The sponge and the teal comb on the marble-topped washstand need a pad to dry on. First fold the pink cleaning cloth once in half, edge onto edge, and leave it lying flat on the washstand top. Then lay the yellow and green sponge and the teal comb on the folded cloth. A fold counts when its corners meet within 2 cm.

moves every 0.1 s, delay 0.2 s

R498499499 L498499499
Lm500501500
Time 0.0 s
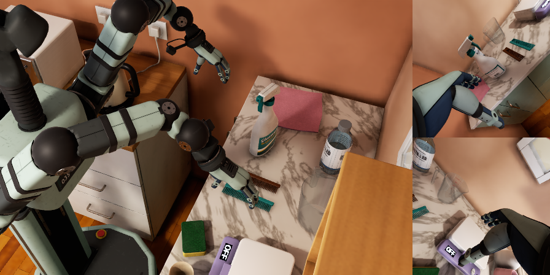C550 R516719392499600500593501462081t513490603i518589604m503590605r489590602e428662377 L502729505500600499408500539081t513510603i518411604m503410605r489410602e453651472

Li498500500m500516499r500509501
L499499500i497500500m500537488r500536496
Li496500500m501547468r502554473
Li497500500m502536463r502545457
Li498500500m502517472r502522461
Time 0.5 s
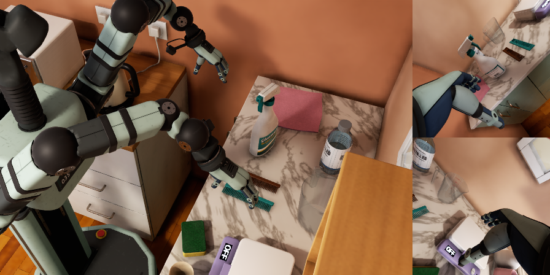C550 R516719392499600500593501462081t513490603i518589604m503590605r489590602e428662377 L502729506500600499408500539074t513510603i516411604m503437600r489433602e453651472

hold
Lm500502494
Lm500500496r500499496
L505503502t500497501i500504501
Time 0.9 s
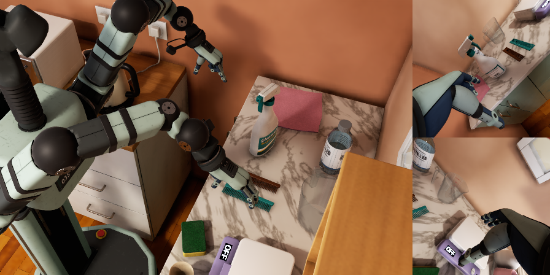C550 R516719392499600500593501462081t513490603i518589604m503590605r489590602e428662377 L502729506500600499408500539061t513511603i513411604m505464565r491467559e453651472

L515509507500499500500t500493501i500507501
R499500500 L527517513500498500500t500490501i500510501
L536522517500497499500t500489500i500510500
L541525519501496499500t500489500i500510500
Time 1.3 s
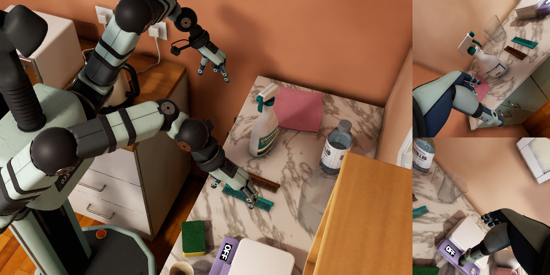C550 R515719392499600500593501462081t513490603i518589604m503590605r489590602e428662377 L509733508499600499407500538051t513504605i513419605m505463563r491466556e458654476

L543525520501496500500t500489500i500510500
L543525520501496500500t500489500i500511500
L543525520500496499500t500495500i500505500
L543526521500496498500t500497500i500505500
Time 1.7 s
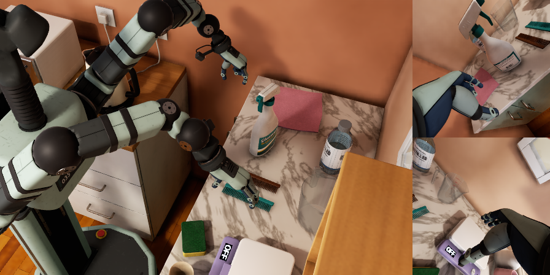C550 R516720392499600500593501462081t513490603i518589604m503590605r489590602e428662377 L525743515499600500406499533034t513493605i513430605m505463563r491466556e466661483

L543526521500496499500t500497500
L544526521501497499500
L544526520501497499500t500499500
L532518515501497499500t500490498i500511498m500500498r500500498
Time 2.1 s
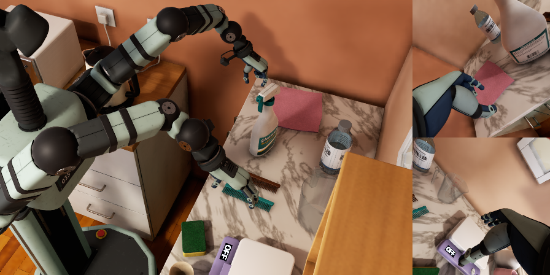C550 R516719392499600500593501462081t513490603i518589604m503590605r489590602e428662377 L546755525499600500404499528025t513487604i513436605m505463563r491466556e477678498

L514507508t500499500i499500500m500501500r500500499
Lt500493499i500506499m500500499
L498498498t500503501i500495501m500500501r500500501
hold
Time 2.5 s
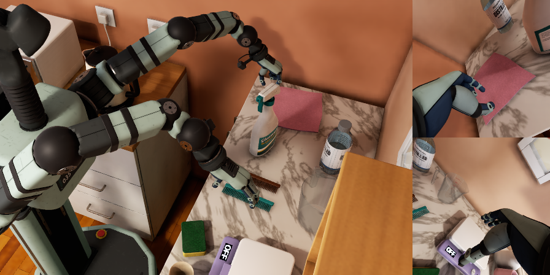C550 R516720392499600500593501462081t513490603i518589604m503590605r489590602e428662377 L555761529499600500403499525018t513482604i513440605m505464562r491466555e479687504

hold
L500506499
L502515499
L503524498500501500500
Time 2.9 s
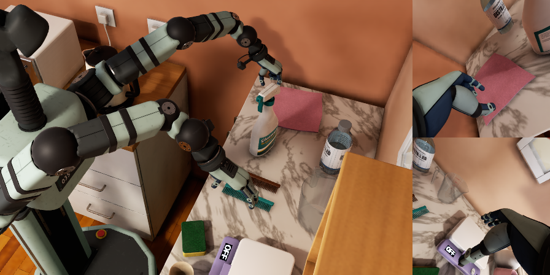C550 R516719392499600500593501462081t513490603i518589604m503590605r489590602e428662377 L555761529500600500403500525022t513484605i513437605m505463562r491466556e480688504

L505530497
L504531497
L502528498
L500521499500501499500
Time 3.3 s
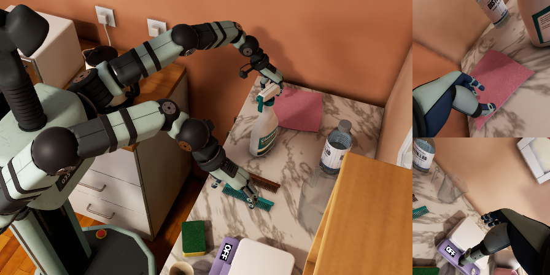C550 R516720392499600500593501462081t513490603i518589604m503590605r489590602e428662377 L558773528500600500404500526022t513484605i513437605m505463562r491466556e482697506

L499515499
L498509499
hold
hold
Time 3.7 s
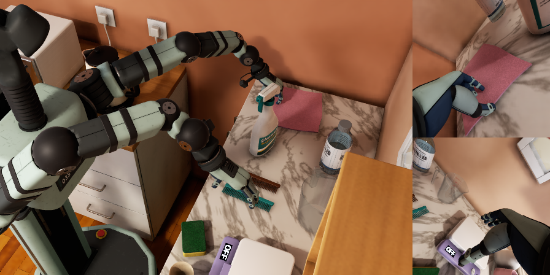C550 R516719392499600500593501462081t513490603i518589604m503590605r489590602e428662377 L558781528501600500404501527022t513484605i513437605m505463562r491466556e483702507

hold
L497501500
L494501501i500499500
L490500502
L484500504
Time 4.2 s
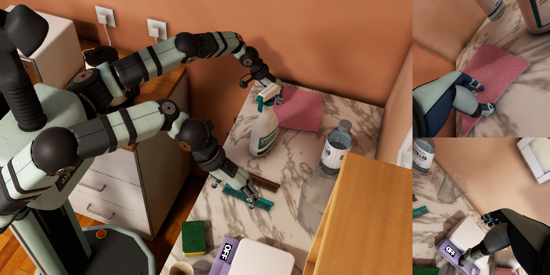C550 R516719392499600500593501462081t513490603i518589604m503590605r489590602e428662377 L558781528501600500404501527022t513484605i513437605m505463562r491466556e483703507

L478500505i500502500
L471500507i500503500
L466501509
L463502510499500497500i501504500e496490501
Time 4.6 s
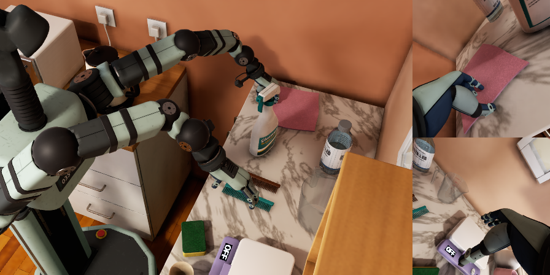C550 R516720392499600500593501462081t513490603i518589604m503590605r489590602e428662377 L553781529501600500404501527024t513485605i512434605m505463562r491466556e482699506

L463503511498500491500
L467505510496500484500i501504500
L474507507494500479500i500504500
L482508505493500476500
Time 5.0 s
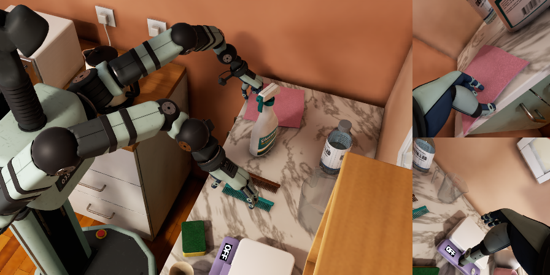C550 R516719392499600500593501462081t513490603i518589604m503590605r489590602e428662377 L539781534510599498404511527023t513485605i513435605m505463562r491466556e479694509

L487509504493500475500i500505500e476528543
L490510502493500475500e468535547
L492509501493500476500i501507500e459540548
L494508501495500480500i501508499e459541541
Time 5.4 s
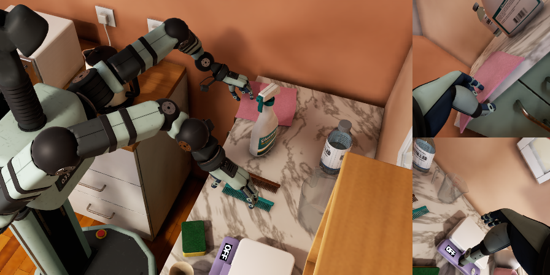C550 R516719392499600500593501462081t513490603i518589604m503590605r489590602e428662377 L534783535544589487414546524024t513485605i512433606m505463562r491466556e470703526

Re502501503 L496508499496500485500i502510499e458538532
L497505500497500488500i502511499e456534525
L497502502i502512499e470522516
L497501502500500498500i502513499
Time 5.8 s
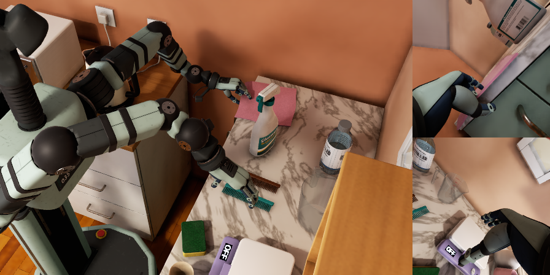C550 R515719392499600500593501462081t513490603i518589604m503590605r489590602e428662377 L534785535565574481429568520025t513485605i512432606m505463562r491466556e458715538

hold
Li501512498
L497501500
hold
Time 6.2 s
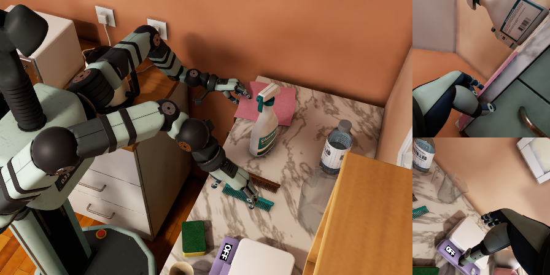C550 R516720392499600500593501462081t513490603i518589604m503590605r489590602e428662377 L534785536570569480434573519024t513485605i513434606m505463562r491466556e449721542

hold
L497501499t500499500i500507499
L498501499t500495500i500502500
L499500499i499500500
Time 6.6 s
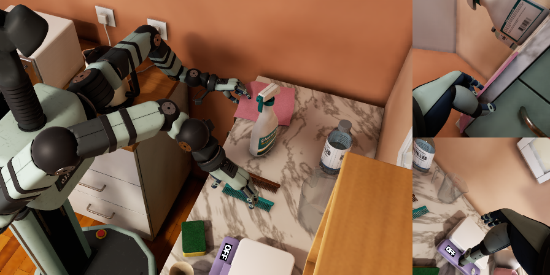C550 R516720392499600500593501462081t513490603i518589604m503590605r489590602e428662377 L534785536570569480434573519023t513485605i513436605m505463562r491466556e450720542

L500498499t500495500
L501497498t500495500i500501500
L502496498t500495500i501500500
L501496498t500495500
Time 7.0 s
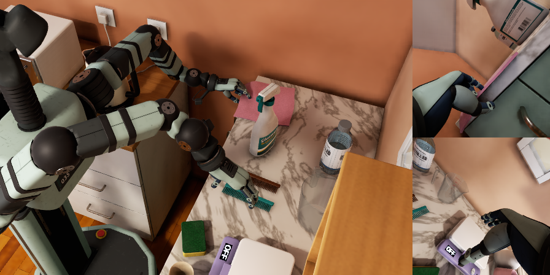C550 R515719392499600500593501462081t513490603i518589604m503590605r489590602e428662377 L535785536570569481433572519019t513480605i512435605m505463562r491466556e452720541

L501495498t500496500
L500495498t500496500
L501495498t500496500
L501496498t499495500i499500500
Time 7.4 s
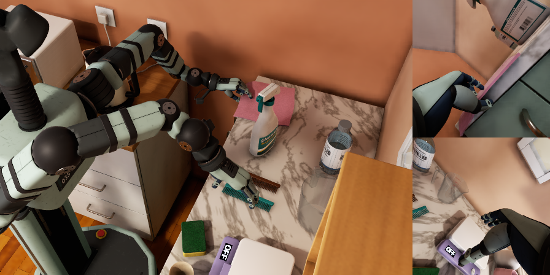C550 R516719392499600500593501462081t513490603i518589604m503590605r489590602e428662377 L536784536569569481433572519013t513474605i513435605m505463562r491466556e454718540

L501495499t499495500
L501495499t500499499i500501500
L502495498500500501500t501494498i501506500m500500499r500500499
L502495497501500506500t501491497i501509499m500500498r500500498
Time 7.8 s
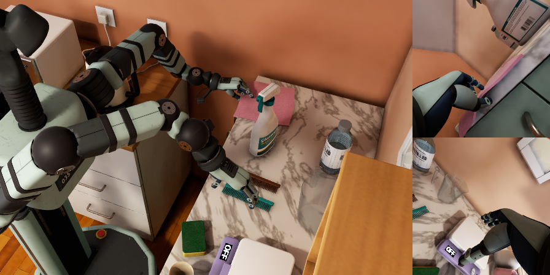C550 R516719392499600500593501462081t513490603i518589604m503590605r489590602e428662377 L537783535569570481433572519010t512471605i512434605m505463562r491466556e455717539

L502493496503500512500m500500497r500500497
L503489496505500517500t501491498i500505499m500500497
L504488497506500520500m500500497r500500498
L505486498506500522500t501491498r500499498
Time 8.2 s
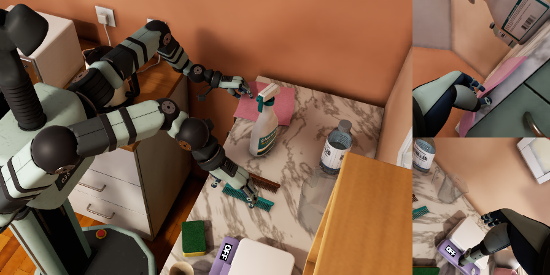C550 R516719392499600500593501462081t513490603i518589604m503590605r489590602e428662377 L537782535560578483425562521005t512470604i513443604m505463560r491466553e464706532

L506486497506500523500i500502500
L508486497506500523500t501492498i500502500
L508486498507500523500t500495499i500503500m500500499r500500499
L509485498507500523500t501495498i501504499
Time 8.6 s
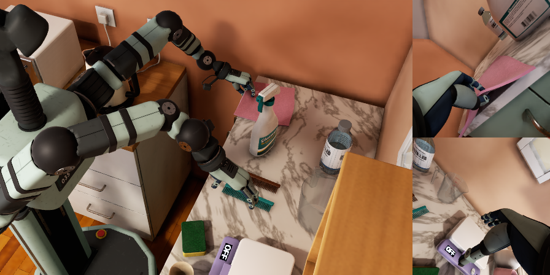C550 R516720392499600500593501462081t513490603i518589604m503590605r489590602e428662377 L538778534532594490409534526000t513463603i513445604m505463558r491465551e472691518

L510485497506499521500t501494498i501506499m500500498r500500498
L509488497504499516500t501492497i501507498
L504494498502500509500t501491497i501508498m500500498r500499498
Lt501489496i501509498m500499498
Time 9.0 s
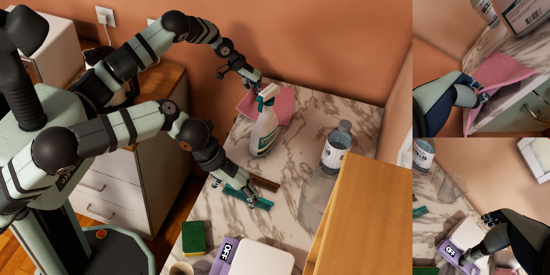C550 R516719392499600500593501462081t513490603i518589604m503590605r489590602e428662377 L542773534502600499404502527000t513462603i514446604m505463556r491465550e477686508

L498499500501500500500r500499498
Li501510497m500499498
Lt501488495
hold
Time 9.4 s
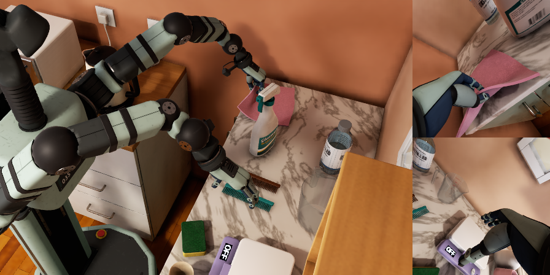C550 R516719392499600500593501462081t513490603i518589604m503590605r489590602e428662377 L542772534497600501404497527000t513462603i514446605m505462554r491464548e477686507

hold
hold
hold
L506494497501500504500
L515489495501500507500
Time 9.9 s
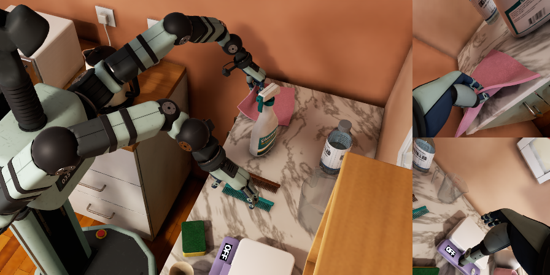C550 R516719392499600500593501462081t513490603i518589604m503590605r489590602e428662377 L543772534497600501404497527000t513461603i513446604m506462553r491464547e477686507

L525488492501497504500
L530491491500494498500
L534497489498493491500
L535503490497493485500
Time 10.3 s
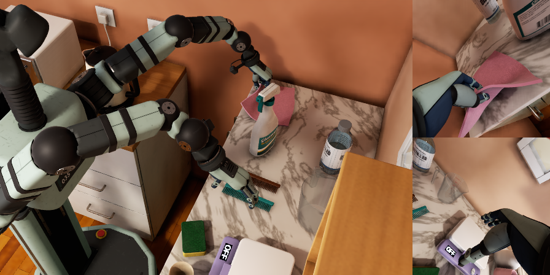C550 R516719392499600500593501462081t513490603i518589604m503590605r489590602e428662377 L548769532491600502404491525000t513461603i513446604m506462553r491464547e479688507

L533510491498493484500
L528514491499493485500
L521514492499495488500
L514511494499497492500
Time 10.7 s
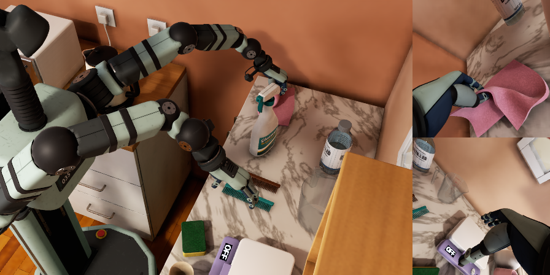C550 R516719392499600500593501462081t513490603i518589604m503590605r489590602e428662377 L565772527509600498401510514000t513461603i513446604m505462553r491464547e482696506

L508507497500498496500
L504504498
hold
hold
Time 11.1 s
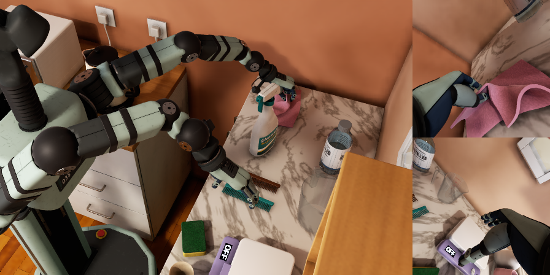C550 R516720392499600500593501462081t513490603i518589604m503590605r489590602e428662377 L571776525519598498402519510000t512461603i513446605m505462553r491464547e483701505

hold
hold
hold
L497498498
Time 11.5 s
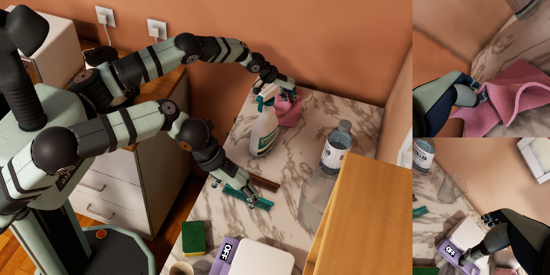C550 R516719392499600500593501462081t513490603i518589604m503590605r489590602e428662377 L572777525519598498402519509000t512460603i513446605m505462553r491464547e484702505

hold
hold
hold
hold
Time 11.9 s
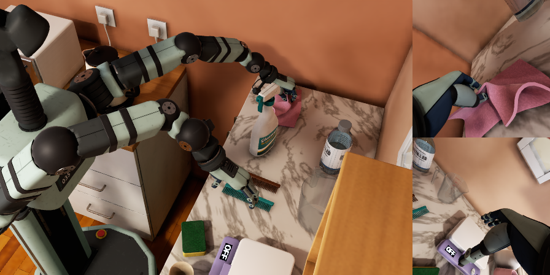C550 R516719392499600500593501462081t513490603i518589604m503590605r489590602e428662377 L572777525519598498402519509000t512460603i513446605m505462553r491464547e484701505

hold
hold
hold
hold
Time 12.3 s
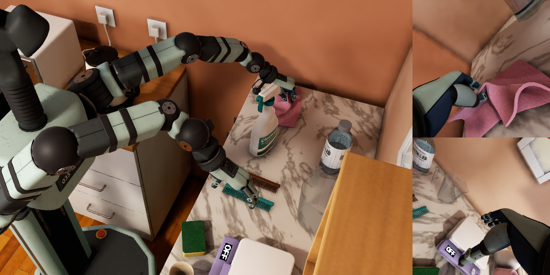C550 R516719392499600500593501462081t513490603i518589604m503590605r489590602e428662377 L572777525519598498402519510000t512460603i513446605m505462553r491464547e484701505

hold
hold
hold
hold
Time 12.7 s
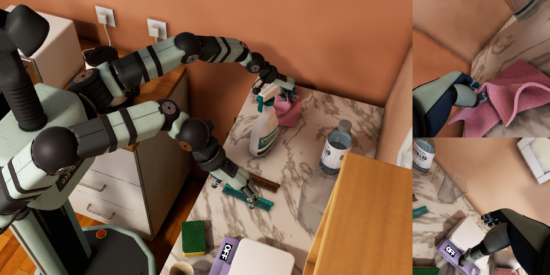C550 R516719392499600500593501462081t513490603i518589604m503590605r489590602e428662377 L572777525519598498402519510000t512460603i513446605m505462553r491464547e484701505

hold
hold
hold
L494492496501501507500
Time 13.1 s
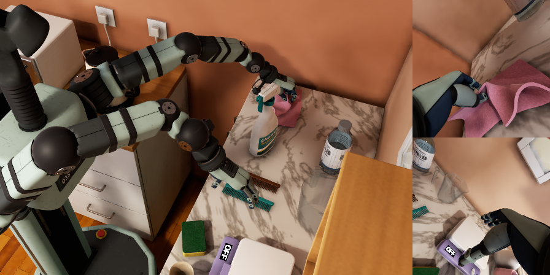C550 R516719392499600500593501462081t513490603i518589604m503590605r489590602e428662377 L572777525519598498402519510000t512460603i513446605m505462553r491464547e484701505

L490486494501502514500
L489482492501502518500
L489484493502500519500
L487487492501493518500
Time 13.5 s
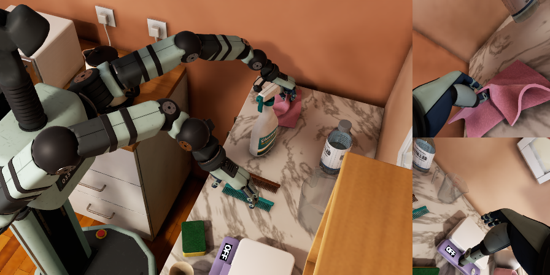C550 R516720392499600500593501462081t513490603i518589604m503590605r489590602e428662377 L569774524506600499401506512000t512461603i513446605m505462553r491464547e484699504

L484491492500485518500
L482492492499480518500
L482493492499479519500
L482494493497479519500
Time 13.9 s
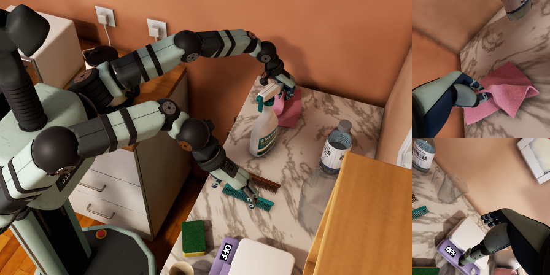C550 R516719392499600500593501462081t513490603i518589604m503590605r489590602e428662377 L563769521480598499402480498000t512461603i513446604m505462553r491464547e484695499

L483495494496480517500
L488496497497487511500
hold
hold
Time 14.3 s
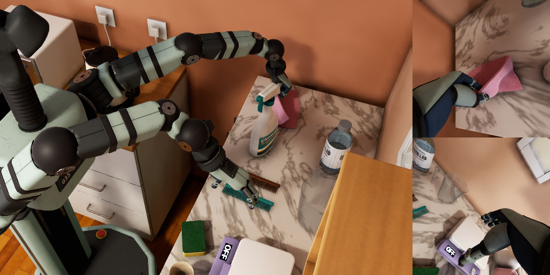C550 R516720392499600500593501462081t513490603i518589604m503590605r489590602e428662377 L557767518458590486415456472000t512461604i514447604m506462553r491464547e485698499

hold
hold
hold
L497500498
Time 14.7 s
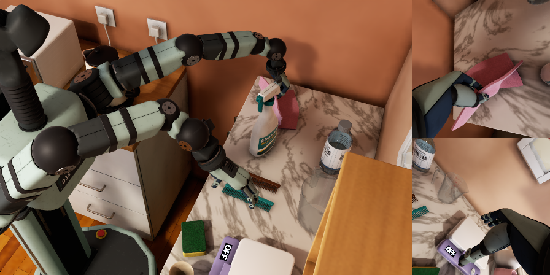C550 R516719392499600500593501462081t513490603i518589604m503590605r489590602e428662377 L556767518457589485416454471000t512462604i514447604m506462553r491464547e485698499

hold
hold
hold
hold
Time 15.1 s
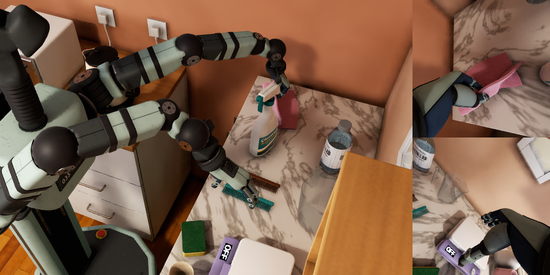C550 R516719392499600500593501462081t513490603i518589604m503590605r489590602e428662377 L556767518457589485416454472000t512462604i514447604m506462553r491464547e485698499

hold
hold
hold
hold
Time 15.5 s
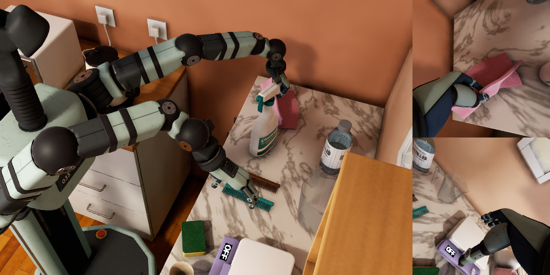C550 R516719392499600500593501462081t513490603i518589604m503590605r489590602e428662377 L556767518457589485416454472000t512462604i514447604m506462553r491464547e485698499

hold
hold
hold
hold
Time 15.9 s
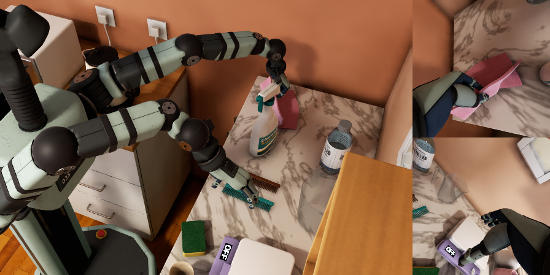C550 R516719392499600500593501462081t513490603i518589604m503590605r489590602e428662377 L556767518457589485416454472000t512462604i514447604m506462553r491464547e485698499

hold
hold
hold
hold
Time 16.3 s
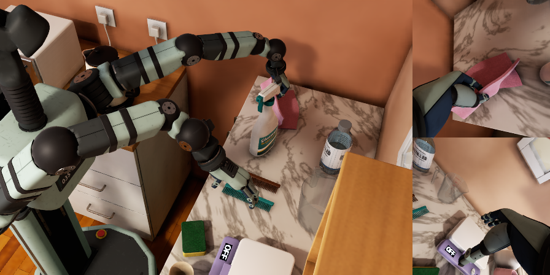C550 R516719392499600500593501462081t513490603i518589604m503590605r489590602e428662377 L556767518457589485416454472000t512462604i514447604m506462553r491464547e485698499

hold
hold
hold
hold
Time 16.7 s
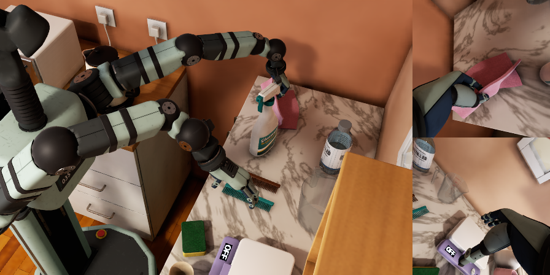C550 R516719392499600500593501462081t513490603i518589604m503590605r489590602e428662377 L556767518457589485416454472000t512462604i514447604m506462553r491464547e485698499

hold
hold
hold
hold
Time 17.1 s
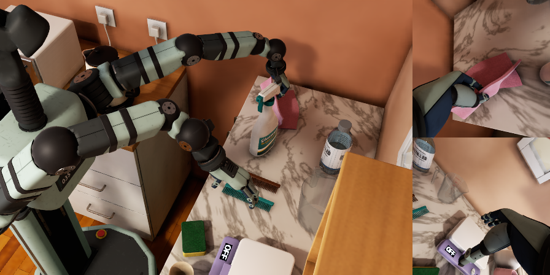C550 R516719392499600500593501462081t513490603i518589604m503590605r489590602e428662377 L556767518457589485416454472000t512462604i514447604m506462553r491464547e485698499

hold
hold
L505498501502508495500
L512498503503516490500
L517500505503518486500
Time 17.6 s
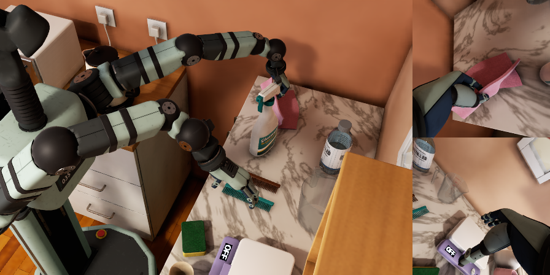C550 R516719392499600500593501462081t513490603i518589604m503590605r489590602e428662377 L556767518457589486415455472000t512462604i514447604m506462553r491464547e485698499

L519504506503517484500
L519508506502515483500
L516511506501513484500
L512512505500510486500
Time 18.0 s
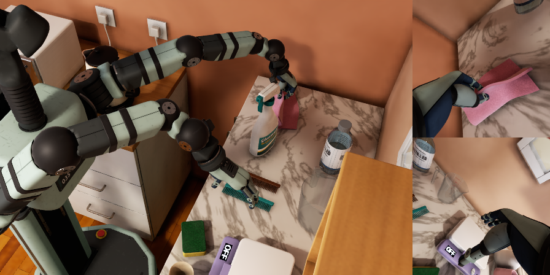C550 R516719392499600500593501462081t513490603i518589604m503590605r489590602e428662377 L566769521477597499403477496000t512461603i514446604m506462553r491464547e485702501

L508511504500508489500
L503506501500504493500
L499501500500501497500
L498498498
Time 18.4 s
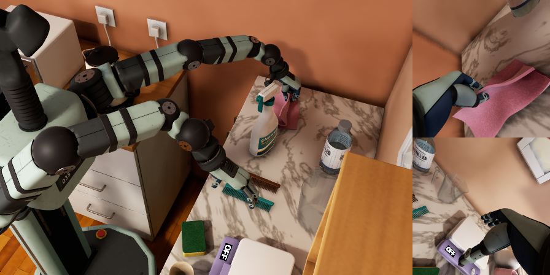C550 R516719392499600500593501462081t513490603i518589604m503590605r489590602e428662377 L571774523492600501401492507000t512461603i513446604m505462553r491464547e485707504

hold
hold
hold
hold
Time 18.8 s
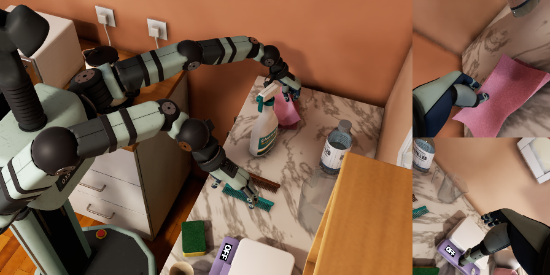C550 R516719392499600500593501462081t513490603i518589604m503590605r489590602e428662377 L572774523493600501401493508000t512461603i513446604m506462553r491464547e485708505

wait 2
L495499497500506499500
L494500497500512498500
L493501497500514497500
L493502498499512498500
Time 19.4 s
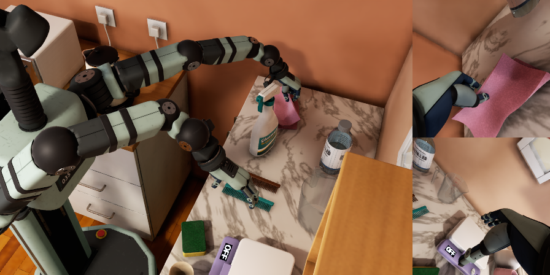C550 R516720392499600500593501462081t513490603i518589604m503590605r489590602e428662377 L571774523494600501401494513000t513461603i513446604m506462553r491464547e484709506

L495500497499507499500
hold
hold
L496499498
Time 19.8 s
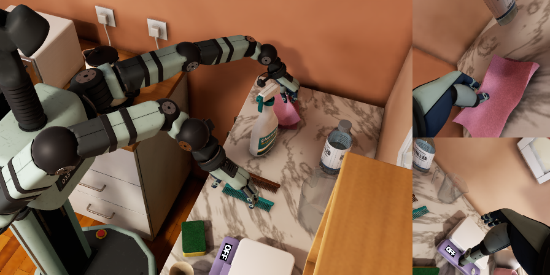C550 R516719392499600500593501462081t513490603i518589604m503590605r489590602e428662377 L570775523496600501404496526000t513461603i513446604m506462553r491464547e483713509

hold
hold
hold
hold
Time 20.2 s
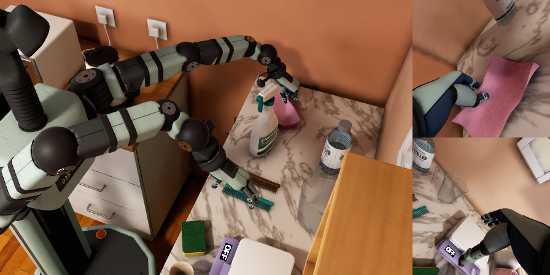C550 R516719392499600500593501462081t513490603i518589604m503590605r489590602e428662377 L570775522496600501404496526000t513461603i513446604m506462553r491464547e483713509

hold
L496497498
hold
hold
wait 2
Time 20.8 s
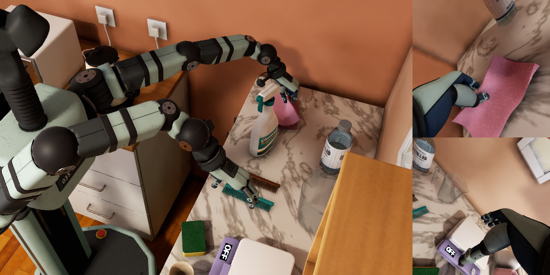C550 R516719392499600500593501462081t513490603i518589604m503590605r489590602e428662377 L570775522496600501404496526000t513461603i513446604m506462553r491464547e483712509

L494498499500505499500
L491498499500509499500
L492498500501507500500
hold
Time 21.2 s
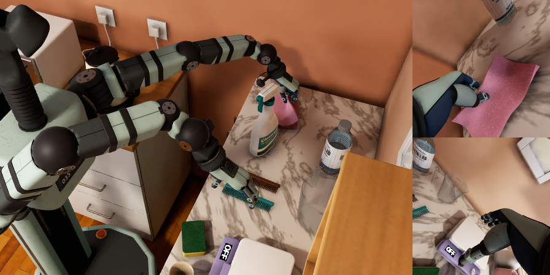C550 R516720392499600500593501462081t513490603i518589604m503590605r489590602e428662377 L569775522497600501405497531000t513461603i513446604m506462553r491464547e482713510

L496498498500501500500
hold
hold
hold
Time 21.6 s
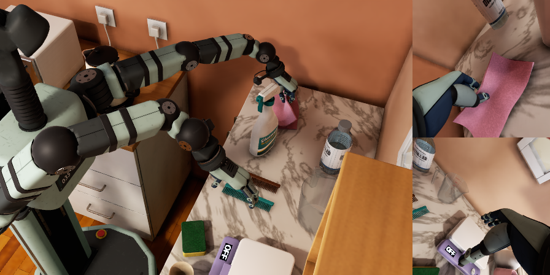C550 R516719392499600500593501462081t513490603i518589604m503590605r489590602e428662377 L568774523497600501406496535000t513461603i513446604m506462553r491464547e482714511

L497498499t501492497i501509498
L497496498t500506501i500499500m500501504r500501503
L497495498t499524502i499488501m500501507r500500505
L497495498t499531501i499483501m500500507r500502507
L497496499t500527500i500485500m500500506r500502506
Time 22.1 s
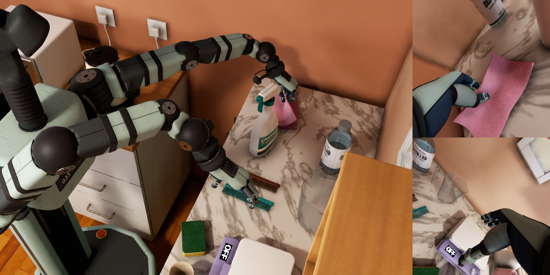C550 R516719392499600500593501462081t513490603i518589604m503590605r489590602e428662377 L568774523497600501406497535001t513467604i513444605m506463556r491465550e482713511

L497495499t500515499i500492500
L497493498500499498500
L497488497499498496500
L497479497498497496500
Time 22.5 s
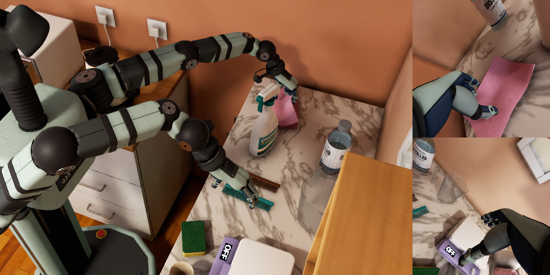C550 R516719392499600500593501462081t513490603i518589604m503590605r489590602e428662377 L569773523497600501406497535034t513492605i513429605m506463562r491466555e482713511

L495473497498498496500
L486471495499498498500
L475472494500497499500e498452476
L463475494501496501500
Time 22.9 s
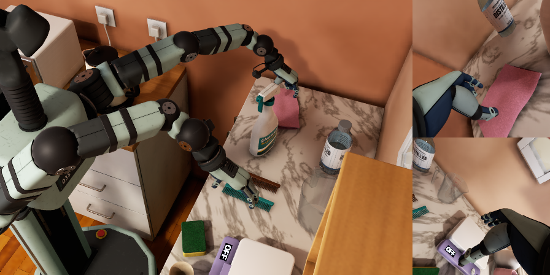C550 R516719392499600500593501462081t513490603i518589604m503590605r489590602e428662377 L568764522503600499405503532035t513493604i513428606m506463562r491467555e482703509

L452481493501496503500
L458489494
L477495497500499502500
hold
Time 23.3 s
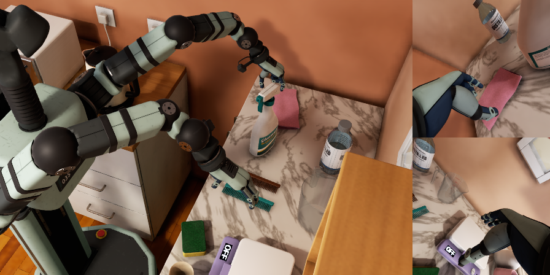C550 R515719392499600500593501462081t513490603i518589604m503590605r489590602e428662377 L551754520501600500404501526035t513493604i513428606m506463562r491467555e478678495

hold
L499501500
hold
hold
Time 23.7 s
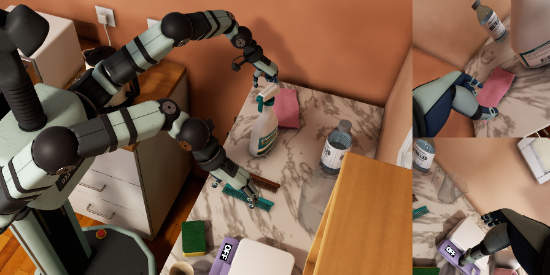C550 R516720392499600500593501462081t513490603i518589604m503590605r489590602e428662377 L550755520500600500404500526035t513493604i513428606m506463562r491467555e478678495

Lt500502500i501497500m499500505r500500501
Lt500508500i502491500m499497519r500501513
Lt500513500i504487500m498478537r499488536
Lt500515499i504488500m498458537r498463545
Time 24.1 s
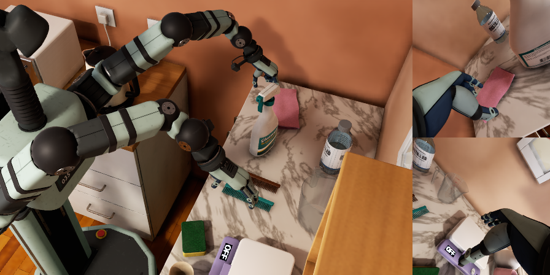C550 R516719392499600500593501462081t513490603i518589604m503590605r489590602e428662377 L550755520500600500404500526039t512495605i513425606m505464568r491467558e478678495

Li503491498m499451523r498450533
Lm500470507r499454512
Lm500483500
Lr500488498
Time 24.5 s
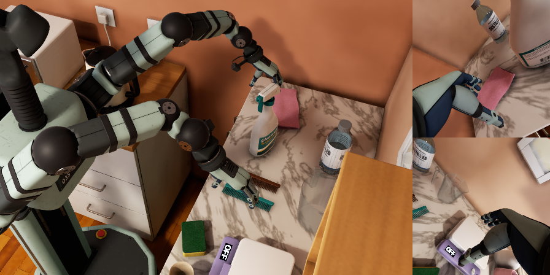C550 R516720392499600500593501462081t513490603i518589604m503590605r489590602e428662377 L550755520500600500404500526080t512509604i517414605m503421606r489429604e478678495

hold
Le498499505
Le492494511
L498499499e489492516
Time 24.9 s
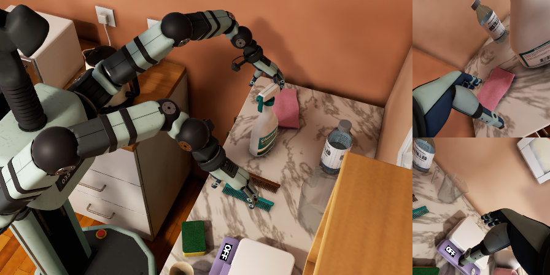C550 R516719392499600500593501462081t513490603i518589604m503590605r489590602e428662377 L550755520500600500404500526081t512510603i517414605m503411605r489411602e478678495

Le488493518
L498499499e488495519
L498500499e488497519
Le488499520
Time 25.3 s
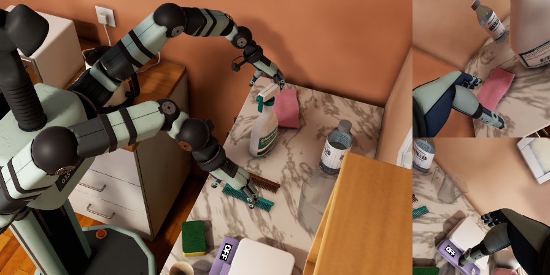C550 R516719392499600500593501462081t513490603i518589604m503590605r489590602e428662377 L550755520500600500404500526081t512510603i517414605m503411605r489410602e474674500

Le488501520
L498499499e489503520
Le490504519
Le491506519
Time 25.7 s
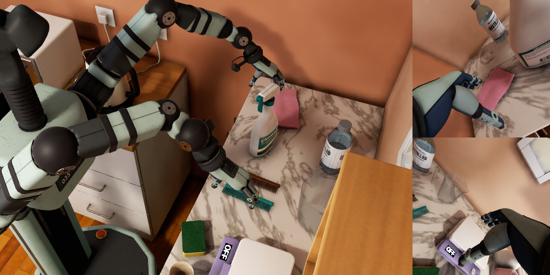C550 R516720392499600500593501462081t513490603i518589604m503590605r489590602e428662377 L550755520500600500404500526081t512510603i517414605m503411605r489410602e467673510

L499499499e492509519
Le493511518
L498499499500500501500e494512518
Le495513517
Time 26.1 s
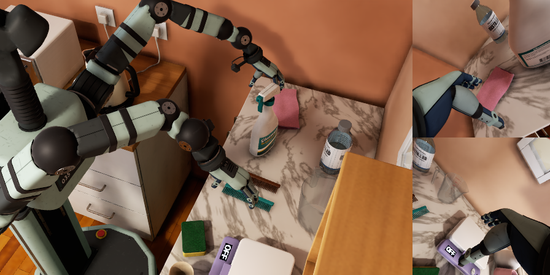C550 R516720392499600500593501462081t513490603i518589604m503590605r489590602e428662377 L550755520501600500404501526081t512510603i517414605m503411605r489410602e462675518

L498499499e495515516
Le496517515
Le497518514
Le499518512
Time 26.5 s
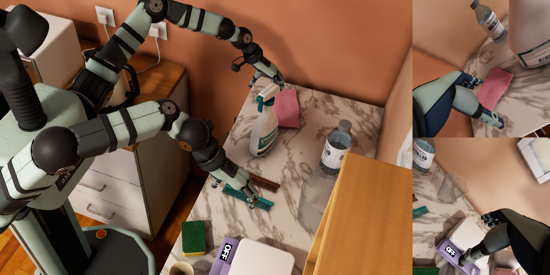C550 R516720392499600500593501462081t513490603i518589604m503590605r489590602e428662377 L550755520500600500404500526081t512510603i517414605m503411605r489410602e460679524

L498499499e500519511
Le501519510
L498499499e502519508
Le502520507
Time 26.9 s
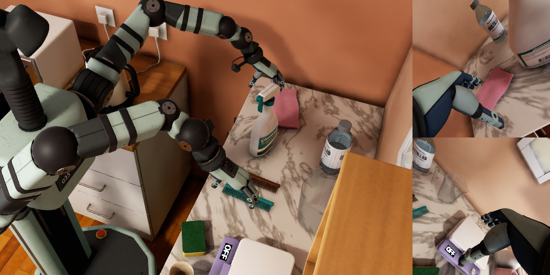C550 R516719392499600500593501462081t513490603i518589604m503590605r489590602e428662377 L550755520500600500404500526081t512510603i517414605m503411605r489410602e458686530

Le503518505
Le502516504
Le504515502
R496499498 L495499499t500498501i500499500m500503500r500503500e503516503
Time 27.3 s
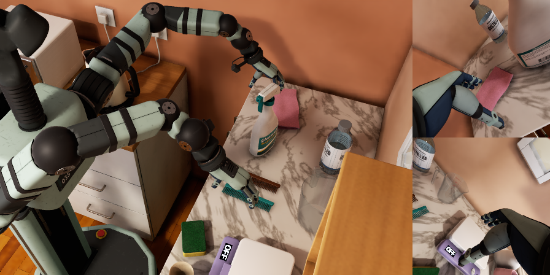C550 R516719392499600500593501462081t513490603i518589604m503590605r489590602e428662377 L550755520500600500404500526081t512510603i517414605m503411605r489410602e458696534

R488499492 L485499494501499502500e497514506
R479499484 L473500488501498503500r500502500
R468499475 L461499483501496504500
R461499469 L452500479501495506500
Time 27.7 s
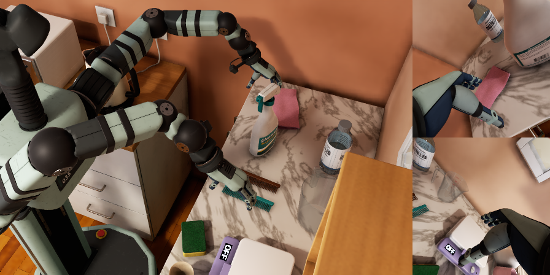C550 R512720389499600500593501462081t513490603i518589604m503590605r489590602e425659372 L545755518498600501403498525081t512509604i517413605m503413605r489413602e456703537

R458500467 L450500473501495506500
R458500467500500500500 L454500467501495506500
R458501467 L461500460501494506500
R458501466500500500500 L468499454501493506500
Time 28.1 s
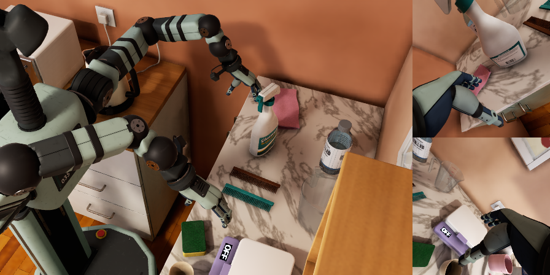C550 R495719376500600500593500462081t513490603i518589604m503590605r489590602e412653357 L525755508491600502402491517081t512508604i517413605m503413605r489413602e451714541

R458500465e464501464 L473498450500493505500
R457499466e463504465 L477498448500493504500e517455482
R457500467500500500500e463511463 L479499447500494504500
R457500467e466520458 L480500446500494504500
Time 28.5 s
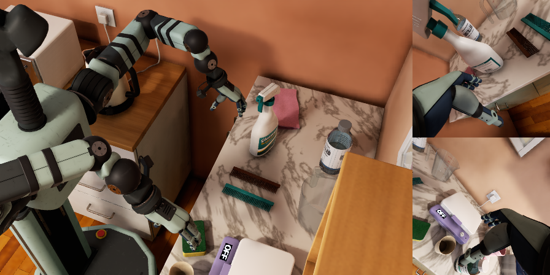C550 R481720364500600500593500462081t513490603i518589604m503590605r489590602e400653345 L515756491484599502402484509081t512508604i517413605m503413605r489413602e453705539

R457500466e466526458 L481500446499494503500
R460500468e465524467 L483499445499494502500
R474501480 L484500445499496499500
R489500493 L486501445500497496500
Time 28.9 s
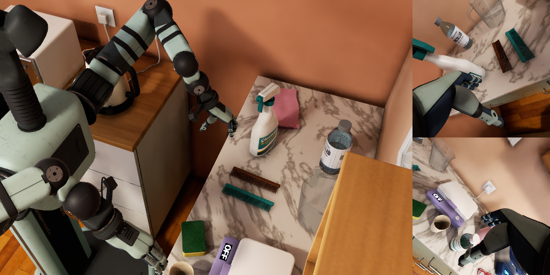C550 R463720350500600500593500462081t513490603i518589604m503590605r489590602e384660328 L506756468479598501402479501081t512508604i517413605m503413605r489413602e463686526

L488502446500498495500
L489503445499498495500
L489503444499498495500e513488435
R499499500 L489503443500499494500e510494433
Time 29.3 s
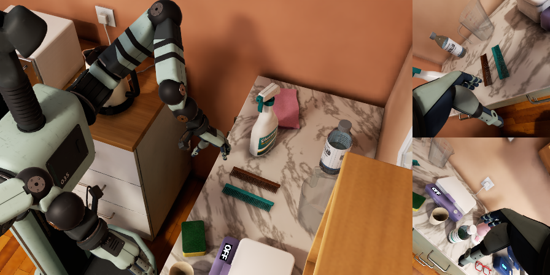C550 R459720347500600500593500462081t513490603i518589604m503590605r489590602e378664324 L501757445483599501401484497081t512508604i517413605m503413605r489413602e471673502

L488503444500499494500e499492431
L489503445499498495500e489491430
L489502445499498495500e486497434
L489503445500499495500e484504438
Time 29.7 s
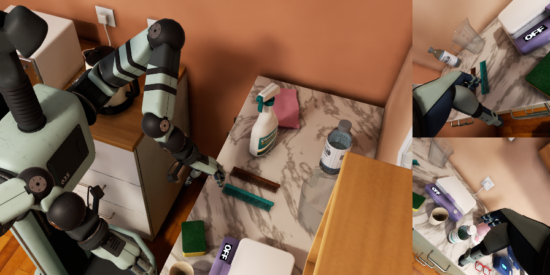C550 R459720347500600500593500462081t513490603i518589604m503590605r489590602e378664324 L496759422491600500401491494081t512508604i517413605m503413605r489413602e474668474

L489503445500499495500e476505439
L490503449500499495500e474507445
L493501468
L496500489
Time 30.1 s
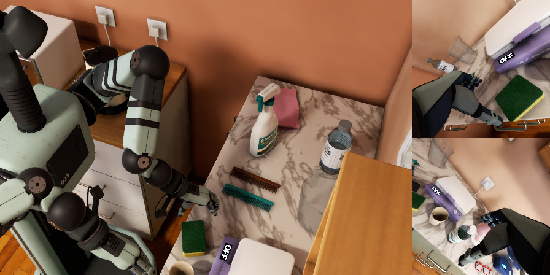C550 R459720346500600500593500462081t513490603i518589604m503590605r489590602e378664324 L491761396499600501400499492081t512508604i517413605m503413605r489413602e463668441

L500499501499500499500
hold
hold
hold
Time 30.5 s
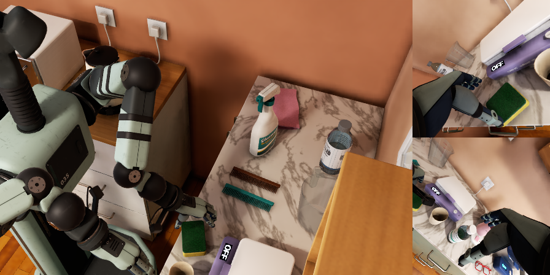C550 R459720347500600500593500462081t513490603i518589604m503590605r489590602e378664324 L491761393500600500400500492081t512508604i517413605m503413605r489413602e462669439

hold
L500500502
R498498502 L502500504
hold
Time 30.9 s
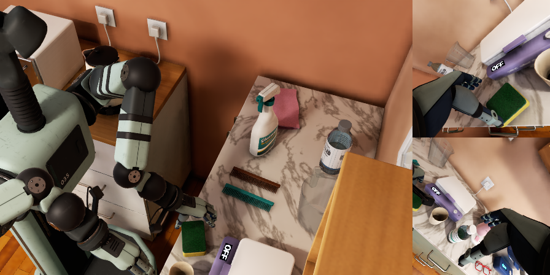C550 R459720346500600500593500462081t513490603i518589604m503590605r489590602e378664324 L490761392500600500400500492081t512508604i517413605m503413605r489413602e461669438

hold
hold
hold
L498512500
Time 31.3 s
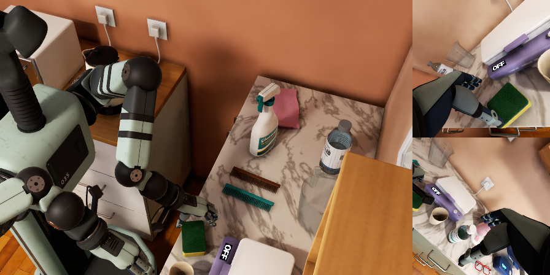C550 R458719347500600500593500462081t513490603i518589604m503590605r489590602e378664324 L491761393500600500400500492081t512508604i517413605m503413605r489413602e462669439

L498524500
L498531500
L499531500
L498528501
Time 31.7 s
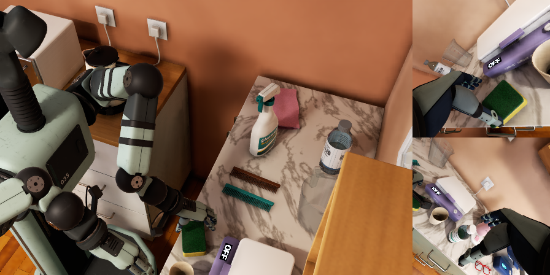C550 R458720346500600500593500462081t513490603i518589604m503590605r489590602e378664324 L491768393500600500400500492081t512508604i517413605m503413605r489413602e463672437

L499521501
L499511501
hold
hold
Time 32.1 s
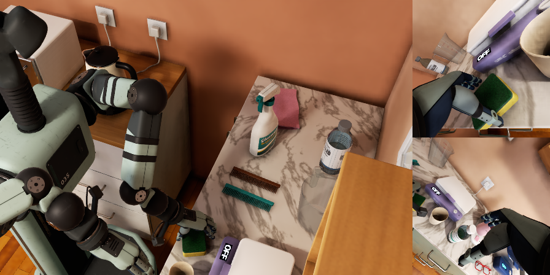C550 R458720346500600500593500462081t513490603i518589604m503590605r489590602e378664324 L490779392500600500400500492081t512508604i517413605m503413605r489413602e465680431

hold
hold
L500499502
hold
L500499502
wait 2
Lt500497500i500501500m500502500r500502500
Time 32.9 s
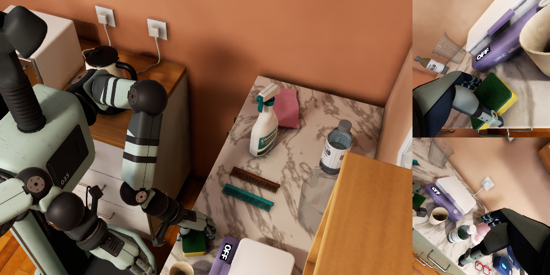C550 R458720346500600500593500462081t513490603i518589604m503590605r489590602e378664324 L490779393500600500400500492081t512508604i517413605m503413605r489413602e465680431

Lt500493500i500505500m500506500r500506500
Lt500490500i500508500m500509500r500509500
Lt500489500i500509500m500510500r500511500
Lt500494500i501510500m500511500r500506500
Lt500494500i501505500m500505500r500506500
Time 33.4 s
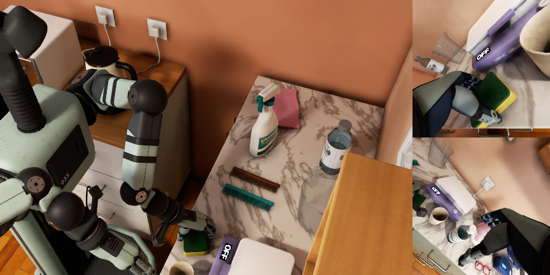C550 R458720346500600500593500462081t513490603i518589604m503590605r489590602e378664324 L490779393500600500400500492071t513502604i517418605m503419605r489419602e465680431

Li500505500m500505500r500505500
Lt500494500i500502500m500501500r500506500
Lt500490500i500504500m500502500r500505500
Lt500485500i500506500m500503500
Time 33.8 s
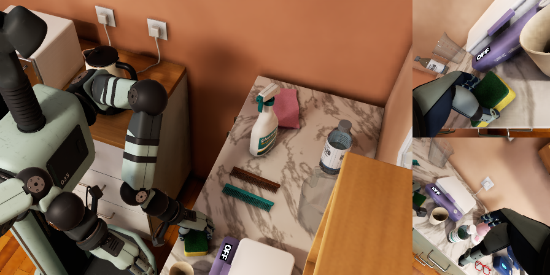C550 R458720346500600500593500462081t513490603i518589604m503590605r489590602e378664324 L490779393500600500400500492058t513497604i518426605m503427605r489427602e465680431

L499498502i500507500m500504500r500504500
L499493502t500487499i500507500m500504499r500505500
L500486502t500490499m500504500r500506500
L500482503t500493500i500504500
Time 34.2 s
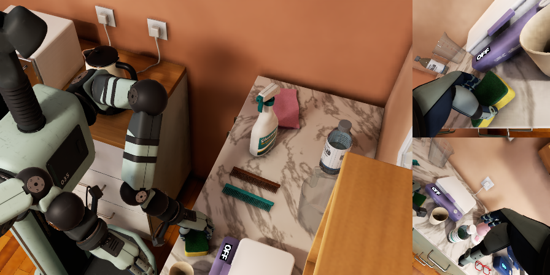C550 R458720346500600500593500462081t513490603i518589604m503590605r489590602e378664324 L490779393500600500400500492049t513490605i518429605m503428605r489429602e465680432

L500480506t499495500m500503500r500506500
L500476508t499497500i500502500
L500473509
L500481506t499497500i500501500
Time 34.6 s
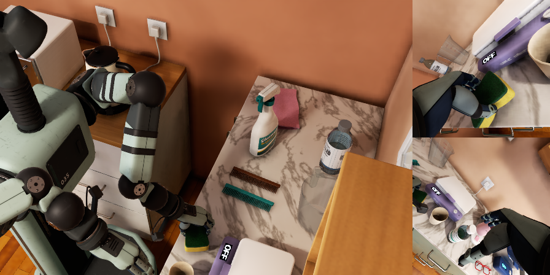C550 R458720346500600500593500462081t513490603i518589604m503590605r489590602e378664324 L491771394500600500400500492046t514489605i518431605m503431605r489433602e464673436

hold
Lt499497500
L499500501
Li500501500
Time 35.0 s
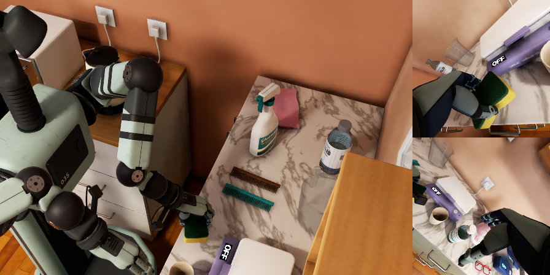C550 R458719347500600500593500462081t513490603i518589604m503590605r489590602e378664324 L491765396500600500400500492048t513491605i517431605m503431605r489434602e463670439

L500499504m500501500
L502498514500501500500
L505496527500502500500
L507494541500503500500e514491536
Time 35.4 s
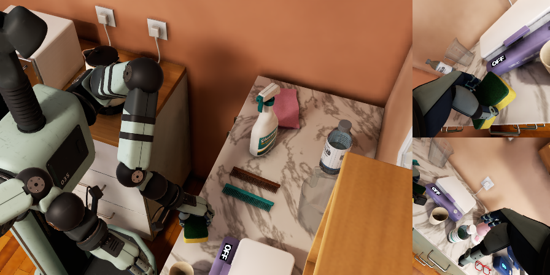C550 R458720346500600500593500462081t513490603i518589604m503590605r489590602e378664324 L491765396500600500400500492050t513493605i517431605m503431605r489434602e463669441

L509494550500503500500t500494500i500502500
L510493555500503500500
L511493556500504500500
L510493555500504501500
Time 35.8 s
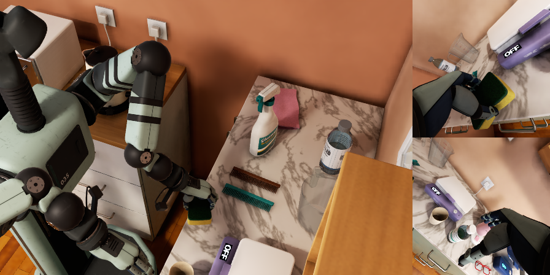C550 R458720346500600500593500462081t513490603i518589604m503590605r489590602e378664324 L494763411500600500400500495050t513493605i517431605m503431605r489434602e468666453

L510493555500503501500
L510493556500503500500
L510493557501503500500e494511574
L510493556501504500500
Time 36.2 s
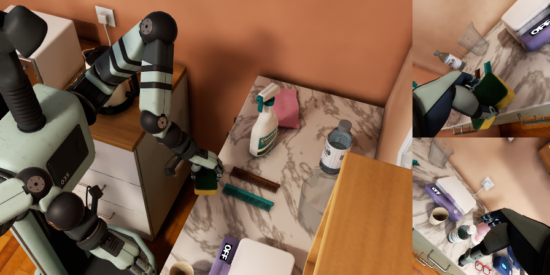C550 R458720347500600500593500462081t513490603i518589604m503590605r489590602e378664324 L500760436500600500400500501050t514493605i517431605m503431605r489434602e469663485

L511494555501504500500
L512495554500504500500
L514497554500504500500e475555574
L515498553501504500500e477573567
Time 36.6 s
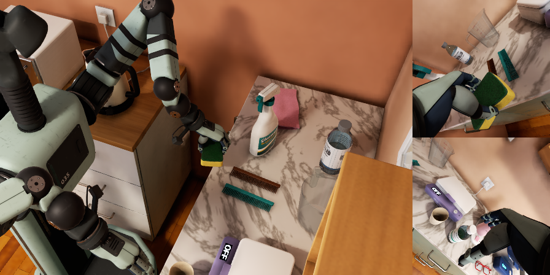C550 R458719347500600500593500462081t513490603i518589604m503590605r489590602e378664324 L505757459500600500400500507050t514493605i517431605m503431605r489434602e462674517

L516499553501504501500e480586551
L518500552501504501500e481582534
R499500499 L519501552501504501500e481569519
L521501551501504500500e485546510
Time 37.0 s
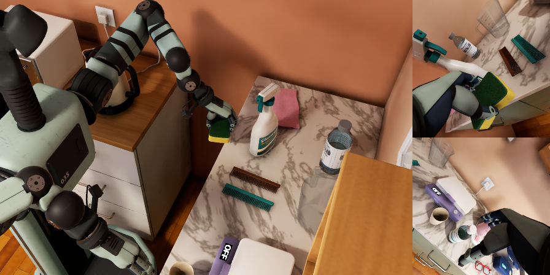C550 R458719347500600500593500462081t513490603i518589604m503590605r489590602e378664324 L513756481500600500401500513049t514493605i517431605m503431605r489434602e453707540

L524501549501504500500e489524505
L532504543501504500500e497500502
L541505533
L548507521501502499500
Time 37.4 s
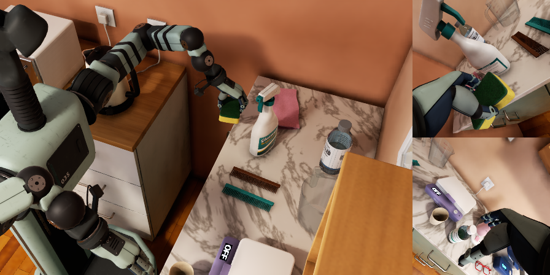C550 R458719347500600500593500462081t513490603i518589604m503590605r489590602e378664324 L521756499499600500402499518049t514493605i517431605m503431605r489434602e448720543

L553507511501502499500
L554508504501502499500e537462473
L553508500
L548512498500501499500
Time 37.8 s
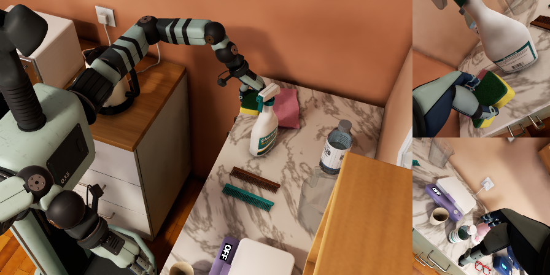C550 R459719347500600500593500462081t513490603i518589604m503590605r489590602e378664324 L544760510499600500402499522049t514493605i517431605m503431605r489434602e459705536

L541515498
L525522497500501499500
L512525497
L503523498
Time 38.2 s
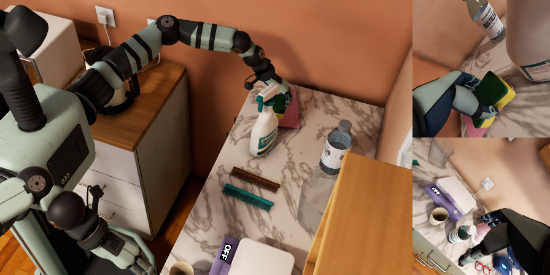C550 R459720347500600500593500462081t513490603i518589604m503590605r489590602e378664324 L563766509499600500403499523049t514493605i517431605m503431605r489434602e473702522

L500518498500500499500
L499510498
hold
hold
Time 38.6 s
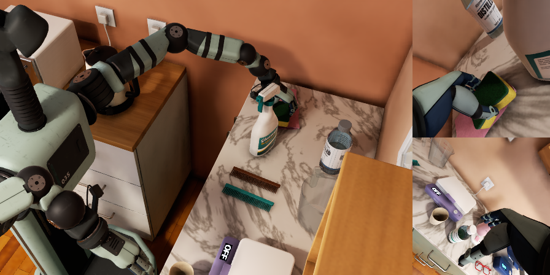C550 R458719347500600500593500462081t513490603i518589604m503590605r489590602e377664324 L565775509499600500403500524049t514493605i517431605m503431605r489434602e475705521

hold
hold
Lt499499500i500498500m501497500r500498500
Lt499507500i500491500m501491500r500489501
Lt499511500i500487500m500486500r500483500
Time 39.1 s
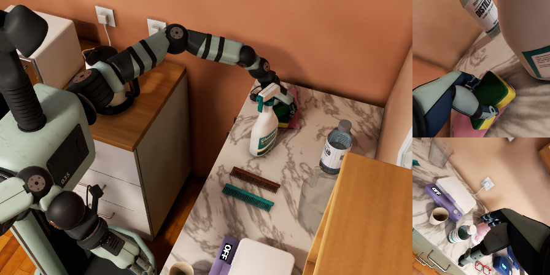C550 R458719347500600500593500462081t513490603i518589604m503590605r489590602e378664324 L565776509500600500403500524049t514493605i517431605m503431605r489434602e475705521

Lt499510500i500488500m500488500r501485499
Lt500507500i500494500
L499496499t500502500m500498500
L499485499r500499500
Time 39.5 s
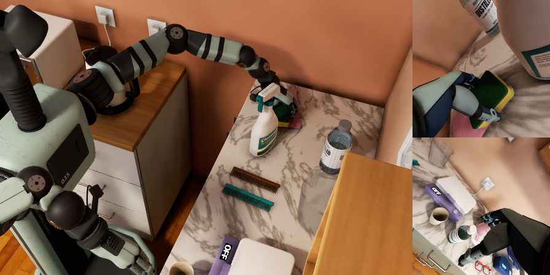C550 R459719347500600500593500462081t513490603i518589604m503590605r489590602e378664324 L565776509500600500403500524075t512504605i517417606m503417605r489417602e475705521

L497472500
L489463506
L480461513r500501500
L468467523
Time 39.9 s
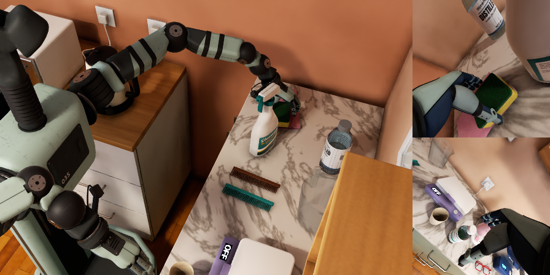C550 R459719347500600500593500462081t513490603i518589604m503590605r489590602e377664324 L565769509500600500403500524077t513505605i517416606m503416605r490415602e472701523

L463477527
L473490519
hold
L498499499500501501500
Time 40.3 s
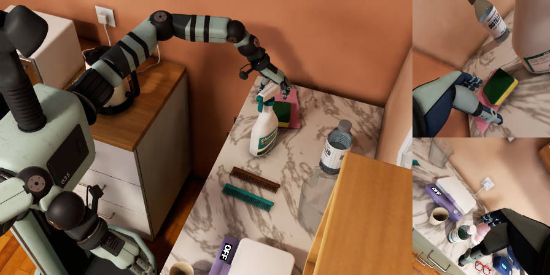C550 R458719347500600500593500462081t513490603i518589604m503590605r489590602e377664324 L552757519501600500403501524076t513505605i517416606m503416605r490416602e461701534

hold
L498498499500500500500
hold
L498499501
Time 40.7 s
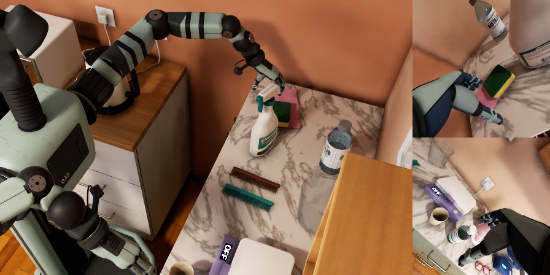C550 R459720347500600500593500462081t513490603i518589604m503590605r489590602e378664324 L552757519500600500403500525076t513505605i517416606m503416605r490416602e461701534

hold
Li500499500m500505500r500501500
Lt500502499i498497499m500524494r500515499
Lt500504499i496496499m501542476r501540486
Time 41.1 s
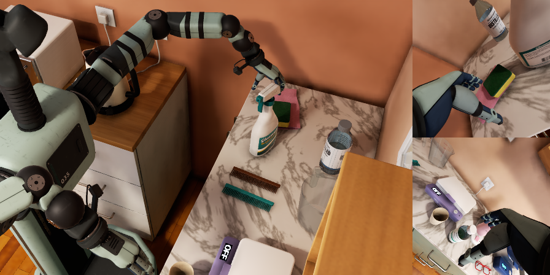C550 R458719347500600500593500462081t513490603i518589604m503590605r489590602e378664324 L551757520500600500403500524076t513505605i517416606m503416605r490416602e461701534

Lt500505498i496496498m502539464r501547466
Lt500504499i497497499m502523467r501533456
hold
Lm500502493
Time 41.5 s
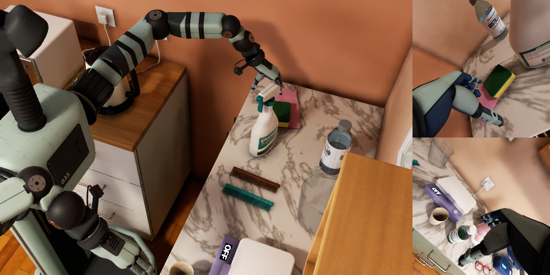C550 R458719347500600500593500462081t513490603i518589604m503590605r489590602e378664324 L552757519500600500403500524060t513509604i514412604m504460577r491461580e461701534

Lm500500495r501500495
L496499498500499500500t500499501i500502501
L486498494500495500500t500495501i500505501
L473498490500490500500t500492501i500508501
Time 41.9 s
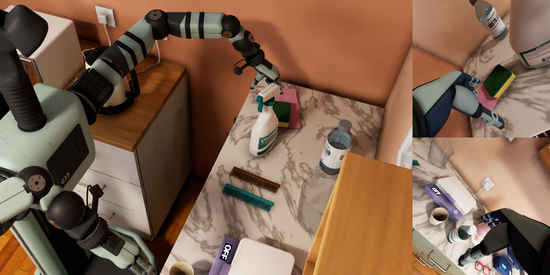C550 R459719347500600500593500462081t513490603i518589604m503590605r489590602e378664324 L552757519500600500403500524061t513510603i513411604m505463564r491466556e461701534

L461498485500486500500t500490497i500510496
L454498481500483500500t500490493i500510491
L453497477500482500500i500510488
L458497475501482500500t501498495i500503494
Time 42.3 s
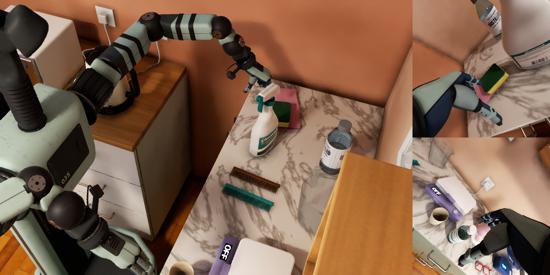C550 R459719347500600500593500462081t513490603i518589604m503590605r489590602e378664324 L542757516500600500401500512050t512504604i513420605m505463563r492466555e454708539

L471498477501486501500i500503494
L484499482500490501500t498505491i500502497
L489500487500492501500t499501488
L489499489500493500500t499498492
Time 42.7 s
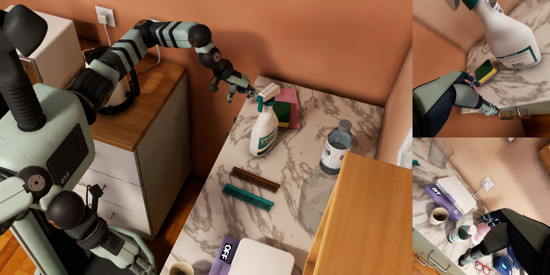C550 R458719347500600500593500462081t513490603i518589604m503590605r489590602e378664324 L525756506500600500401500486035t514493602i513430593m505463563r492466555e451713541

L489498489500493500500t500496494
L488497485500491500500t500497500i501504499e506463491
L485498473500487500500t500501501i500501500e514438476
L483497462500482499500t500499499e523421456
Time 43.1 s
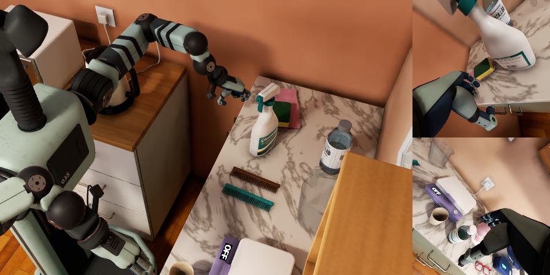C550 R459719347500600500593500462081t513490603i518589604m503590605r489590602e378664324 L522756502500600500403500477033t513492592i513431591m505463563r492466555e453708540

L482498456500480500500e528421435
L484498456499480500500i500499500e524433423
L486499457499480500500e519448418
L489499458499480499500e515464418
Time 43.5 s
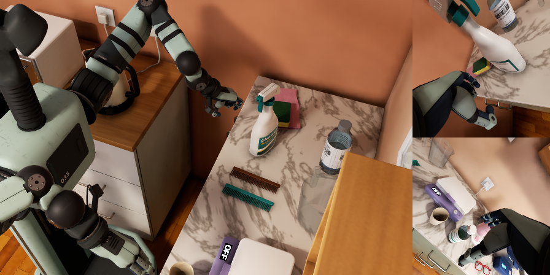C550 R458720347500600500592500462081t513490603i518589604m503590605r489590602e378664324 L515756486500600501412500452031t513490591i513432591m505463563r492466555e463672515

L495500459500480499500e512478422
L502502458500482499500e511492430
L510505454499486500500e511503435
L517508451499489500500e509509437
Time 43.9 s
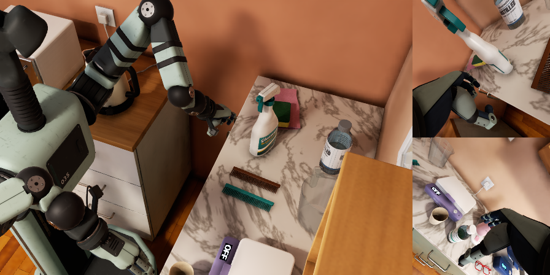C550 R458719347500600500592500462081t513490603i518589604m503590605r489590602e378664324 L511756471500600501427500432030t513490591i513432591m505463563r492466555e467662490

L524509452500490500500e510518441
L529510455500491500500e511526447
L532510457500491500500
L534510459500491499500
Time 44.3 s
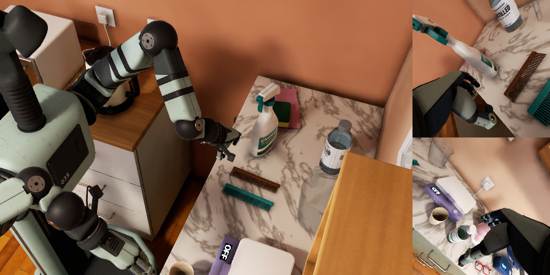C550 R458720346500600500593500462081t513490603i518589604m503590605r489590602e378664324 L519760448500600501442500419030t513490591i513432591m505463563r492466555e472669458

L534511459500491499500
L528509464499493499500e498545451
L515504478e495527470
hold
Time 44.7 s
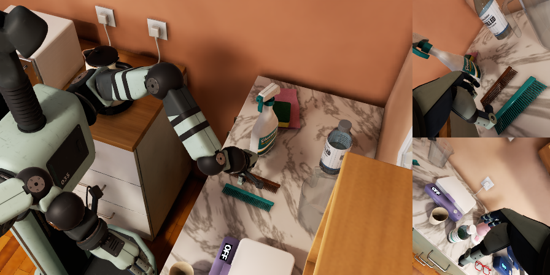C550 R458720346500600500593500462081t513490603i518589604m503590605r489590602e377664324 L532765430499600501453500412030t513490591i513432591m505463563r492466555e473686437

hold
hold
hold
hold
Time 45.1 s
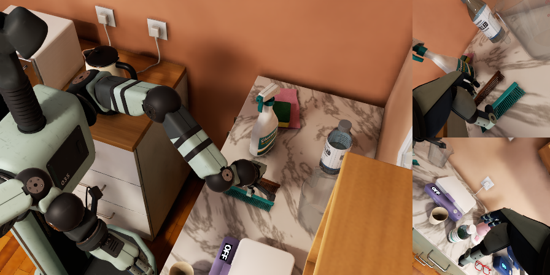C550 R458720346500600500593500462081t513490603i518589604m503590605r489590602e377664324 L535766427500600500454500411030t513490591i513432591m505463563r492466555e472688435

L500500501
L500500501
hold
hold
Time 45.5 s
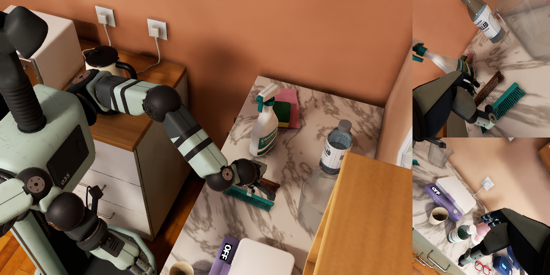C550 R458720346500600500593500462081t513490603i518589604m503590605r489590602e377664324 L535766427500600500454500411030t513490591i513432591m505463563r492466555e472688435

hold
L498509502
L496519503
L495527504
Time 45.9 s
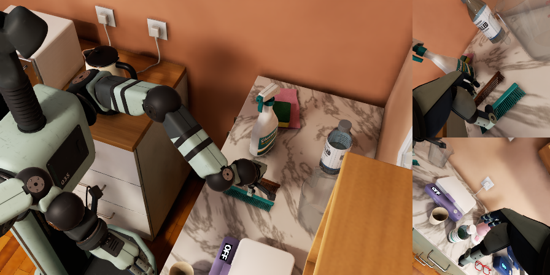C550 R458720346500600500593500462081t513490603i518589604m503590605r489590602e377664324 L535767427500600500454500411030t513490591i513432591m505463563r492466555e473689435

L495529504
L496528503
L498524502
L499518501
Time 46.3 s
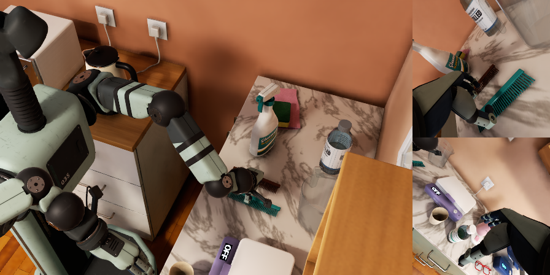C550 R458720346500600500593500462081t513490603i518589604m503590605r489590602e377664324 L533779428500600500454500411030t513490591i513432591m505463563r492466555e475694435

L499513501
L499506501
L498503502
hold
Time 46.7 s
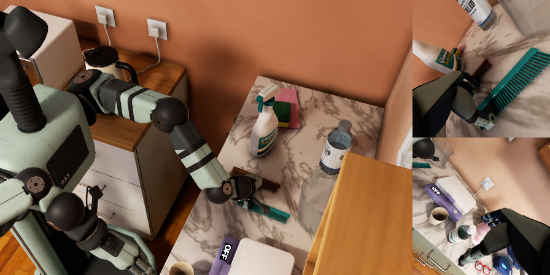C550 R458719346500600500593500462081t513490603i518589604m503590605r489590602e377664324 L533784427500600500454500411030t513490591i513432591m505463563r492466555e476698435

hold
L503482498499500501500
L509464492497500502500
L523462481492499503500
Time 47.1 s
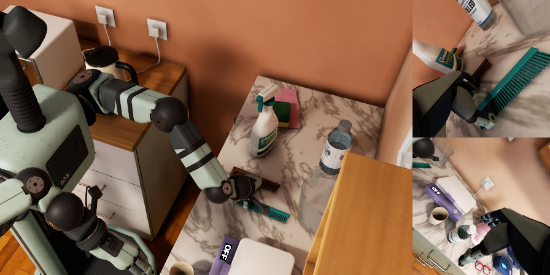C550 R458720346500600500593500462081t513490603i518589604m503590605r489590602e377664324 L533784427500600500454499411030t513490591i513432591m505463563r492466555e476698435

L529475474489498505500e496527483
L521487479492499504500e497526486
Le498511493
hold
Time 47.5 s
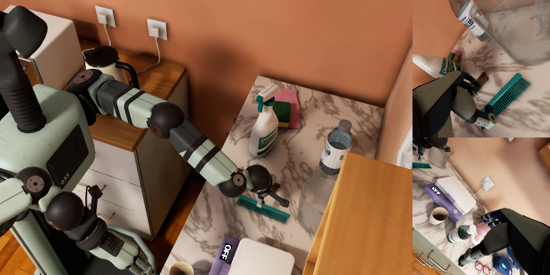C550 R458719346500600500593500462081t513490603i518589604m503590605r489590602e377664324 L543771418494599489456487411030t513490591i513432591m505463563r492466555e474699432

hold
hold
hold
hold
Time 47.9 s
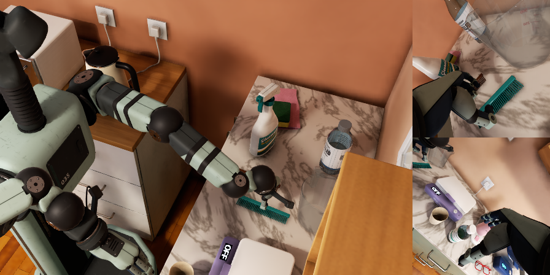C550 R458719346500600500593500462081t513490603i518589604m503590605r489590602e377664324 L543771417493599488456486411030t513490591i513432591m505463563r492466555e474701430

hold
L498499502
hold
hold
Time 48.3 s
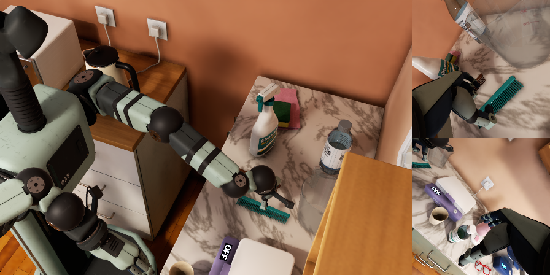C550 R458720346500600500593500462081t513490603i518589604m503590605r489590602e377664324 L543771417493599488456486411030t513490591i513432591m505463563r492466555e474702430

hold
L499511502505501497500
L499522501509501495500
L499528499509501495500
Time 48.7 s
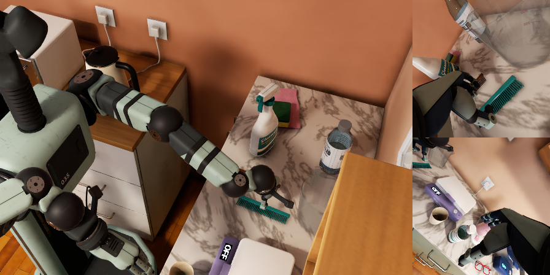C550 R458719346500600500593500462081t513490603i518589604m503590605r489590602e377664324 L543772418495599490456489411030t513490591i513432591m505463563r492466555e473703429

L499526499506501497500
L499521501503500498500
L499515503
L498508503
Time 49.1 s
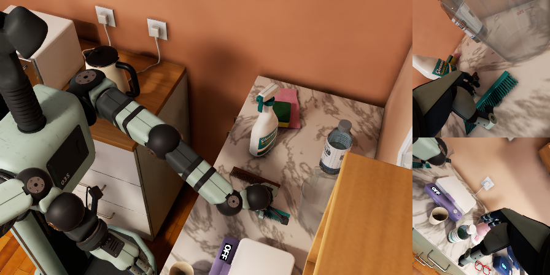C550 R458720346500600500593500462081t513490603i518589604m503590605r489590602e377664324 L544783417500600500454500411030t513490591i513432591m505463563r492466555e472715425

L498503502500500500500
hold
hold
L499501502
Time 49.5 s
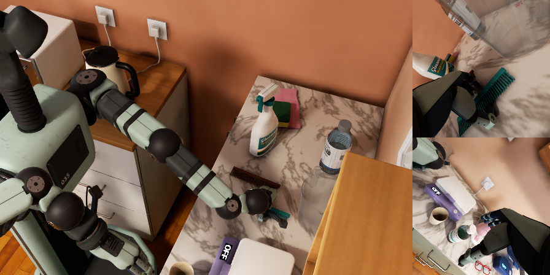C550 R458720346500600500593500462081t513490603i518589604m503590605r489590602e377664324 L543785417500600500455500411030t513490591i513432591m505463563r492466555e472717425

L499502502
hold
hold
hold
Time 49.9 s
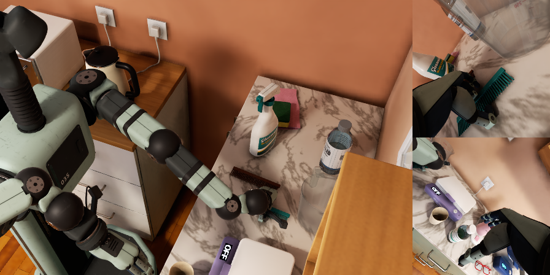C550 R458720346500600500593500462081t513490603i518589604m503590605r489590602e377664324 L544785417500600500455500411030t513490591i513432591m505463563r492466555e472717426

Lt500496500i500503500
Lt501495500i500505500
hold
Lt501495500i501505500
Li501505500
Li501505500
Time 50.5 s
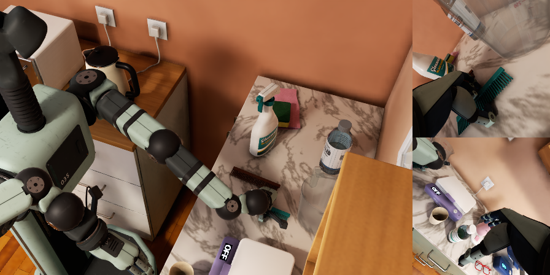C550 R458720346500600500593500462081t513490603i518589604m503590605r489590602e377664324 L544785417500600500455500411025t513487591i513436591m505463563r492466555e472717426

Lt500499500i500502500
Lt500500499m500500499
Lt500498499i500503499m500500497r500500498
hold
L498499502t500497500i500504499m500500497r500500497
L498495502t500497500m500500497
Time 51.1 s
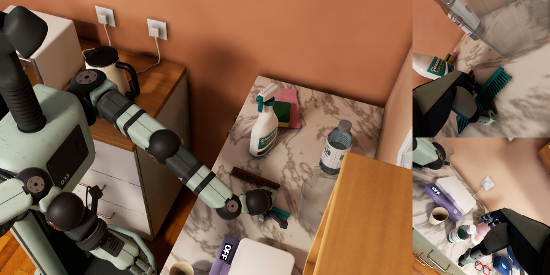C550 R458720346500600500593500462081t513490603i518589604m503590605r489590602e377664324 L544785417500600500455500411021t513484590i514439591m505463561r492466554e472717426

L498490502i501505499r500500498
L499488502t500496499m500500497r500500498
L499486503r500500498
L499484506
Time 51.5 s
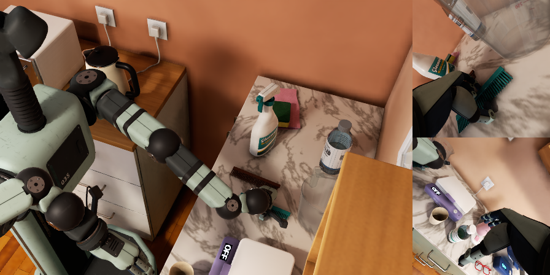C550 R458720346500600500593500462081t513490603i518589604m503590605r489590602e377664324 L544783417500600500455500411020t513484591i514440591m505463557r492466552e472715425

L499480508m500500498r500499498
L499476510
L499479509
L499488506
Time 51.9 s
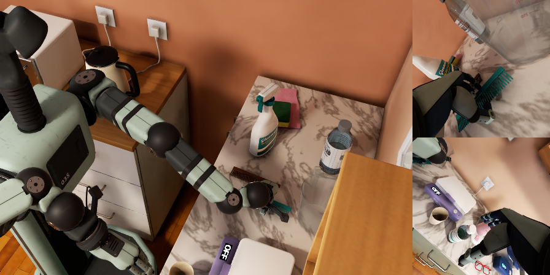C550 R458720346500600500593500462081t513490603i518589604m503590605r489590602e377664324 L544776419500600500455500411020t513484591i514440591m505463555r492466549e472707426

Lr500499499
hold
hold
L491497513499502501500
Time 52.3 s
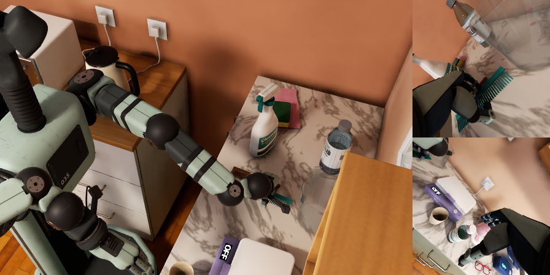C550 R458720346500600500593500462081t513490603i518589604m503590605r489590602e377664324 L544772420500600500455500411020t513484591i514440591m505463554r492465548e472705427

L482493524498505502500
L473488533497508503500e509440544
L468487536496510504500
L465485539495512504500
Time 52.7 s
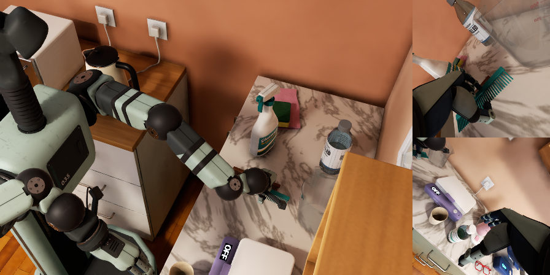C550 R459720346500600501593500462081t513490603i518589604m503590605r489590602e377664324 L541771424499600499452499412020t513484591i514440591m505463554r492464548e473695432

L463486541495512504500
L462486542495512504500
L463486542496511505500
L465486544496512505500
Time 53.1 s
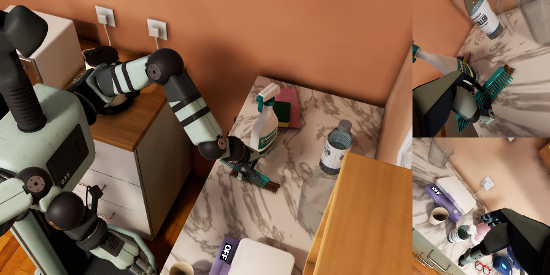C550 R458720347500600500593500462081t513490603i518589604m503590605r489590602e377664324 L528765440494600493439491421020t513484591i514440591m505463554r492464548e473672455

L468487546496512505500
L476489550496513504500
L484491553498513502500
L495494554500513499500e479502556
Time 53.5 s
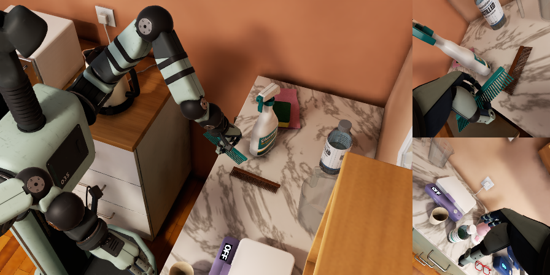C550 R458720347500600500593500462081t513490603i518589604m503590605r489590602e378664324 L512758461485598488426481436020t513484591i514440591m505463554r492464548e463658486

L504496554502512496500e481508551
L512499554504512495500
L517500553504512494500
L522501550504512494500e488510527
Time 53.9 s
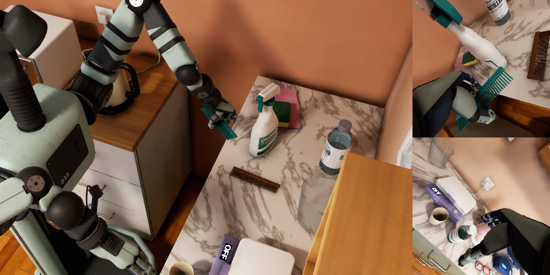C550 R458719347500600500593500462081t513490603i518589604m503590605r489590602e378664324 L512756483487599491415484450020t513484591i514440591m505463554r492464548e455661508

L526502547504511494500e493502510
L532502543504510494500e504499494
L538503539503508494500e515501487
L543504532502505495500e525509487
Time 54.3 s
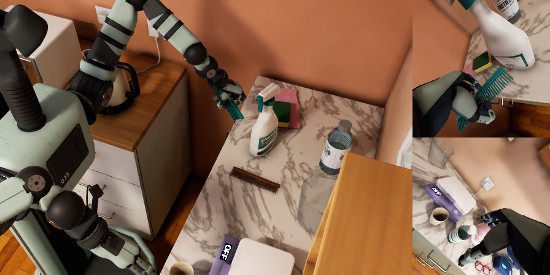C550 R458719347500600500593500462081t513490603i518589604m503590605r489590602e378664324 L523757504494600497407493465020t513484591i514440591m505463554r492464548e452663514

L547506526502504495500e529518493
L550508521501503494500
L550508519501503494500
L551507517501502494500
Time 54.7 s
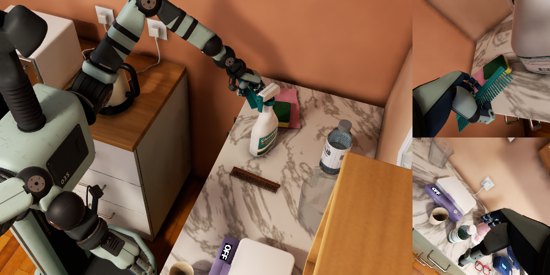C550 R459720347500600500593500462081t513490603i518589604m503590605r489590602e378664324 L539759515500600500404500472020t513484591i514440591m505463554r492464548e460667511

L551507516501502495500
L551507516501503495500
L549508516502503495500
L540514513501502495500
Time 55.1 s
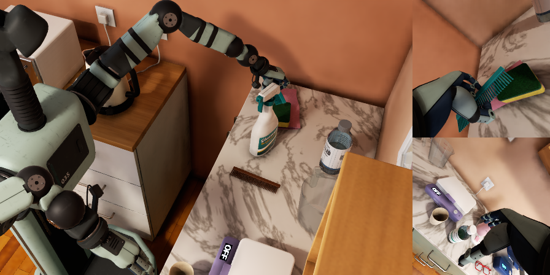C550 R458719347500600500593500462081t513490603i518589604m503590605r489590602e377664324 L564763524508600502403508476020t513484591i514440591m505463554r492464548e476685509

L530522509500501496500
L517527505
L507529502
L501525500
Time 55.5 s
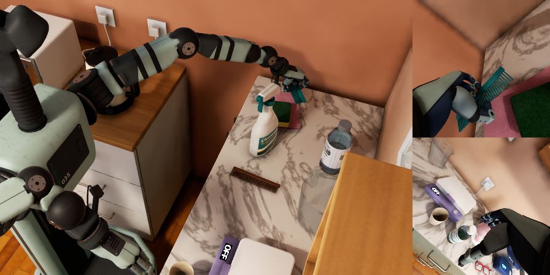C550 R459719347500600500593500462081t513490603i518589604m503590605r489590602e377664324 L581770528513599503403513480020t513484591i514440591m505463554r492464548e484706505

L499519499
L499510499
L498503499501500499500
L498499499
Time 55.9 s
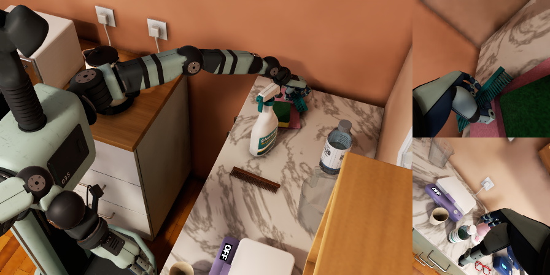C550 R458719347500600500593500462081t513490603i518589604m503590605r489590602e377664324 L582780529513599503403513479020t513484591i514440591m505463554r492464548e485715504

hold
hold
L494498498499500503500
L490497497498500505500
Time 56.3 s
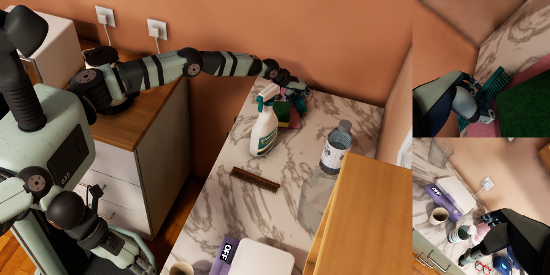C550 R458719347500600500593500462081t513490603i518589604m503590605r489590602e377664324 L582781529514599503403514480020t513484591i514440591m505463554r492464548e485714504

L489498497498500507500
L491501498499500507500
L494501499
L497500499
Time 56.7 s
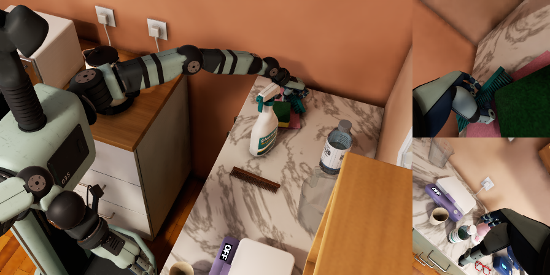C550 R459719347500600500593500462081t513490603i518589604m503590605r489590602e377664324 L579780528507600501402508479020t513484591i514440591m505463554r492464548e485712504

hold
hold
L498498499500500500500
hold
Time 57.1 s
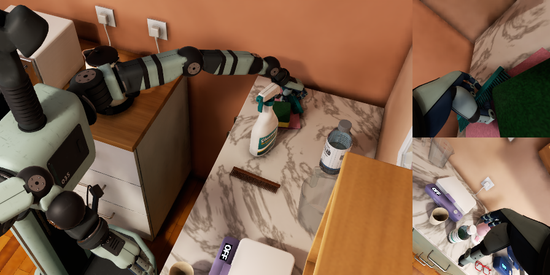C550 R459719347500600500593500462081t513490603i518589604m503590605r489590602e377664324 L578781528504600501402504479020t513484591i514440591m505463554r492464548e485713504

Lt501498499i500502500
Lt500499500i500501500
Lt500501500i500499500
hold
Lt500502500i500499500
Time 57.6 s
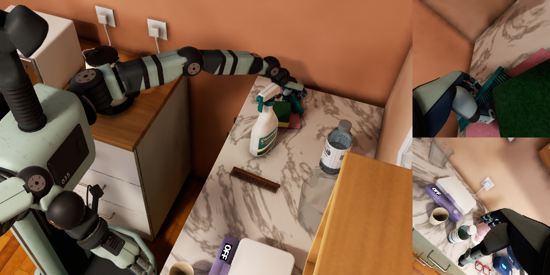C550 R459719347500600500593500462081t513490603i518589604m503590605r489590602e377664324 L578781528504600501402504479020t514484591i514439592m505463554r492464548e485713504

Li500498500
Lt499505500i499495500
Li499494500m500501504r500501503
Lm500500505r500501505
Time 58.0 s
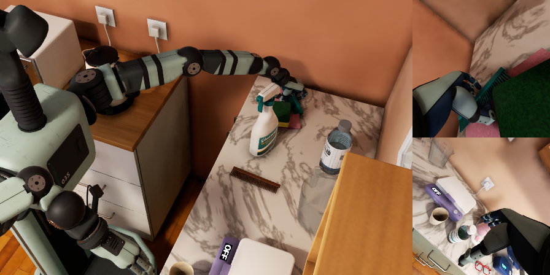C550 R459719347500600500593500462081t513490603i518589604m503590605r489590602e377664324 L578781528504600501402504479024t513486591i514437592m505463554r492464548e485713504

Lm500500505
L498493499m500500504r500501504
L498481499t500500499m500500503r500501503
L495469498500501500500
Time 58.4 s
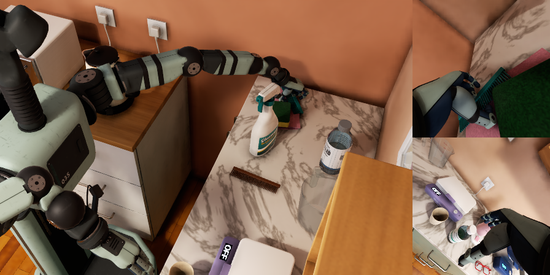C550 R459719347500600500593500462081t513490603i518589604m503590605r489590602e377664324 L578781528503600501402504479029t513490591i513432591m505463559r492466552e485713504

L489461498500503501500
L479460497500508501500m500500501
L466466495499513501500
L457472493499517502500
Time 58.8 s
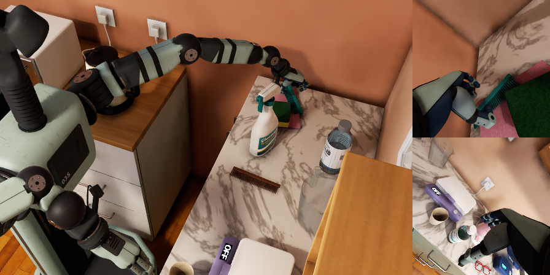C550 R459720347500600500593500462081t513490603i518589604m503590605r489590602e377664324 L575766528503600501401503485029t513489591i513432591m505463562r492467555e482697507

L454474493500519502500
L454473492500519502500
L454473492499519502500
L463478493499516502500
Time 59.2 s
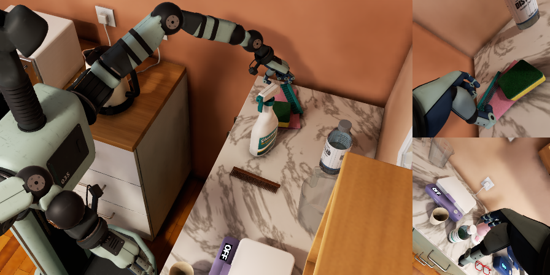C550 R458719347500600500593500462081t513490603i518589604m503590605r489590602e377664324 L559756526502600501400502507029t513489590i513432591m505463562r492467555e471682513

L479488496500509501500
hold
hold
L500499500500500501500
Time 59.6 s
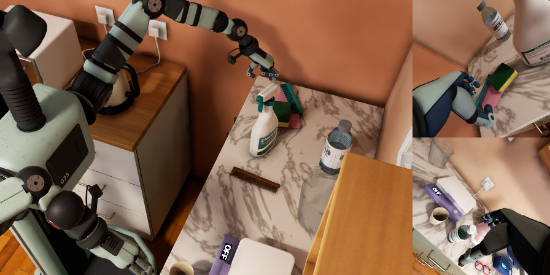C550 R458719347500600500593500462081t513490603i518589604m503590605r489590602e378664324 L546749524501600500403501524029t513489590i513432591m505463562r492467555e460672518

hold
hold
hold
hold
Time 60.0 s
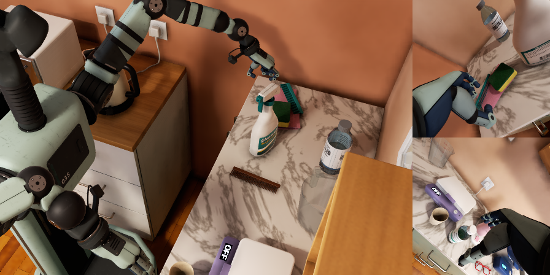C550 R459720347500600500593500462081t513490603i518589604m503590605r489590602e378664324 L547750524500600500403500524029t513489590i513432591m505463562r492467555e460672518

hold
hold
hold
hold
hold
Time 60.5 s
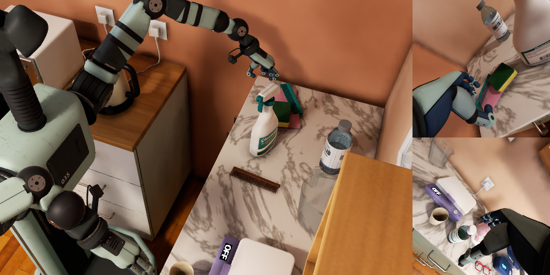C550 R459719347500600500593500462081t513490603i518589604m503590605r489590602e378664324 L547749524500600500403500524029t513489590i513432591m505463562r492467555e460672518

hold
hold
hold
hold
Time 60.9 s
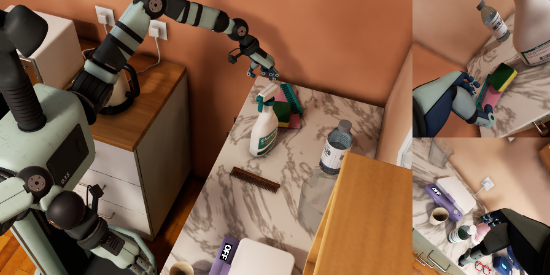C550 R458719347500600500593500462081t513490603i518589604m503590605r489590602e378664324 L547749524500600500403500524029t513489590i513432591m505463562r492467555e460672518

hold
hold
hold
hold
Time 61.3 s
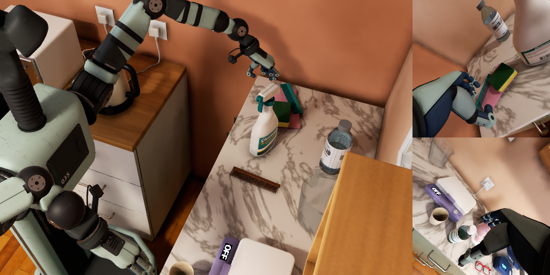C550 R459719347500600500593500462081t513490603i518589604m503590605r489590602e378664324 L547749524500600500403500524029t513489590i513432591m505463562r492467555e460672518

done
